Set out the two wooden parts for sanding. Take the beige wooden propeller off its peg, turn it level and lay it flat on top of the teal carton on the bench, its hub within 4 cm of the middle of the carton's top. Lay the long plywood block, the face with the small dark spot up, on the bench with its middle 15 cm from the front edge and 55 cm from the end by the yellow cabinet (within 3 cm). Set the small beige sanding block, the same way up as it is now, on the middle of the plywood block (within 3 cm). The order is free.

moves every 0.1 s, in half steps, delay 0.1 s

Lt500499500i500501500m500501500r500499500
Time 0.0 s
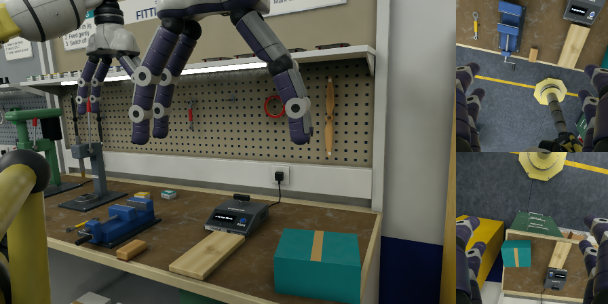C511 R497513370500600500405500531202t529383735i529616735m471616735r471384735e522454256 L416508505499600500595501469202t529617735i529383734m471383734r471617734e336474436

L506504499t500488500i500512500m500512500r500488500e502490492
L516512496i500512500m500512500r500488500e508476480
L528522492500502500500t500490500i500511500m500511500r500489500e508476482
L538532486t500494500i500511500m500511500r500489500e508488494
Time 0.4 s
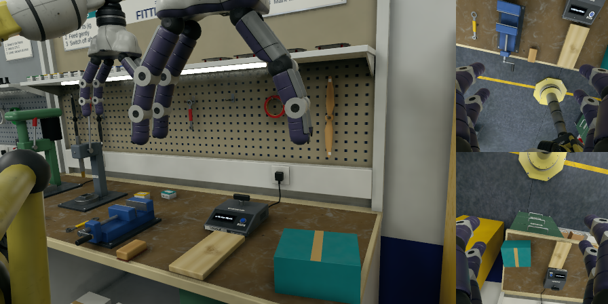C511 R497513370500600500405500531202t529383735i529616735m471616735r471384735e522454256 L418510504499600500595501469185t529605735i529395735m471395735r471605735e337471434

L552546486500502500500t500495500i500511500m500511500r500489500
L567558485502504499500t500494500i500511500m500511500r500489500
L572562482501504497500t500493500i500511500m500511500r500489500
L571564476499504498500t500492500i500504500m500504500r500496500
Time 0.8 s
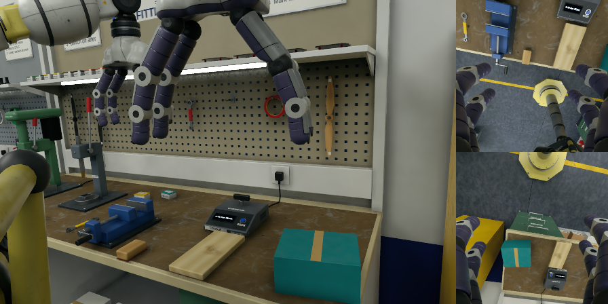C511 R497513370500600500405500531202t529383735i529616735m471616735r471384735e522454256 L430519501498600501594502467165t529598735i529408735m471408735r471592735e340470435

L566562476498504496500t500492500i500504500m500504500r500496500
L566564479500506496500t500492500i500503500m500503500r500497500
L565566481500506496500t500501500i500507500m500507500r500493500
L563564482498506496500t500492501i500520501m500520501r500480501
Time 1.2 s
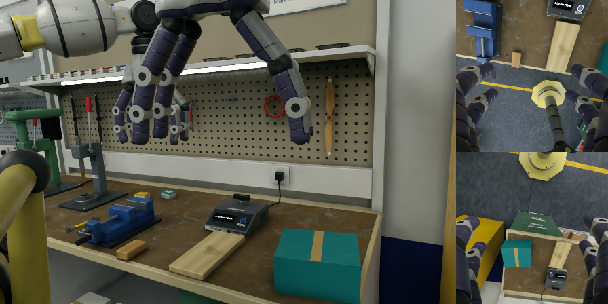C511 R497513370500600500405500531202t529383735i529616735m471616735r471384735e522454256 L443533497497600501593503464149t529588735i529413735m471413735r471587735e344471439

L563566482498506496500t500499500i500504500m500504500r500496500e522510524
L560570484500506496500t500487500i500512500m500512500r500488500e521512523
L557572483500506496500t500501499i500489499m500489499r500511499e520524533
L557572483500506496500e518538542
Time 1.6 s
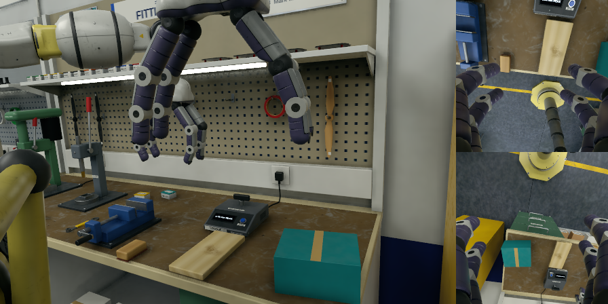C511 R497513370500600500405500531202t529383735i529616735m471616735r471384735e522454256 L456547493497600500592503460129t529581735i529426735m471426735r471574735e351472444

L558576485500506496500
L557578488500506496500
L551576489498506496500
L545578492498508496500
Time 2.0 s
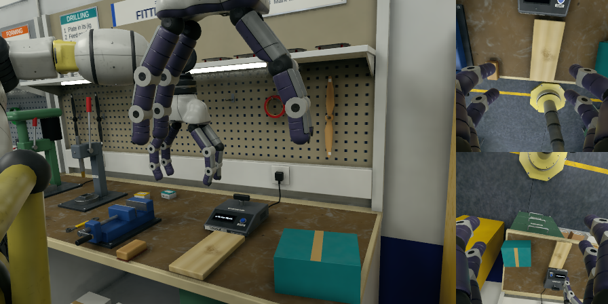C511 R497513370500600500405500531202t529383735i529616735m471616735r471384735e522454256 L468563490497600500590503456145t529585735i529415734m471415734r471585734e357477452

L538584491500508496500
L532588492500508496500
L526586493e510528524
L521588493500504496500e510526522
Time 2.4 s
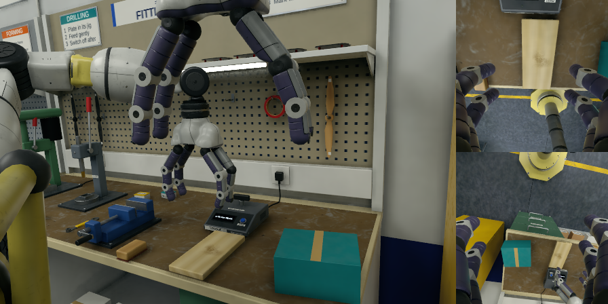C511 R497513370500600500405500531202t529383735i529616735m471616735r471384735e522454256 L475580488497600500587502452145t529585735i529415734m471415734r471585734e364481458

L518590495
L512594498
L507588501
L504574500
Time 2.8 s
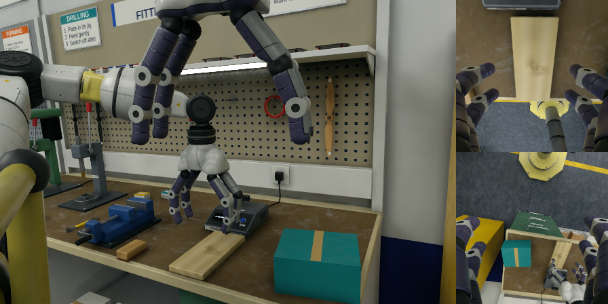C511 R497513370500600500405500531202t529383735i529616735m471616735r471384735e522454256 L478599488498600500587502451145t529585735i529415734m471415734r471585734e368486463

L502556499
L502540499
L501524502
L500510500
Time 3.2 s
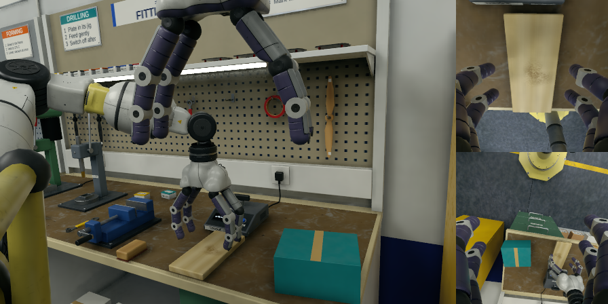C511 R497513370500600500405500531202t529383735i529616735m471616735r471384735e522454256 L479610488498600500587501451145t529585735i529415734m471415734r471585734e370491466

hold
hold
hold
hold
hold
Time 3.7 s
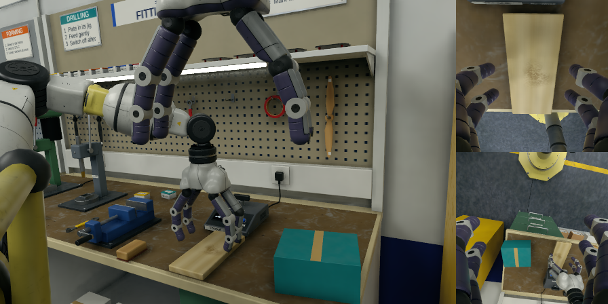C511 R497513370500600500405500531202t529383735i529616735m471616735r471384735e522454256 L479611488499600500587501451145t529585735i529415734m471415734r471585734e369492466

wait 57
L499504498
L499508498
L499512498
L498514501
L498514501
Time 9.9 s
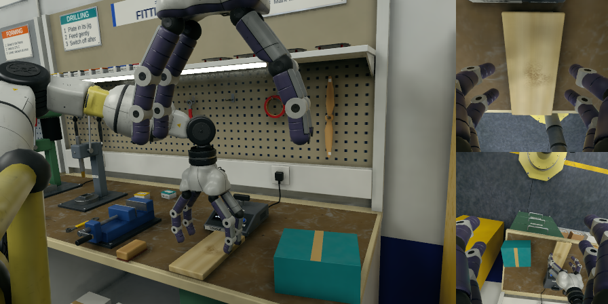C511 R497513370500600500405500531202t529383735i529616735m471616735r471384735e522454256 L479612487499600500587501451145t529585735i529415734m471415734r471585734e369492467

L501512502
L502510499
L500510500
L497512499
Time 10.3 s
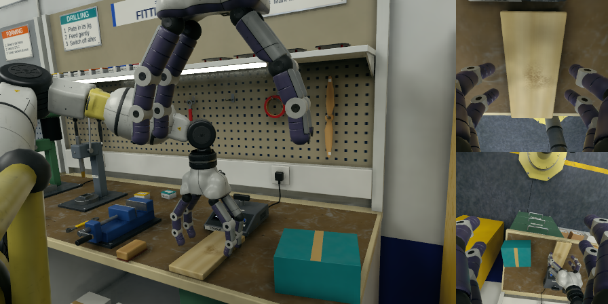C511 R497513370500600500405500531202t529383735i529616735m471616735r471384735e522454256 L479615487499600500587501451145t529585735i529415734m471415734r471585734e370493467

L497512499
L499512498
L502512499
L502512499
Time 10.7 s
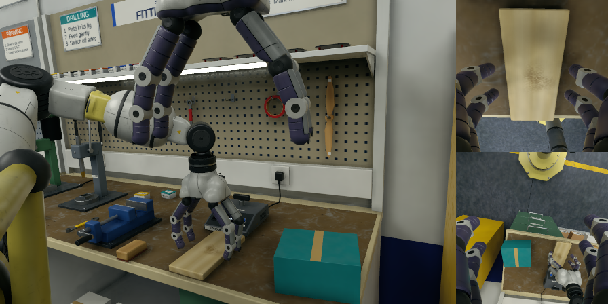C511 R497513370500600500405500531202t529383735i529616735m471616735r471384735e522454256 L478617487499600500587501451145t529585735i529415734m471415734r471585734e370494468

L501510502
L500510500
L500510500
L500512500
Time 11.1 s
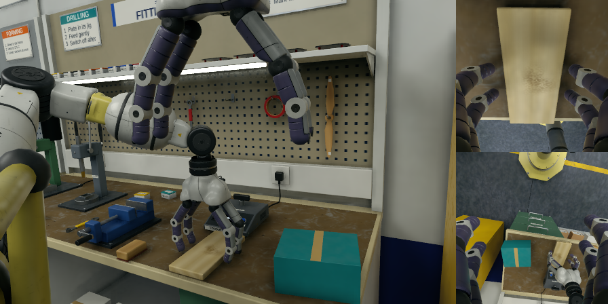C511 R497513370500600500405500531202t529383735i529616735m471616735r471384735e522454256 L479620487499600500587501451145t529585735i529415734m471415734r471585734e370495468

L500510500
L501510497
L501508497
hold
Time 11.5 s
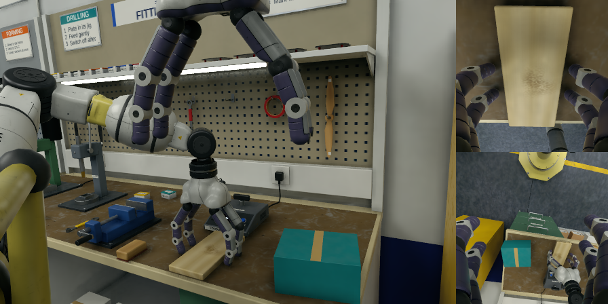C511 R497513370500600500405500531202t529383735i529616735m471616735r471384735e522454256 L479622487499600500587501451145t529585735i529414734m471415734r471585734e371496469

L500500500
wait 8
L501498502t500489500i500506500m500505500r500495500
L501496502502498499500
Lt500492500m500505500r500495500
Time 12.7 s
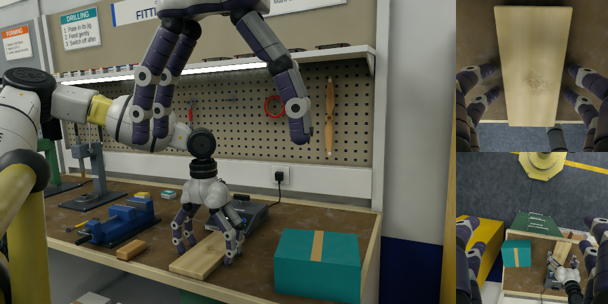C511 R497513370500600500405500531202t529383735i529616735m471616735r471384735e522454256 L479622487499600500587501451142t529583735i529415734m471415734r471584734e371496469

Lt500501500i500506500m500505500r500494500
Lt500503500i500506500m500505500
Lt500502500i500506500m500505500r500494500
Lt500498500i500506500m500506500r500495500
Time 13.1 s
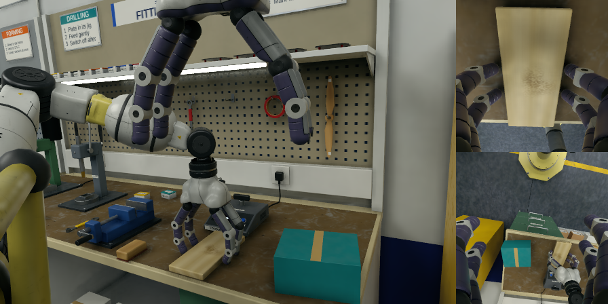C511 R497513370500600500405500531202t529383735i529616735m471616735r471384735e522454256 L479621487500600501587501451129t529577735i529423734m471422734r471577734e370496469

Lt500497500i500505500m500505500r500495500
Lt500496500i500505500m500505500r500495500
Lt500497500i500505500m500505500r500495500
Lt500496500i500501500m500505500r500499500
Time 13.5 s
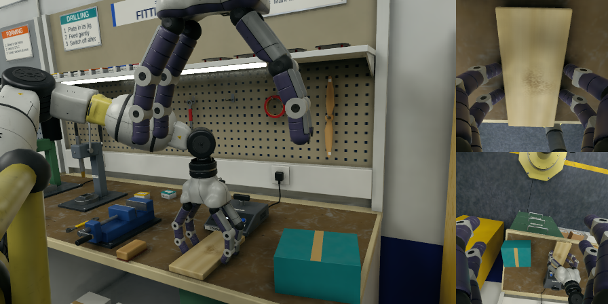C511 R497513370500600500405500531202t529383735i529616735m471616735r471384735e522454256 L479621487500600501587501451121t529575735i529429734m471428734r471572734e370496469

Lt500496500m500500501
Lt500501500m500501500
L501500502t500493500i500513500m500513500r500487500
L501502502t500483499i500528498m500528497r500473498
Lt500473497i500540494m500540494r500460494
hold
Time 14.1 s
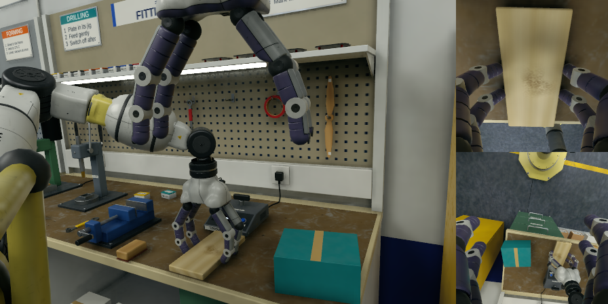C511 R497513370500600500405500531202t529383735i529616735m471616735r471384735e522454256 L479621487500600501587501451114t529571735i529431734m471431735r471570734e371496469

hold
L499496503
L497490504
L494482506
L488478507
L481478510
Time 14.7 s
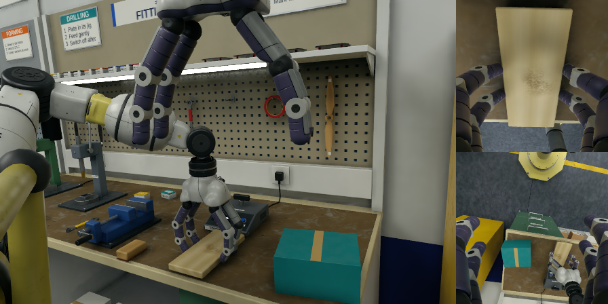C511 R497513370500600500405500531202t529383735i529616735m471616735r471384735e522454256 L479620488500600501587501451114t529570735i529432734m471431735r471570734e370495468

L475482513
L474486516
L472488515
L471490518
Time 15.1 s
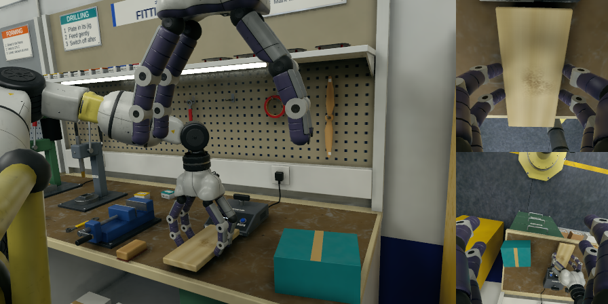C511 R497513370499600500405499531202t529383735i529616735m471616735r471384735e522454256 L474616491500600500587500451113t529570735i529432734m471431735r471570734e364495467

L471492518
L470496521
L470500521
L470502521
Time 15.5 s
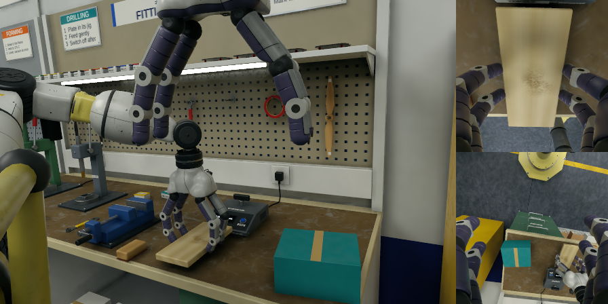C511 R497513370499600500405499531202t529383735i529616735m471616735r471384735e522454256 L468615494500600500587500451113t529570735i529432734m471431735r471570734e359496465

L470504521
L471506522501500502500
L473508521
L476512515
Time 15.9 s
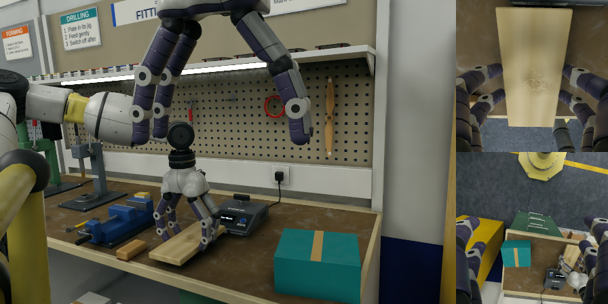C511 R497513370499600500405499531202t529383735i529616735m471616735r471384735e522454256 L462616499500600500587500451113t529570735i529432734m471431735r471570734e355496464

L481512510
L487512505
L493510504
L496508502
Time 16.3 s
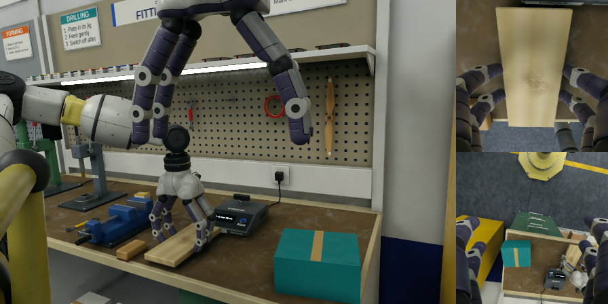C511 R497513370499600500405499531202t529383735i529616735m471616735r471384735e522454256 L458619501500600500587500451113t529570735i529432734m471431735r471570734e353497463

hold
hold
hold
hold
hold
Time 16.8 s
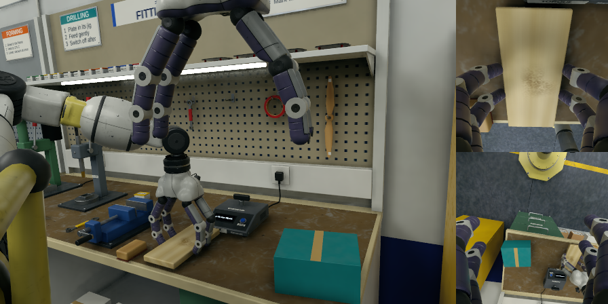C511 R497513370500600500405500531202t529383735i529616735m471616735r471384735e522454256 L457620502499600501587501451113t529570735i529432734m471431735r471570734e353497463

L501500497
L501502497
L501504497
L502504499
L500504500
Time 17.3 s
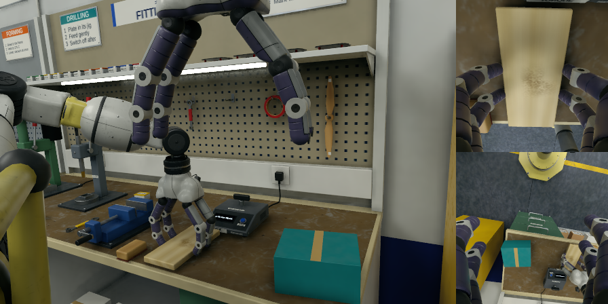C511 R497513370500600500405500531202t529383735i529616735m471616735r471384735e522454256 L457621501499600501587501451113t529570735i529432734m471431735r471570734e353497463

L500504500
hold
L500498500
hold
hold
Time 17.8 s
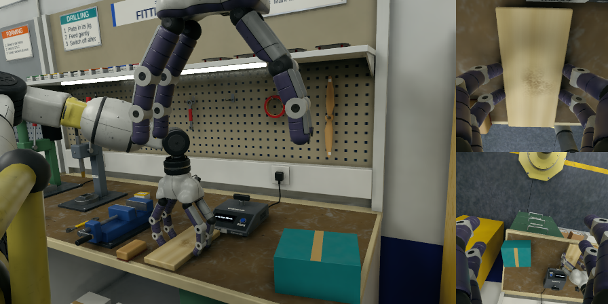C511 R497513370500600500405500531202t529383735i529616735m471616735r471384735e522454256 L457621501499600501587501451113t529570735i529432734m471431735r471570734e353497464

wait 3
Lt500476497i500536494m500536494r500463495
L500500500t500489499i500518499m500518499r500482499
Lt500501500i500500501m500500501r500500501
L499500498t500502500i500498500m500498500r500502500
Lt500504500i500496500m500496500r500504500
Lt500507500i500492500m500492500r500507500
Li500492500m500492500
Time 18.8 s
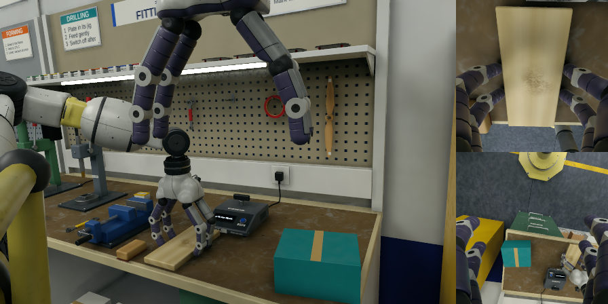C511 R497513370500600500405500531202t529383735i529616735m471616735r471384735e522454256 L457621501499600501587501451121t529574734i529428735m471428735r471573735e353497464

Lt500503500i500495500m500496500r500503500
hold
Lt500499500
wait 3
L500498500
L500494500
L502486499
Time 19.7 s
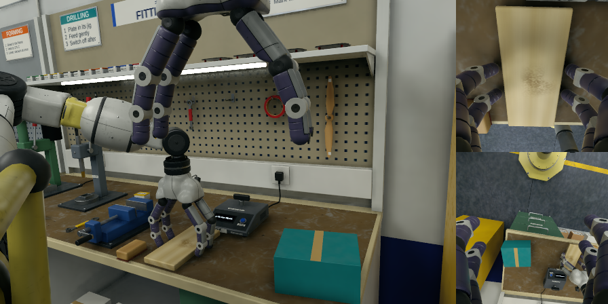C511 R497513370500600500405500531202t529383735i529616735m471616735r471384735e522454256 L457621501499600501587501451131t529578734i529422735m471422735r471578735e353497464

L502478499
L500472500
L501468502
L501476502
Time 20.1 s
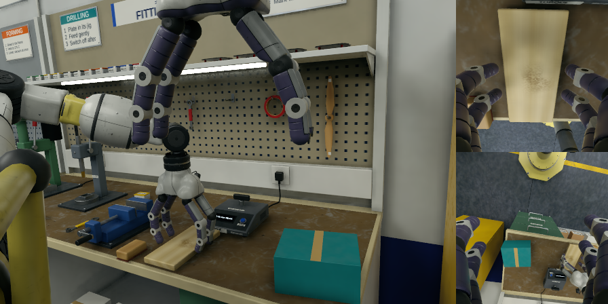C511 R497513370500600500405500531202t529383735i529616735m471616735r471384735e522454256 L458617501500600501587501451131t529578734i529422735m471422735r471578735e353496462

L501488502
hold
hold
L498498501t500499500i500501500r500499500
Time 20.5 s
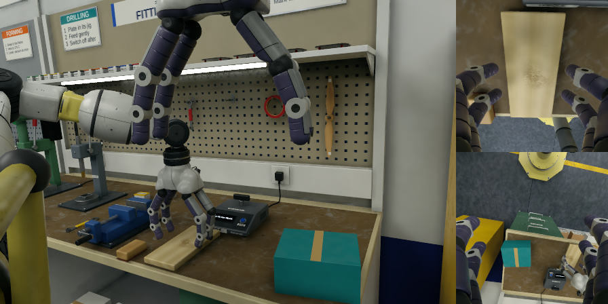C511 R497513370500600500405500531202t529383735i529616735m471616735r471384735e522454256 L458614501499600501587501451131t529578734i529422735m471422735r471578735e352495462

L497490499t500488500i500511500m500511500r500488500
L493482499
L485476497i500511500m500511500r500488500
L474472494t500489500i500512500m500512500r500488500
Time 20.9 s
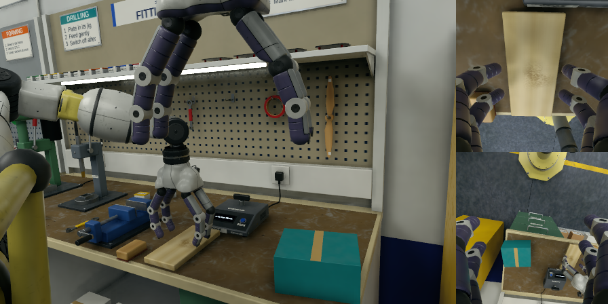C511 R497513370500600500405500531202t529383735i529616735m471616735r471384735e522454256 L457612501499600501587501451113t529569735i529430735m471430735r471569735e352494461

L464474492t500489500i500512500m500512500r500488500
L459474495t500489500i500512500m500512500r500488500
L454480495498500501500t500490500i500511500m500512500r500490500
L452482496t500494499i500509498m500509498r500491498
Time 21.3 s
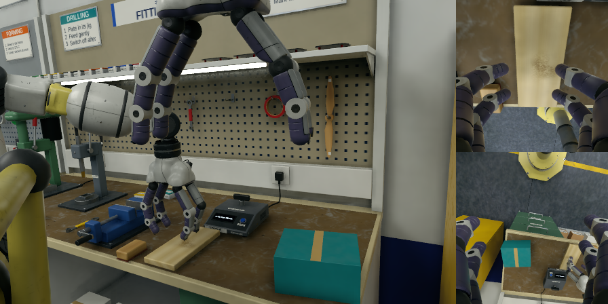C511 R497513370499600500405499531202t529383735i529616735m471616735r471384735e522454256 L450607500500600501587501451088t529556735i529443735m471443735r471556735e346490456

L450488495t500496500i500504500m500504500r500496500
L448490496t500493499i500510498m500510498r500490498
L451492497t500486497i500519496m500519496r500481496
L452494496t500501500i500499500m500499500r500502500
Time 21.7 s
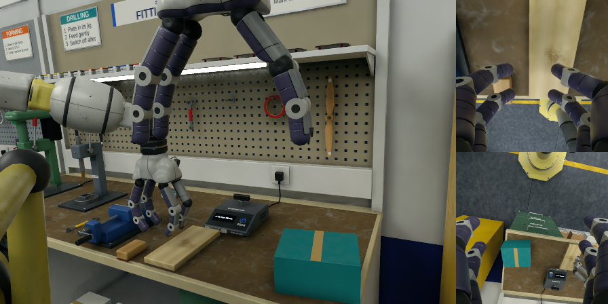C511 R497513370499600500405499531202t529383735i529616735m471616735r471384735e522454256 L440604499500600501587500451071t529548734i529452734m471452734r471547734e338487449

L450496495m500492502
L447500494t500508502r500512503
L448502496
L447508494
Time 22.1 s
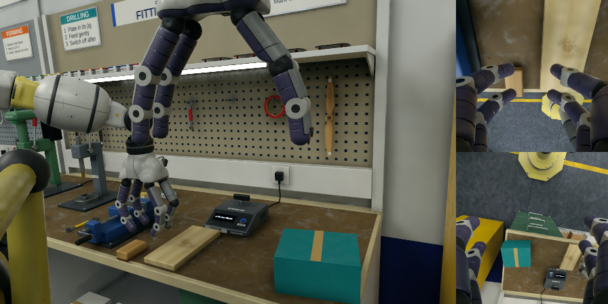C511 R497513370499600500405499531202t529383735i529616735m471616735r471384735e522454256 L430603498500600501587500451071t529548734i529452734m471453734r471547734e332485442

L449512493
L450516495e481490474
L460520497
L470524498
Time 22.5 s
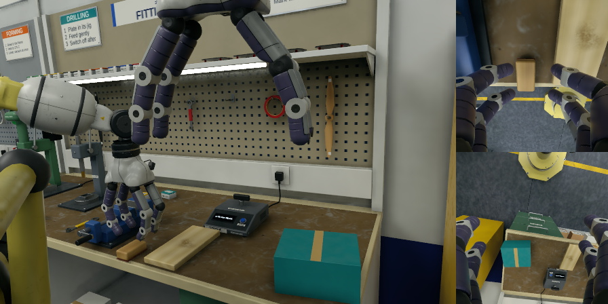C511 R497513370499600500405499531202t529383735i529616735m471616735r471384735e522454256 L419605497500600500587500451072t529549734i529451734m471451735r471548734e326483436

L483524498
L492522498
L498514496
hold
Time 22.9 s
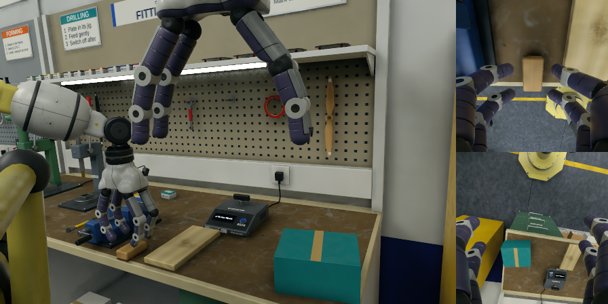C511 R497513370500600500405499531202t529383735i529616735m471616735r471384735e522454256 L415610496500600500587500451072t529549734i529451734m471451735r471548734e324483435

hold
L501498502500502500500
hold
L500500500
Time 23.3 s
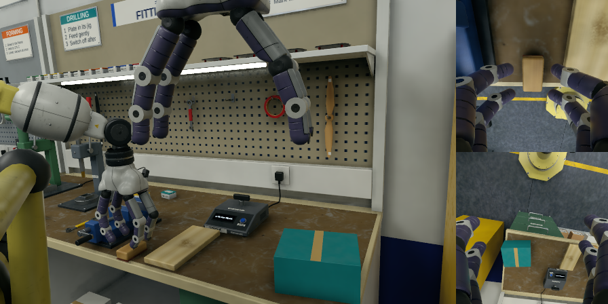C511 R497513370500600500405500531202t529383735i529616735m471616735r471384735e522454256 L415611496499600500587501451072t529549734i529451734m471451735r471548734e324483435

Lt500496500i500504500m500504500r500496500
L500504500t500495499i500507499m500509498r500492498
L500510500t500497500i500503500m500503500r500497500
L500516500t500494499i500509499m500510498r500490498
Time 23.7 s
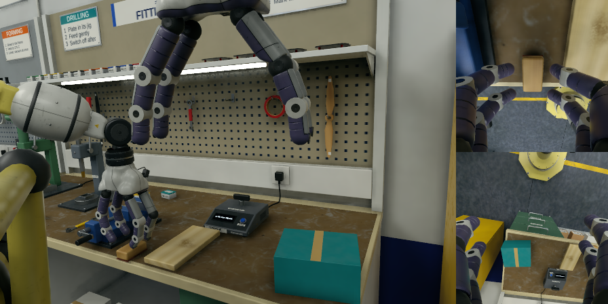C511 R497513370500600500405500531202t529383735i529616735m471616735r471384735e522454256 L415611496499600500587501450066t529546734i529454734m471455734r471545734e324484435

L500520500t500501501i500499501m500499501r500501501
L500524500t500501501m500497501r500502501
L503528501
L503526501
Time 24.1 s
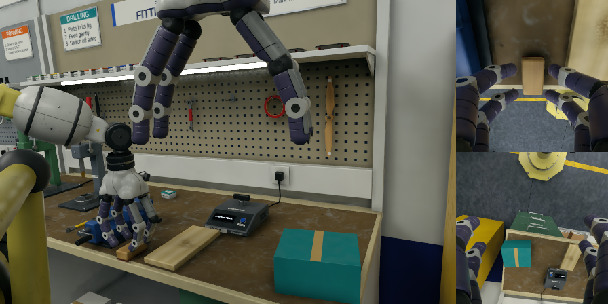C511 R497513370500600500405500531202t529383735i529616735m471616735r471384735e522454256 L415615496499600500587501450062t529544734i529457734m471458734r471542734e325485436

L503522501m500499500
L502516499r500501500
L503512501
L501506502
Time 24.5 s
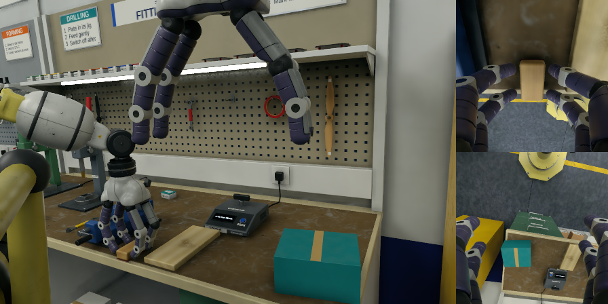C511 R497513370500600500405500531202t529383735i529616735m471616735r471384735e522454256 L415619496499600500587501450064t529545735i529456734m471455735r471544735e326486438

L500502500
hold
hold
Lt500494500i500505500m500505500r500495500
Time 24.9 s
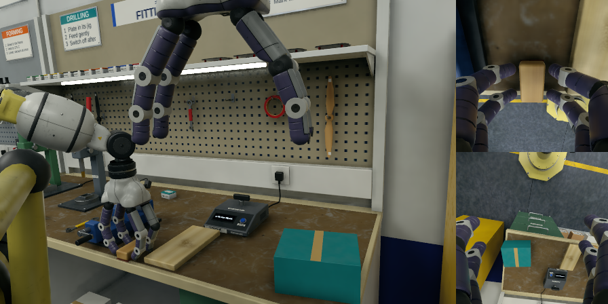C511 R497513370500600500405500531202t529383735i529616735m471616735r471384735e522454256 L415620496499600500587501450064t529545735i529456734m471455735r471545735e326486439

hold
Lt500494500m500505500r500495500
Lt500494500i500505500m500505500r500495500
Lt500495500i500505500m500505500r500495500
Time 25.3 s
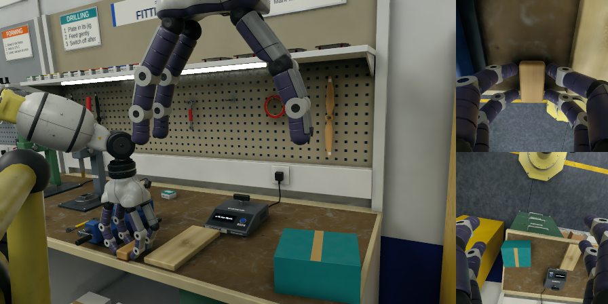C511 R497513370500600500405500531202t529383735i529616735m471616735r471384735e522454256 L415620496499600500587501450053t529539735i529460734m471460735r471540735e326486439

Lt500494500m500505500r500495500
Lt500500499i500499500m500505500r500495500
Lt500496499i500505499m500505499r500495499
Lt500491497i500514496m500512496r500488496
Lt500485495i500521493m500520493r500481493
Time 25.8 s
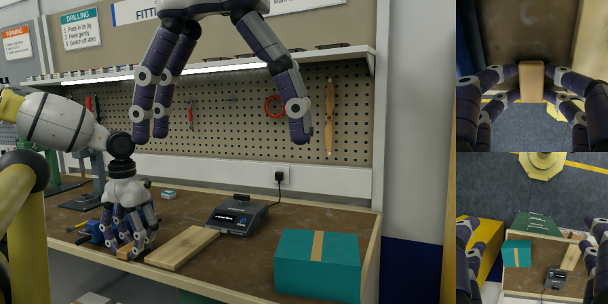C511 R497513370500600500405500531202t529383735i529616735m471616735r471384735e522454256 L415620496499600500587501450048t529535735i529462735m471464735r471536735e326486439

Lt500485495i500521493m500521493r500480493
Lm500520494
Lr500481494
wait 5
L502492499
L504482498
L509468500
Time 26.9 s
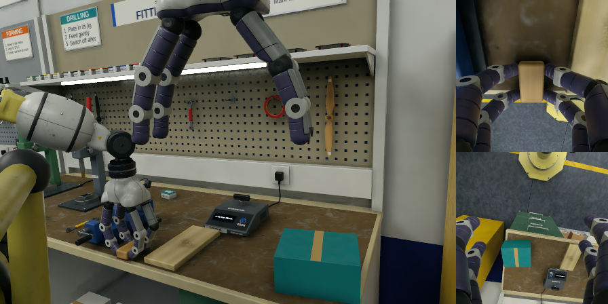C511 R497513370500600500405500531202t529383735i529616735m471616735r471384735e522454256 L416620496499600500587501450044t529533734i529464734m471465734r471535734e326486439

L514460501
L524458503
L534460504
L542466507
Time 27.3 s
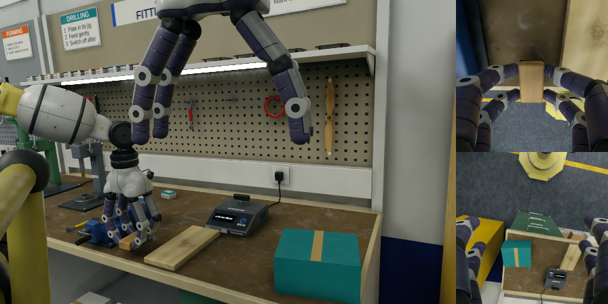C511 R497513370500600500405500531202t529383735i529616735m471616735r471384735e522454256 L419612496500600501587501450044t529533734i529464734m471465734r471535734e326485438

L545474508
L548482509
L552484508
L555490505
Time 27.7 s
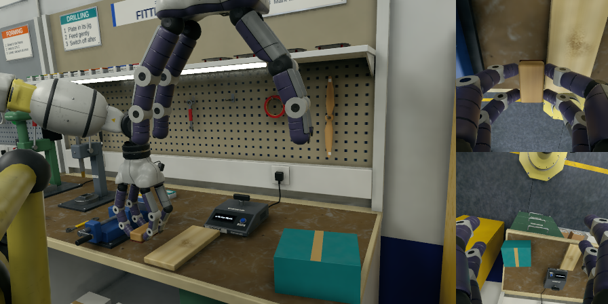C511 R497513370500600500405500531202t529383735i529616735m471616735r471384735e522454256 L427607498499600500587501451044t529533734i529464734m471465734r471535734e331485442

L555496505
L556502507
L557504508
L557508508
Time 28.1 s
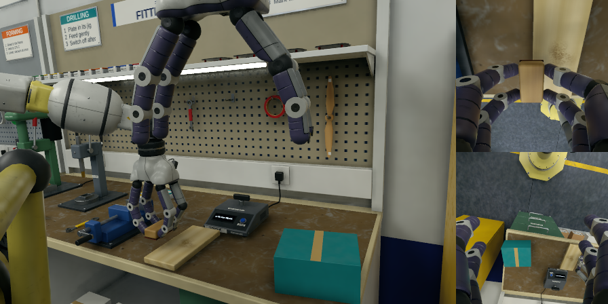C511 R497513370500600500405500531202t529383735i529616735m471616735r471384735e522454256 L440605499499600500587501451044t529533734i529464734m471465734r471535734e338488450

L554510507e538516532
L550514505
L550516505
L540522503
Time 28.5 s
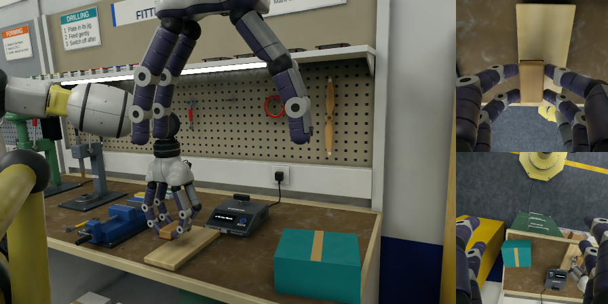C511 R497513370500600500405500531202t529383735i529616735m471616735r471384735e522454256 L451608501499600500587501451044t529533734i529464734m471465734r471535734e346492457

L531524504
L520524503
L513520502
hold
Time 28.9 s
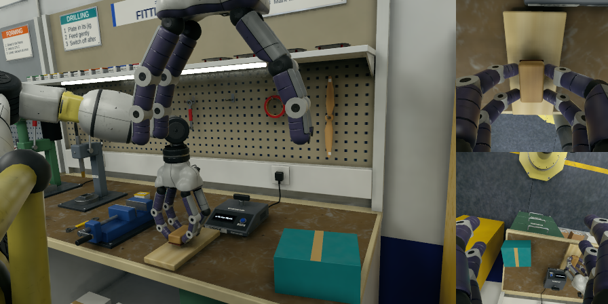C511 R497513370500600500405500531202t529383735i529616735m471616735r471384735e522454256 L457613501499600500587501451044t529533734i529464734m471465734r471535734e351496462

hold
L500498500
hold
L500502500
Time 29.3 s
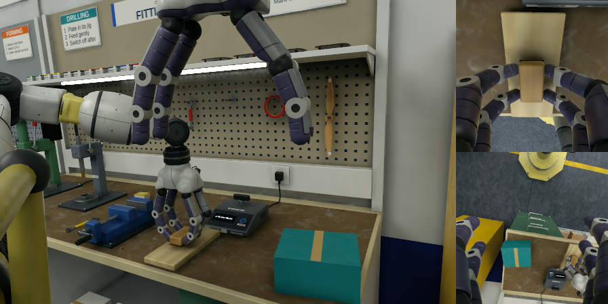C511 R497513370500600500405500531202t529383735i529616735m471616735r471384735e522454256 L457613501499600500587501450044t529533734i529464734m471465734r471535734e352497463

hold
L500504500
L502504499
L501506497
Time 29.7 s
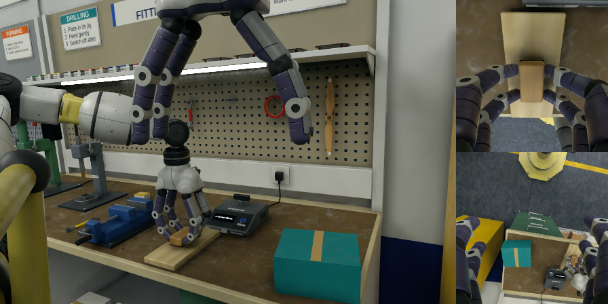C511 R497513370500600500405500531202t529383735i529616735m471616735r471384735e522454256 L458614501499600500587501450044t529533734i529464734m471465734r471535734e351497463

L499506498
L500506500
L500506500
hold
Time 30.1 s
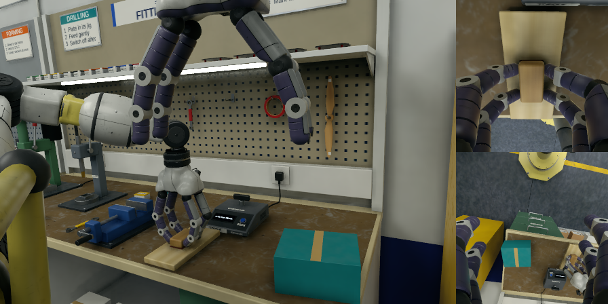C511 R497513370500600500405500531202t529383735i529616735m471616735r471384735e522454256 L458615501499600500587501450044t529533734i529464734m471465734r471535734e352498463

L500500500
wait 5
Lt500487496i500520494m500519494r500482494
Lt500494499i500509498m500509498r500491498
Lt500501500i500499500m500499500r500501500
Lt500502500i500498500m500498500r500502500
Lt500504500i500496500m500496500r500504500
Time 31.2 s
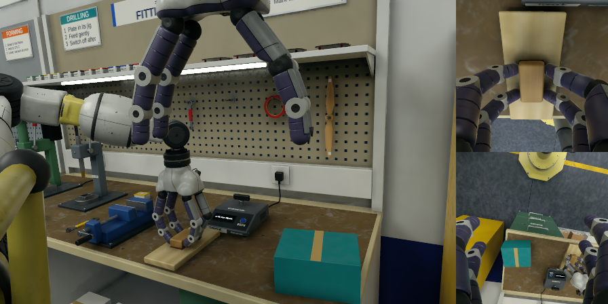C511 R497513370500600500405500531202t529383735i529616735m471616735r471384735e522454256 L458616501500600500587501450046t529534735i529463734m471464735r471535734e352498463

Lt500512500i500489500m500490500r500511500
Li500489500m500490500r500511500
Lt500507500i500495500m500493500r500507500
Lm500498500
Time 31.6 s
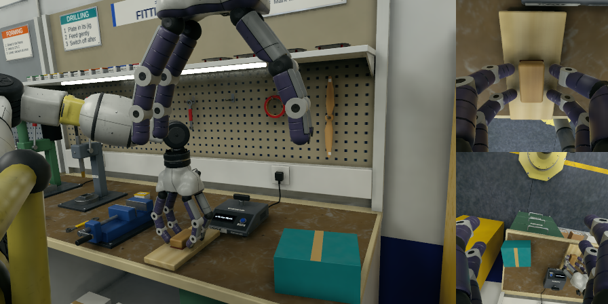C511 R497513370500600500405500531202t529383735i529616735m471616735r471384735e522454256 L458616501499600500587501450069t529546735i529452734m471454735r471546734e352498463

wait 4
L500498500
L500494500
L500484500
L499474498
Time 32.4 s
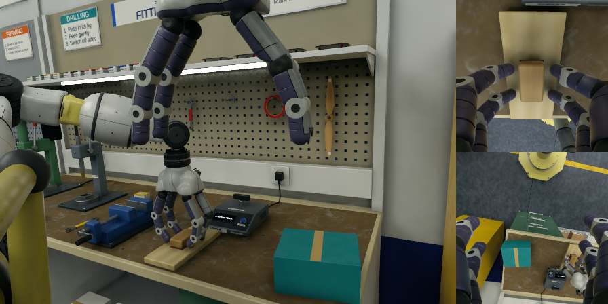C511 R497513370500600500405500531202t529383735i529616735m471616735r471384735e522454256 L458615501499600500587501450068t529547735i529453734m471453735r471547734e352498463

L499464498
L500456500
L500464500
L500482500
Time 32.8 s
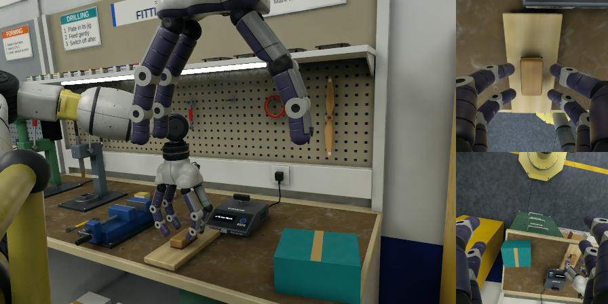C511 R497513370500600500405500531202t529383735i529616735m471616735r471384735e522454256 L458608501500600500587500450068t529547735i529453734m471453735r471547734e351496461

hold
hold
L500500500t500499500i500501500m500501500r500499500
L503492501502500499500t500495500i500505500m500505500r500495500
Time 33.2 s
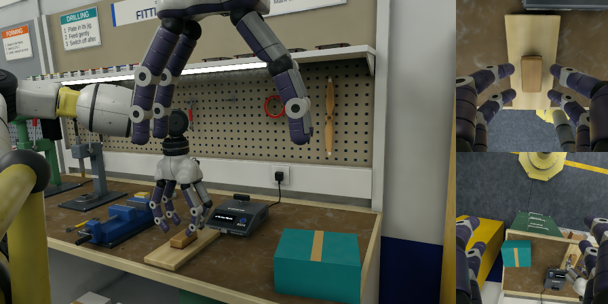C511 R497513370500600500405500531202t529383735i529616735m471616735r471384735e522454256 L458606501500600500587500450068t529547735i529453734m471453735r471547734e351495461

L507484505505500497500
L511478508511500494500t500495500i500505500m500505500r500495500
L516476509516500492500t500495500i500505500m500505500r500495500
L526470515523500488500t500499500i500500501m500501500r500499500
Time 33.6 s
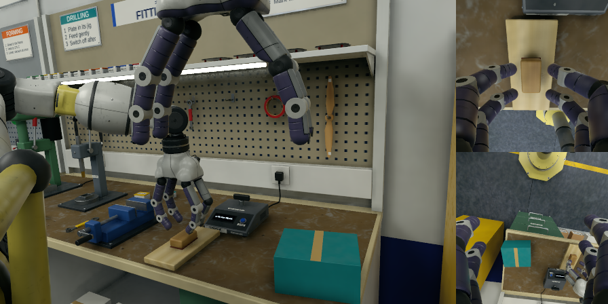C511 R497513370500600500405500531202t529383735i529616735m471616735r471384735e522454256 L459604502501600504587501450058t529542735i529458734m471458735r471542734e350493460

L538466520526500484500t500496499i500505499m500506499r500494499
L551462523527500483500t500499500i500502500m500502500r500498500
L561460524529500482500t500495499i500507499m500506499r500494499
L570460524529500482500t500501500i500499500m500499500r500501500
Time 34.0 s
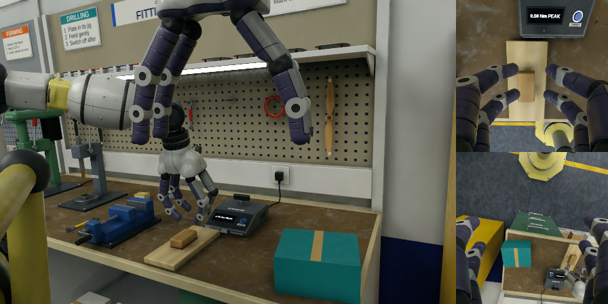C511 R497513370500600500405500531202t529383735i529616735m471616735r471384735e522454256 L467597507510597521587501451050t529538734i529462734m471463734r471537734e348489456

L575458526528500480500t500501500i500499500m500499500e522478495
L580458527526502481500t500502501r500502501
L580456530526502484500
L581456529526502484500
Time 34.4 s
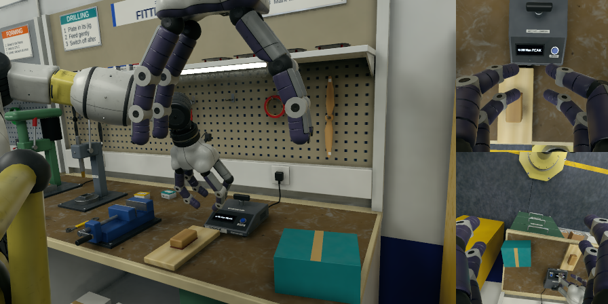C511 R497513370500600500405500531202t529383735i529616735m471616735r471384735e522454256 L482588513520590539587501452050t529538734i529462734m471463734r471538734e353484456

L582458526523502483500
L583458524523502483500
L581458525524500485500
L584458525524502485500e554480503
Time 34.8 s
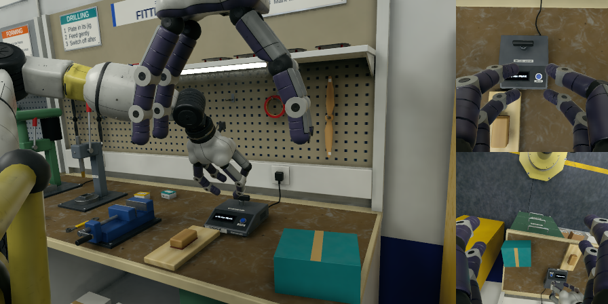C511 R497513370500600500405500531202t529383735i529616735m471616735r471384735e522454256 L497580519527582551587501451051t529538735i529462734m471462734r471538735e363481457

L584456525524502485500e554482503
L581456525521502484500e554486503
L580458523521502484500
L582458522522502486500
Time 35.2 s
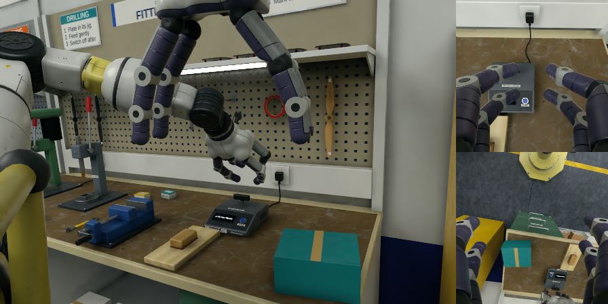C511 R497513370500600500405500531202t529383735i529616735m471616735r471384735e521454256 L517570526534569564588501452051t529538735i529462734m471462734r471538735e376476458

L585458523522502486500
L585458523522502486500
L583456524522502486500
L582458522522502486500
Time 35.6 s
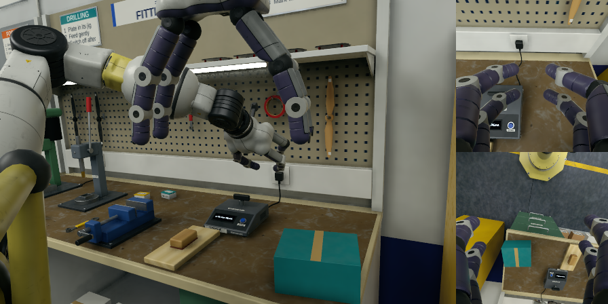C511 R497513370500600500405500531202t529383735i529616735m471616735r471384735e521454256 L534561531539556573588501452051t529538735i529462734m471462734r471538735e390474458

L584460521524502485500
L582464522524502485500
L584462525524502485500e565526515
L580462527526502484500e559542525
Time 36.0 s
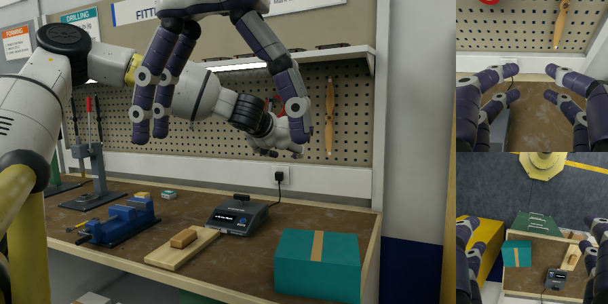C511 R497513370500600500405500531202t529383735i529616735m471616735r471384735e521454256 L551552536544541580588500452051t529538735i529462734m471462734r471538735e405474458

L579462528526502486500e561540522
L578464531528502485500e567532512
L580466530527502483500e575528505
L577470534529502482500
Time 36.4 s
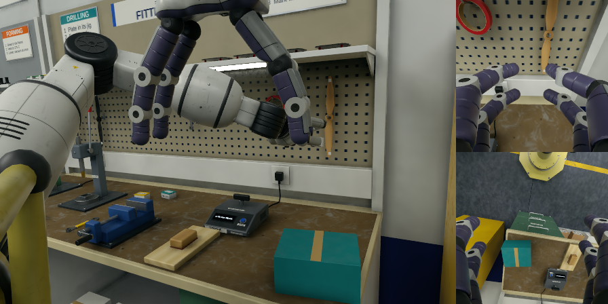C511 R497513370500600500405500531202t529383735i529616735m471616735r471384735e521454256 L568543542546524585588500452051t529538735i529462734m471462734r471538735e419479461

L573474538529502482500
L561480538523502488500
L551484536514502492500
L535486531507502496500
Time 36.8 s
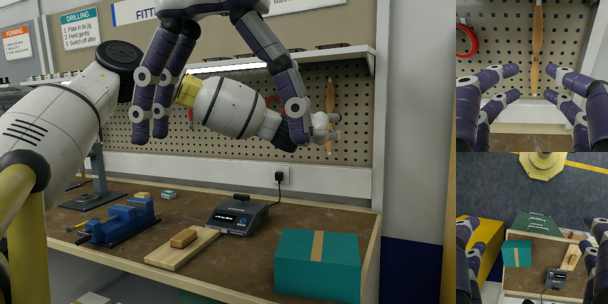C511 R497513370500600500405500531202t529383735i529616735m471616735r471384735e521454256 L583537550548504588588500452051t529538735i529462734m471462734r471538735e436486461

L520492525
L510498515
L502500508
hold
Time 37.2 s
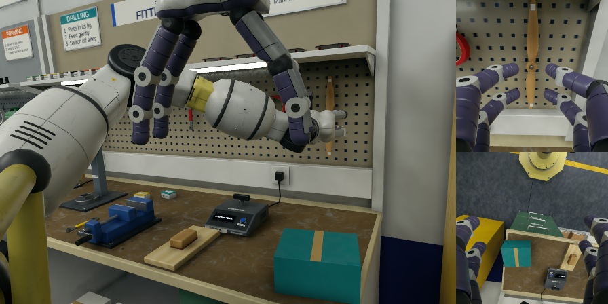C511 R497513370500600500405500531202t529383735i529616735m471616735r471384735e522454256 L589535555548501588588500452051t529538735i529462734m471462734r471538735e441488460

hold
hold
hold
L503502505t500495500i500504501m500504501r500495500
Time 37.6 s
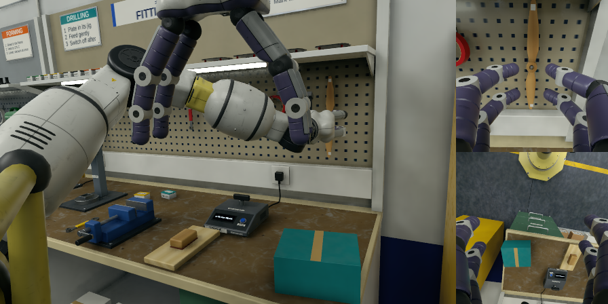C511 R497513370500600500405500531202t529383735i529616735m471616735r471384735e522454256 L589535555549501587587500451051t529538735i529462734m471462734r471538735e441488461

L505502509
L508502516i500505500m500504500
L510500522t500497499i500504499m500504499r500496499
L513498529t500499500i500502500m500501500r500499500
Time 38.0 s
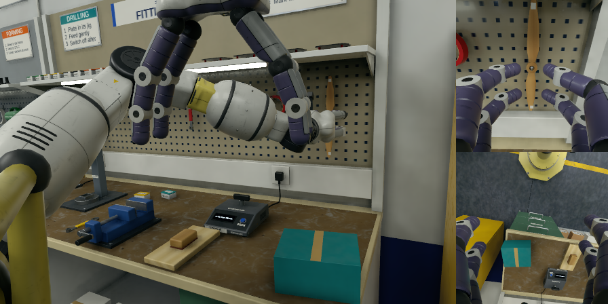C511 R497513370500600500405500531202t529383735i529616735m471616735r471384735e522454256 L590535558548501587587500452042t529533735i529466735m471466735r471533735e442489461

L517498532
L519500531t500501500
L519502531
L519502531
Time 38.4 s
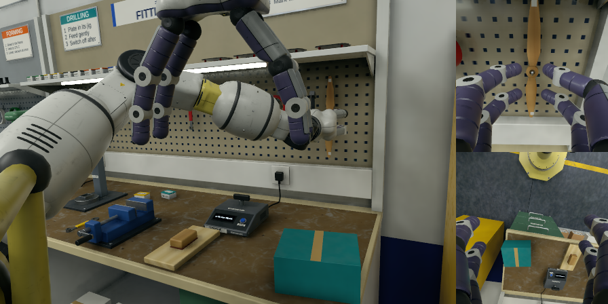C511 R497513370500600500405500531202t529383735i529616735m471616735r471384735e522454256 L594535564548501588588500452040t529533734i529468735m471467735r471533735e446491460

L518500529
L518500529
L516500530
L516502530
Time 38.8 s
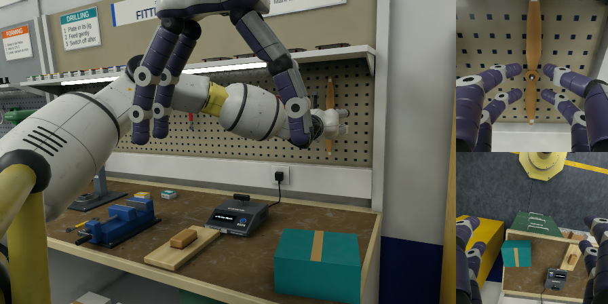C511 R497513370500600500405500531202t529383735i529616735m471616735r471384735e522454256 L597535571548501588588500452040t529533734i529468735m471467735r471533735e450495460

L513502525
L510500515
L507496510
hold
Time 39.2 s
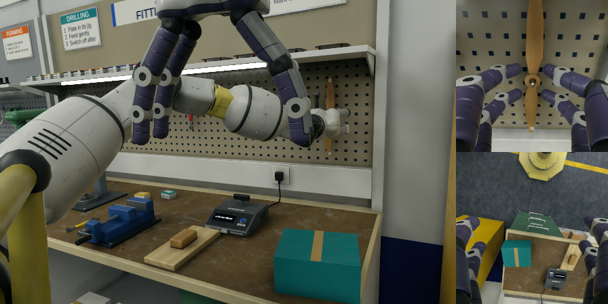C511 R497513370500600500405500531202t529383735i529616735m471616735r471384735e522454256 L600535576548501587587500452040t529533734i529468735m471467735r471533735e454498460

L501500502
hold
hold
L500496500t500496500i500506500m500506500r500495500
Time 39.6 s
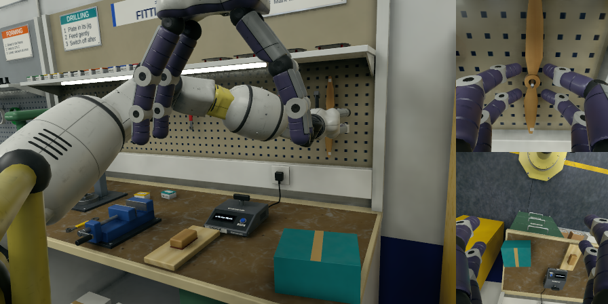C511 R497513370500600500405500531202t529383735i529616735m471616735r471384735e522454256 L600535576549501587587500451040t529533734i529468735m471467735r471533735e455498460

L502494499
L502494499t500496500i500506500m500506500r500495500
Lt500496500i500506500m500506500r500495500
Lt500496500i500506500m500506500r500495500
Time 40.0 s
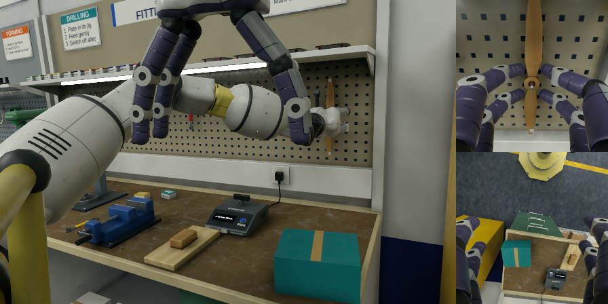C511 R497513370500600500405500531202t529383735i529616735m471616735r471384735e522454256 L600534576549501587587500451030t529529734i529474735m471473735r471528735e455498460

Lt500496501i500506500m500506500r500495500
Lt500496501i500506500m500506500r500495500
Lt500499500i500502499m500502499r500498499
L500500500t500497498i500507497m500507497r500493497
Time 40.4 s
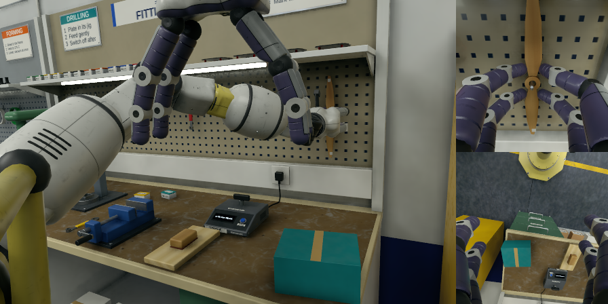C511 R497513370500600500405500531202t529383735i529616735m471616735r471384735e522454256 L600534576549501587587500451022t529525735i529478736m471477736r471524735e455498460

Lt500493496i500512495m500512495r500488495
Lt500491496i500514494m500515494r500485495
Lr500486495
Lt500490497i500516494m500516494r500484494
L498498501t500489496i500518493m500519493r500482493
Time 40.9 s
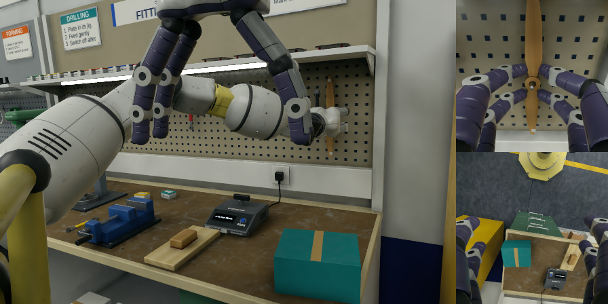C511 R497513370500600500405500531202t529383735i529616735m471616735r471384735e522454256 L600534576549501587587500451019t529524734i529480734m471478734r471523734e455498460

L497498499t500488496r500481493
L497496499
L499496498
L497496499498500501500
L496496497496500502500
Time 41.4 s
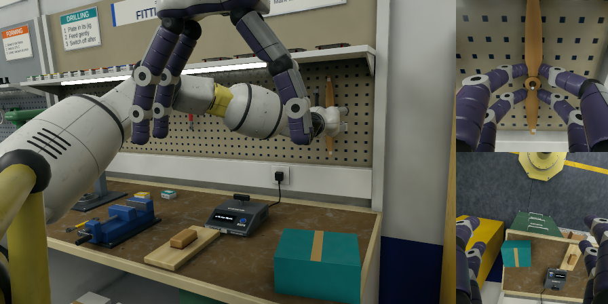C511 R497513370500600500405500531202t529383735i529616735m471616735r471384735e522454256 L600533576549501587587500451018t529524734i529480734m471479734r471523734e454497460

L495496496495500503500
L497496495495500503500
L497496495495500503500
L497496495493500504500
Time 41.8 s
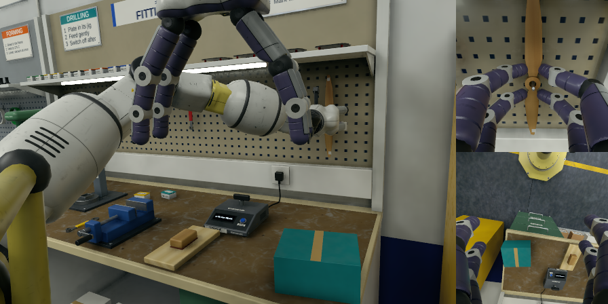C511 R497513370500600500405500531202t529383735i529616735m471616735r471384735e522454256 L599533575549504587587500451018t529524734i529480734m471479734r471523734e453495459

L497496495491500505500e491492500
L497496495491500505500e487496505
L497498495493500504500e488500507
L497498495493500504500e488500507
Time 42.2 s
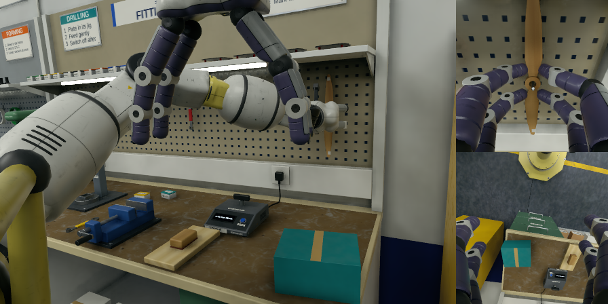C511 R497513370500600500405500531202t529383735i529616735m471616735r471384735e522454256 L599532574548510587587500451018t529524734i529480734m471479734r471523734e451494459

L496498493491500505500e488498504
L494498494491500505500e492490498
L497498495493500504500
L498498496493500504500
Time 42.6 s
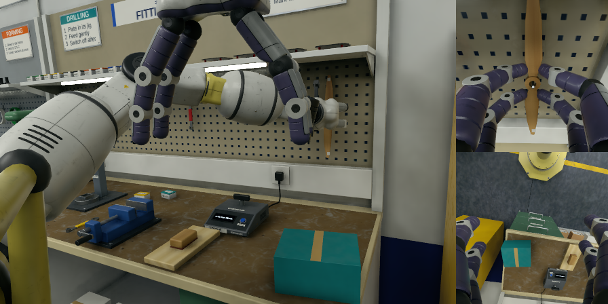C511 R497513370500600500405500531202t529383735i529616735m471616735r471384735e522454256 L598532572548516586587500451018t529524734i529480734m471479734r471523734e449493460

L498498496493500504500e495498503
Le492504506
L499498498498500501500
hold
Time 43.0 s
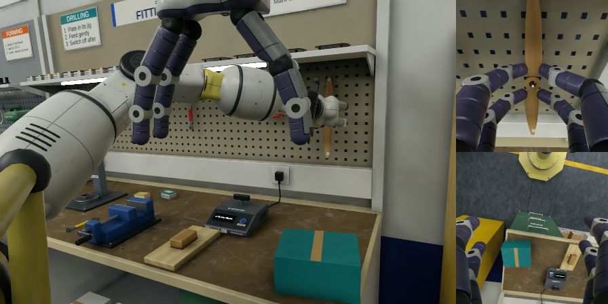C511 R497513370500600500405500531202t529383735i529616735m471616735r471384735e522454256 L597532571548521585587500451018t529524734i529480734m471479734r471523734e448492460

hold
hold
hold
L499502498498500501500
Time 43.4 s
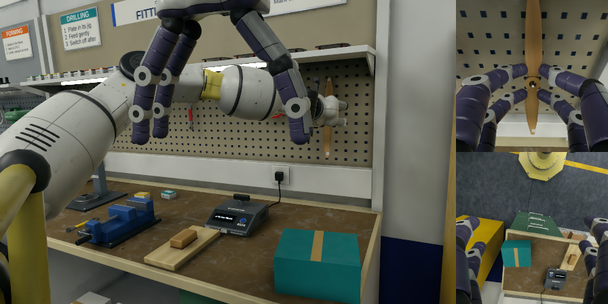C511 R497513370500600500405500531202t529383735i529616735m471616735r471384735e522454256 L597532571548521585587500451018t529524734i529480734m471479734r471523734e448492460

L498502496495500503500
L497498495495500503500
L497496495495500503500
L497498495495500503500e495500503
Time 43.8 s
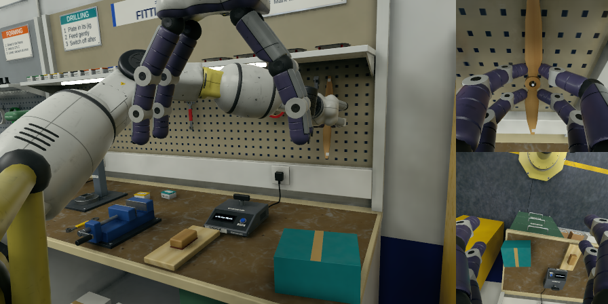C511 R497513370500600500405500531202t529383735i529616735m471616735r471384735e522454256 L597532571547524585587500451018t529524734i529480734m471479734r471523734e448491460

L498500496495500503500e493508508
L498500496495500503500e494512510
L499498498495500503500e495510507
L499498498495500503500e496506505
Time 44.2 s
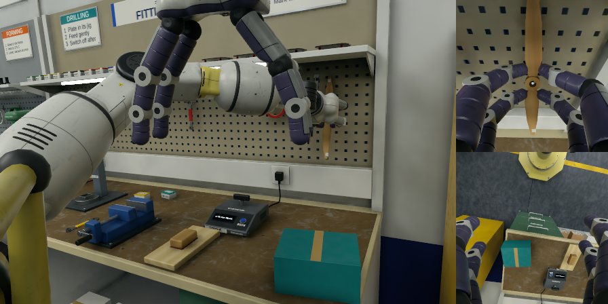C511 R497513370500600500405500531202t529383735i529616735m471616735r471384735e522454256 L596533570547528584587500451018t529524734i529480734m471479734r471523734e446492461

L499498498
L496498497496500502500
L498498496495500503500
L498496496495500503500
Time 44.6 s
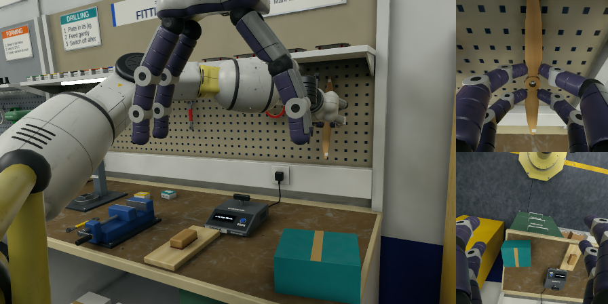C511 R497513370500600500405500531202t529383735i529616735m471616735r471384735e522454256 L596532569546532583587500451018t529524734i529480734m471479734r471523734e446493461

L498496496495500503500
L497496499496500502500
L497496499496500502500
L498496496
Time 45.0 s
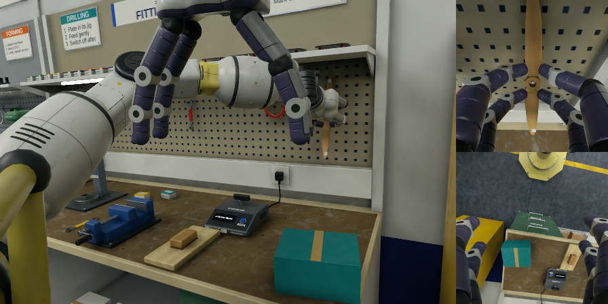C511 R497513370500600500405500531202t529383735i529616735m471616735r471384735e522454256 L596532569546535582587500451018t529524734i529480734m471479734r471523734e446492461

L497494495498500501500
L499496494498500501500
L500496496496500502500
L500496496
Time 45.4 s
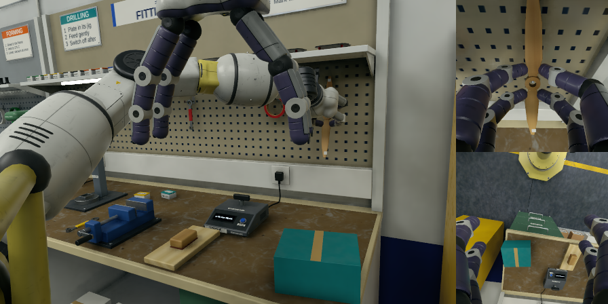C511 R497513370500600500405500531202t529383735i529616735m471616735r471384735e522454256 L595531568545536581587500451018t529524734i529480734m471479734r471523734e445491460

L497494495496500502500
L496496493
L496496493498500501500
L497498495499500503500
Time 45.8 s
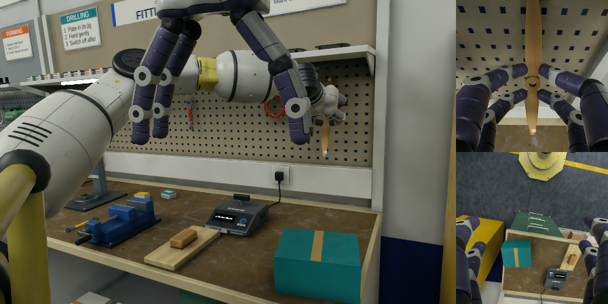C511 R497513370500600500405500531202t529383735i529616735m471616735r471384735e522454256 L595530566545539580587500451018t529524734i529480734m471479734r471523734e445490460

L497494495497500504500
L494492494496500502500t500488495i499517494
L494492494
L496498497498500501500
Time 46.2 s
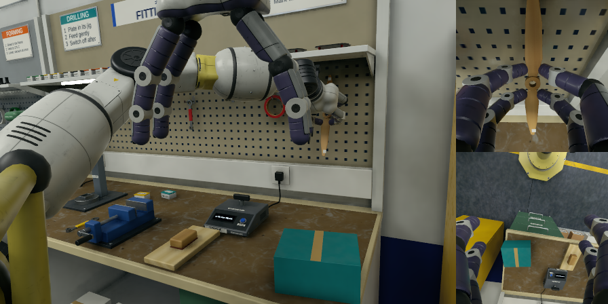C511 R497513370500600500405500531202t529383735i529616735m471616735r471384735e522454256 L594529565545541580587500451018t529524734i529480734m471479734r471523734e445489460

hold
hold
hold
hold
hold
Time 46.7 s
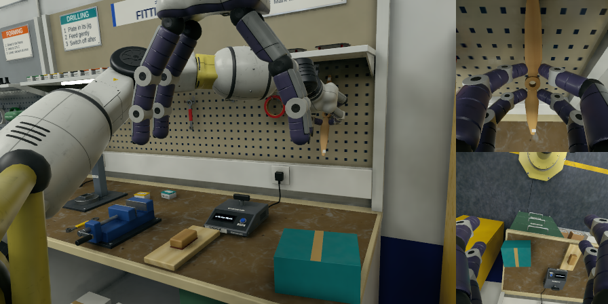C511 R497513370500600500405500531202t529383735i529616735m471616735r471384735e522454256 L594529565544541579587500451018t529523734i529480734m471479734r471523734e444489460

L494502489
L489506479
L482506466
L480512458
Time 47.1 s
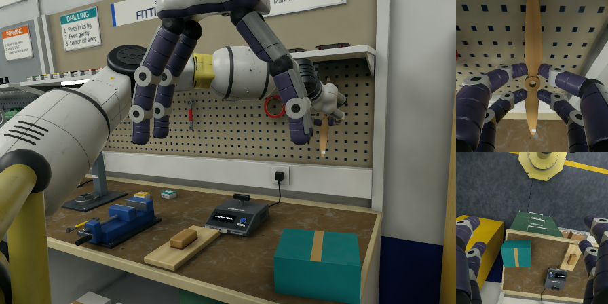C511 R497513370499600500405499531202t529383735i529616735m471616735r471384735e522454256 L592530562545541580587500451018t529523734i529480734m471479734r471523734e442488460

L475516445
L470520432
L467522425493502508500e457486505
L467524420485508515500
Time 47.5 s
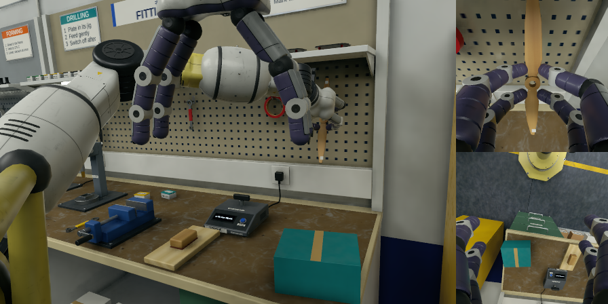C511 R497513370499600500405499531202t529383735i529616735m471616735r471384735e522454256 L587533550545540580587500451018t529523734i529480734m471478734r471523734e435484460

L470524419481510519500
L469526417480512522500
L471526416480512522500
L471530416479512520500
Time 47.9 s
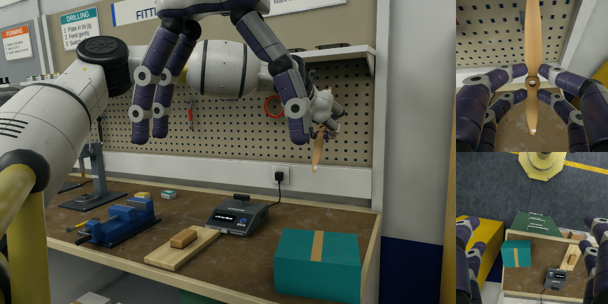C511 R497513370499600500405499531202t529383735i529616735m471616735r471384735e522454256 L580539532545554571583505444018t529523734i529480734m471478734r471523734e426481461

L470528419479510520500
L470528419479510520500e487498500
L472528418480512522500e488500502
L469532417480512522500e492500502
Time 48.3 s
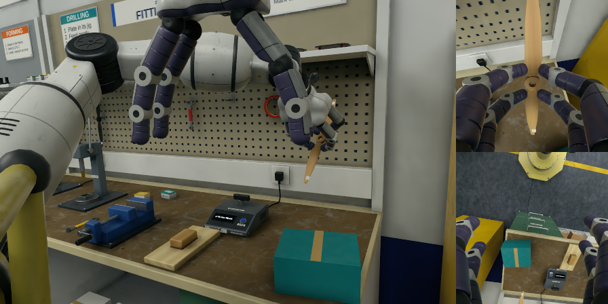C511 R497513370499600500405499531202t529383735i529616735m471616735r471384735e522454256 L574545514543567560577508437018t529523734i529480734m471478734r471523734e420479461

L472534418479510520500
L474534417479510520500
L474534414480512522500
L473534415480512522500
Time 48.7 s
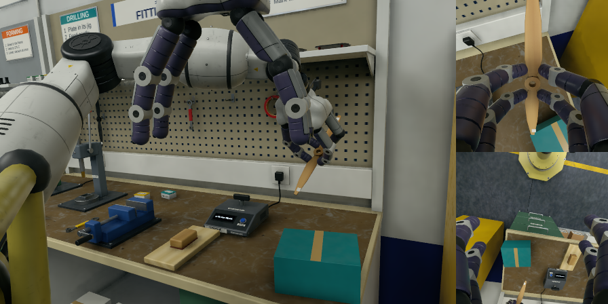C511 R497513370500600500405500531202t529383735i529616735m471616735r471384735e522454256 L567552497537579548571510430018t529523734i529480734m471478734r471523734e418479461

L475536416480512522500
L478538421479512520500e517508502
L483544425477512521500e525514505
L484548427478512523500e530514505
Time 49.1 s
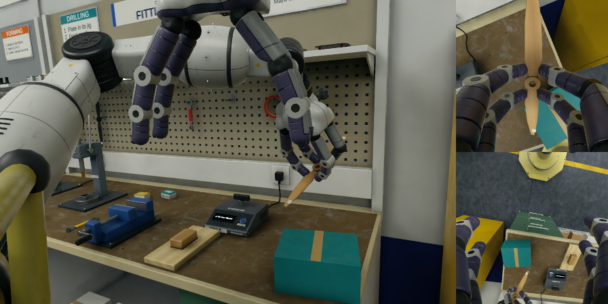C511 R497513370500600500405500531202t529383735i529616735m471616735r471384735e522454256 L561560479529589535563510423018t529523734i529480734m471478734r471523734e419479460

L482548428478514523500
L480546429478514523500
L480550433478514523500t501488495i499518493m499518493r499481492
L487552441480512522500
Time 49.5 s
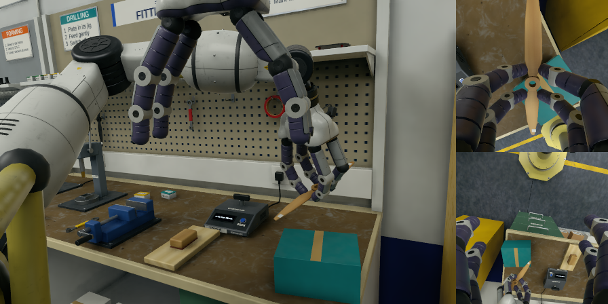C511 R497513370500600500405500531202t529383735i529616735m471616735r471384735e522454256 L557570464518596521554508416018t529523734i529480734m471478734r471523734e424481461

L492554447478512523500
L495554453477512521500
L495554462480512518500
L493556465483510516500
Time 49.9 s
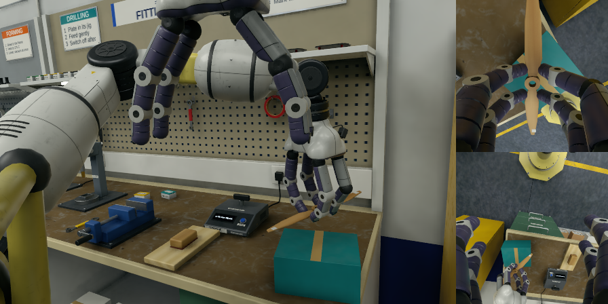C511 R497513370500600500405500531202t529383735i529616735m471616735r471384735e522454256 L554581453505600506545503411018t530523734i529480734m471478734r471523734e433484461

L495554473490506510500e526528506
L498552479e515524508
L499544489e505518509
L499530494
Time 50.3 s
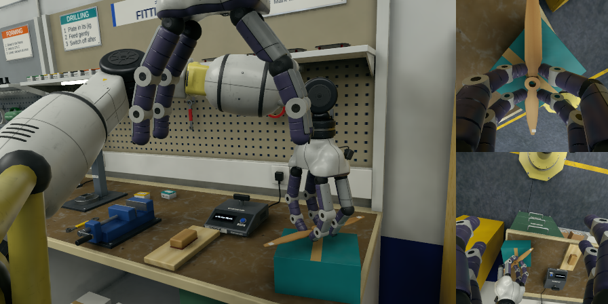C511 R497513370500600500405500531202t529383735i529616735m471616735r471384735e522454256 L553592448499600500542501409018t530523734i529480734m471478734r471523734e439489462

L499514498
hold
hold
L500500500
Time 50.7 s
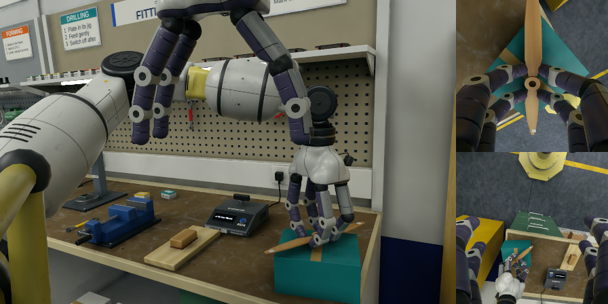C511 R497513370500600500405500531202t529383735i529616735m471616735r471384735e522454256 L553595447499600500542501409018t530523734i529480734m471478734r471523734e439491463

hold
L500502500
L501502502
L501504502
hold
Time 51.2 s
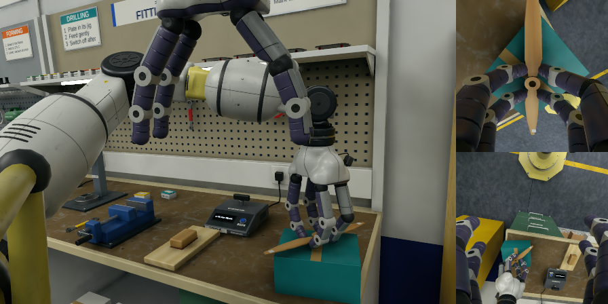C511 R497513370500600500405500531202t529383735i529616735m471616735r471384735e522454256 L553595447499600500542500409018t530523734i529480734m471478734r471523734e439491463

L502504499
hold
L500504500
L501504502
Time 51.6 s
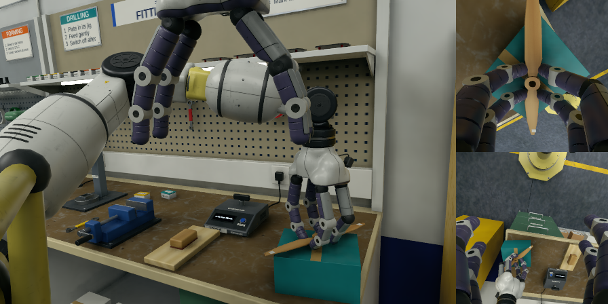C511 R497513370500600500405500531202t529383735i529616735m471616735r471384735e522454256 L553596447499600500542500409018t530523734i529480734m471478734r471523734e439491463

L499506503
hold
L497504499
L499506498
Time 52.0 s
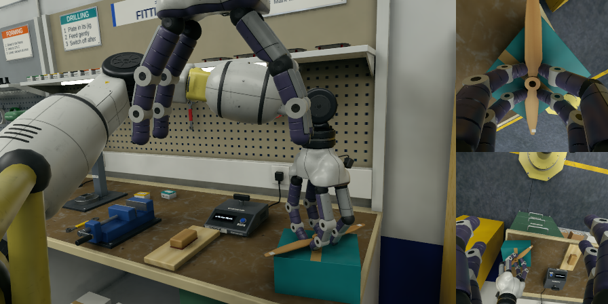C511 R497513370500600500405500531202t529383735i529616735m471616735r471384735e522454256 L553597448499600500542500409018t530523734i529480734m471478734r471523734e439491463

L500500500
hold
hold
hold
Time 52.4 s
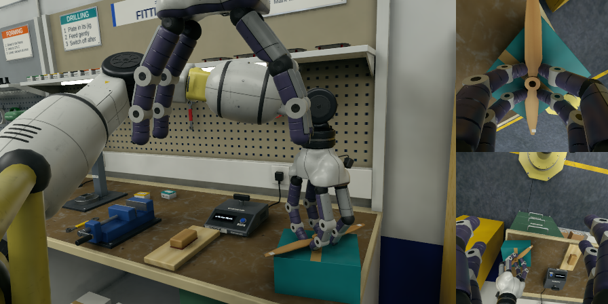C511 R497513370500600500405500531202t529383735i529616735m471616735r471384735e522454256 L553597448499600500542501409018t530523734i529480734m471478734r471523734e439491463

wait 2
Lt500490496i499515494m499516494r499484494
Lt500496499i500507498m500507498r500493498
L500500500t500501500i500499500m500499500r500501500
Lt500503500i500497500m500497500r500503500
Lt500504500i500495500m500495500r500504500
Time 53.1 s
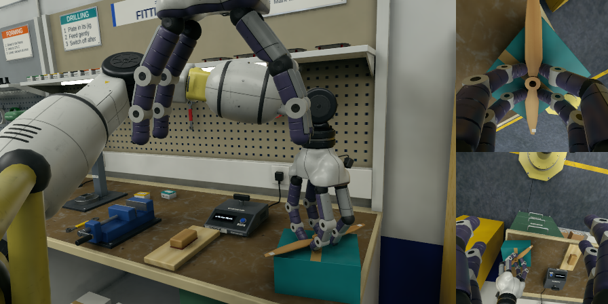C511 R497513370500600500405500531202t529383735i529616735m471616735r471384735e522454256 L553596448499600500542500409021t530525734i529479735m471477735r471525734e439491463

Lt500514500i500482500m500484500r500514500
Lt500526500i500466499m500471499r500525500
Lt500533500i500456498m500461499r500533500
Lt500536500i500445495m500458499r500537500
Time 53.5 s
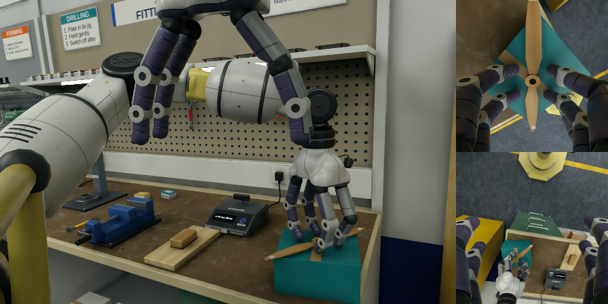C511 R497513370500600500405500531202t529383735i529616735m471616735r471384735e522454256 L553596448499600500542500409065t530546734i529455734m471456734r471543735e439491463

Lt500536500i500457497m500463500r500538500
Lt500536500i500468500m500466500r500544498
Lt500536500i500476503m500466500r500550495
Lt500525501i500483504m500470500r500534498
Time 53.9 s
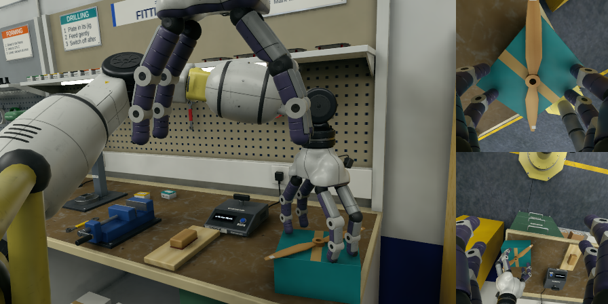C511 R497513370500600500405500531202t529383735i529616735m471616735r471384735e522454256 L553597448499600500542500409166t530593735i529402732m471408735r471593735e439491463

Lt500514501i500487502r500517500
Lt500506500i500492500m500492500r500501502
Lt500506499r500497502
Lt500505499
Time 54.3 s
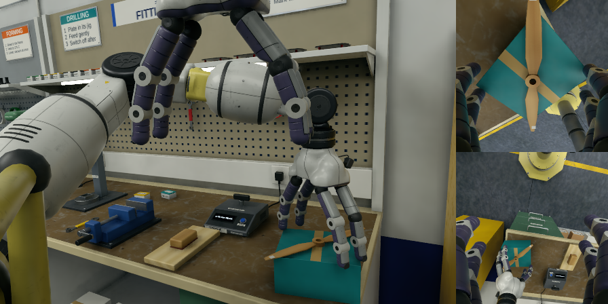C511 R497513370500600500405500531202t529383735i529616735m471616735r471384735e522454256 L553597448499600500542500409202t530615735i529384735m471383735r471619734e439491463

Lt500501499
hold
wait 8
L500494500
L500488500
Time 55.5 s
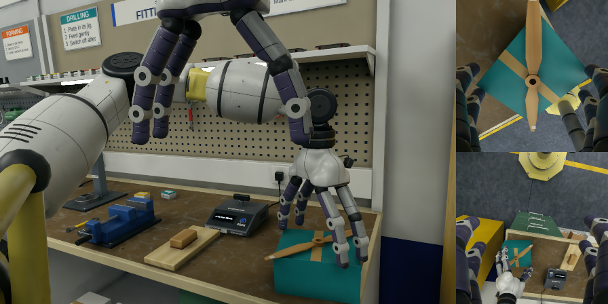C511 R497513370500600500405500531202t529383735i529616735m471616735r471384735e522454256 L553597448499600500542500409202t530617734i529384734m471383735r471617734e439491463

L499478498
L499472498
L497462499
L494454497
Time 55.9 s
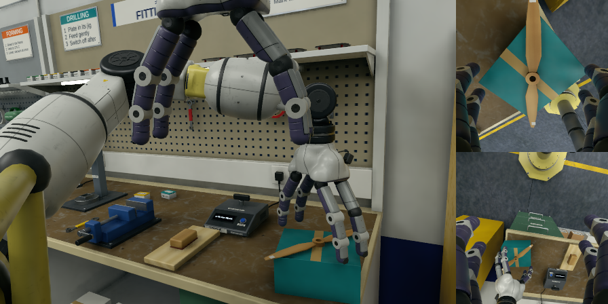C511 R497513370500600500405500531202t529383735i529616735m471616735r471384735e522454256 L553593448499600500542500409202t530617734i529384734m471383735r471617734e438490462

L490446494
L489440492
L485436492e485480492
L482436492e481482494
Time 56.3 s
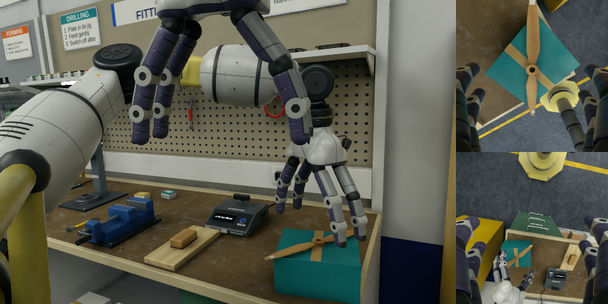C511 R497513370499600500405499531202t529383735i529616735m471616735r471384735e522454256 L551582447500600500542500409202t530617734i529383734m471383735r471617734e435485461

L476440490e479482495
L473440487e477480494
L467442486
L464446483
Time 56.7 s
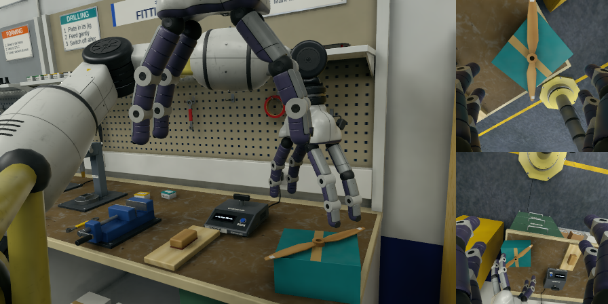C511 R497513370499600500405499531202t529383735i529616735m471616735r471384735e522454256 L547569444500600500542500409202t530617734i529383734m471383735r471617734e430482460

L459452483
L459452483
L461456482
L466462484
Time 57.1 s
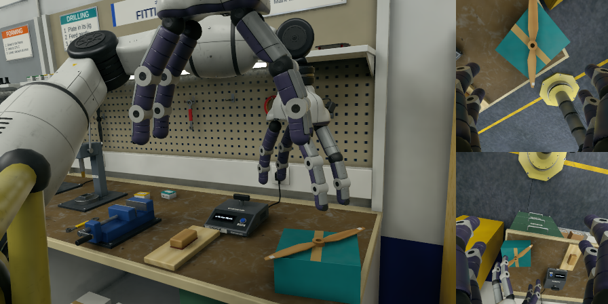C511 R497513370499600500405499531202t529383735i529616735m471616735r471384735e522454256 L539558441500600501542500409202t530617734i529383734m471383735r471617734e422478459

L470470487
L474478489
L480484492e490502503
L487490493
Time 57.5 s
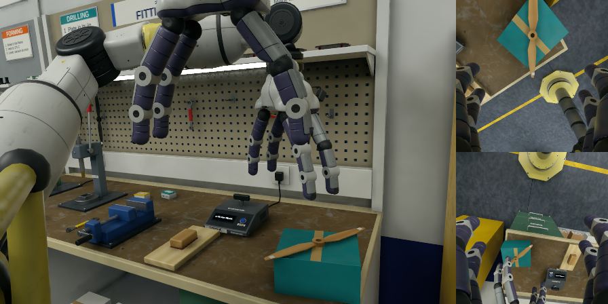C511 R497513370499600500405499531202t529383735i529616735m471616735r471384735e522454256 L532551438500600501542500409202t530617734i529383734m471383735r471617734e417476459

L494496497
L497498499
hold
hold
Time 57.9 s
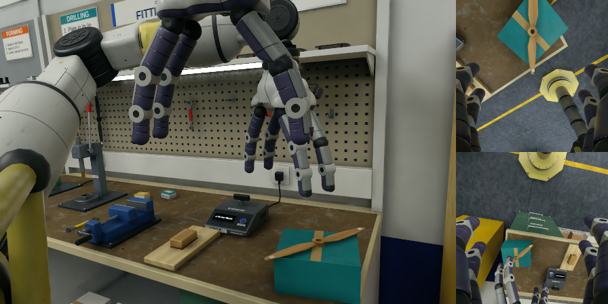C511 R497513370500600500405500531202t529383735i529616735m471616735r471384735e522454256 L530550437500600500542500409202t530617734i529383734m471383735r471617734e416476459

hold
hold
hold
hold
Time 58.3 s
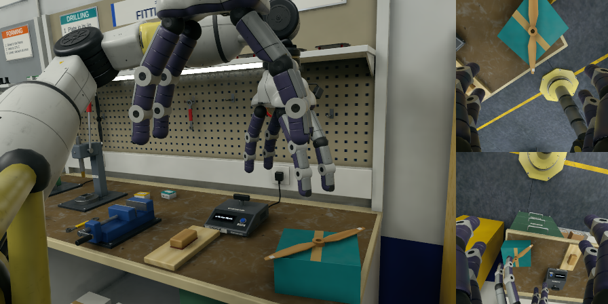C511 R497513370500600500405500531202t529383735i529616735m471616735r471384735e522454256 L530550437499600500542500409202t530617734i529383734m471383735r471617734e416476459

hold
hold
hold
hold
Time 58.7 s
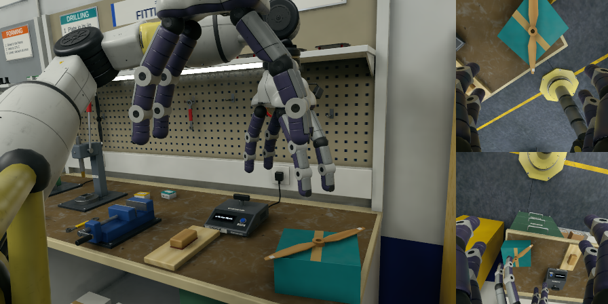C511 R497513370500600500405500531202t529383735i529616735m471616735r471384735e522454256 L530550437499600500542500409202t530617734i529383734m471383735r471617734e416476459

hold
hold
hold
hold
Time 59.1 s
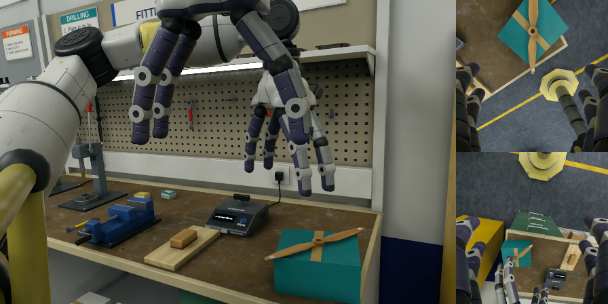C511 R497513370500600500405500531202t529383735i529616735m471616735r471384735e522454256 L530550437499600500542500409202t530617734i529383734m471383735r471617734e416476459

done
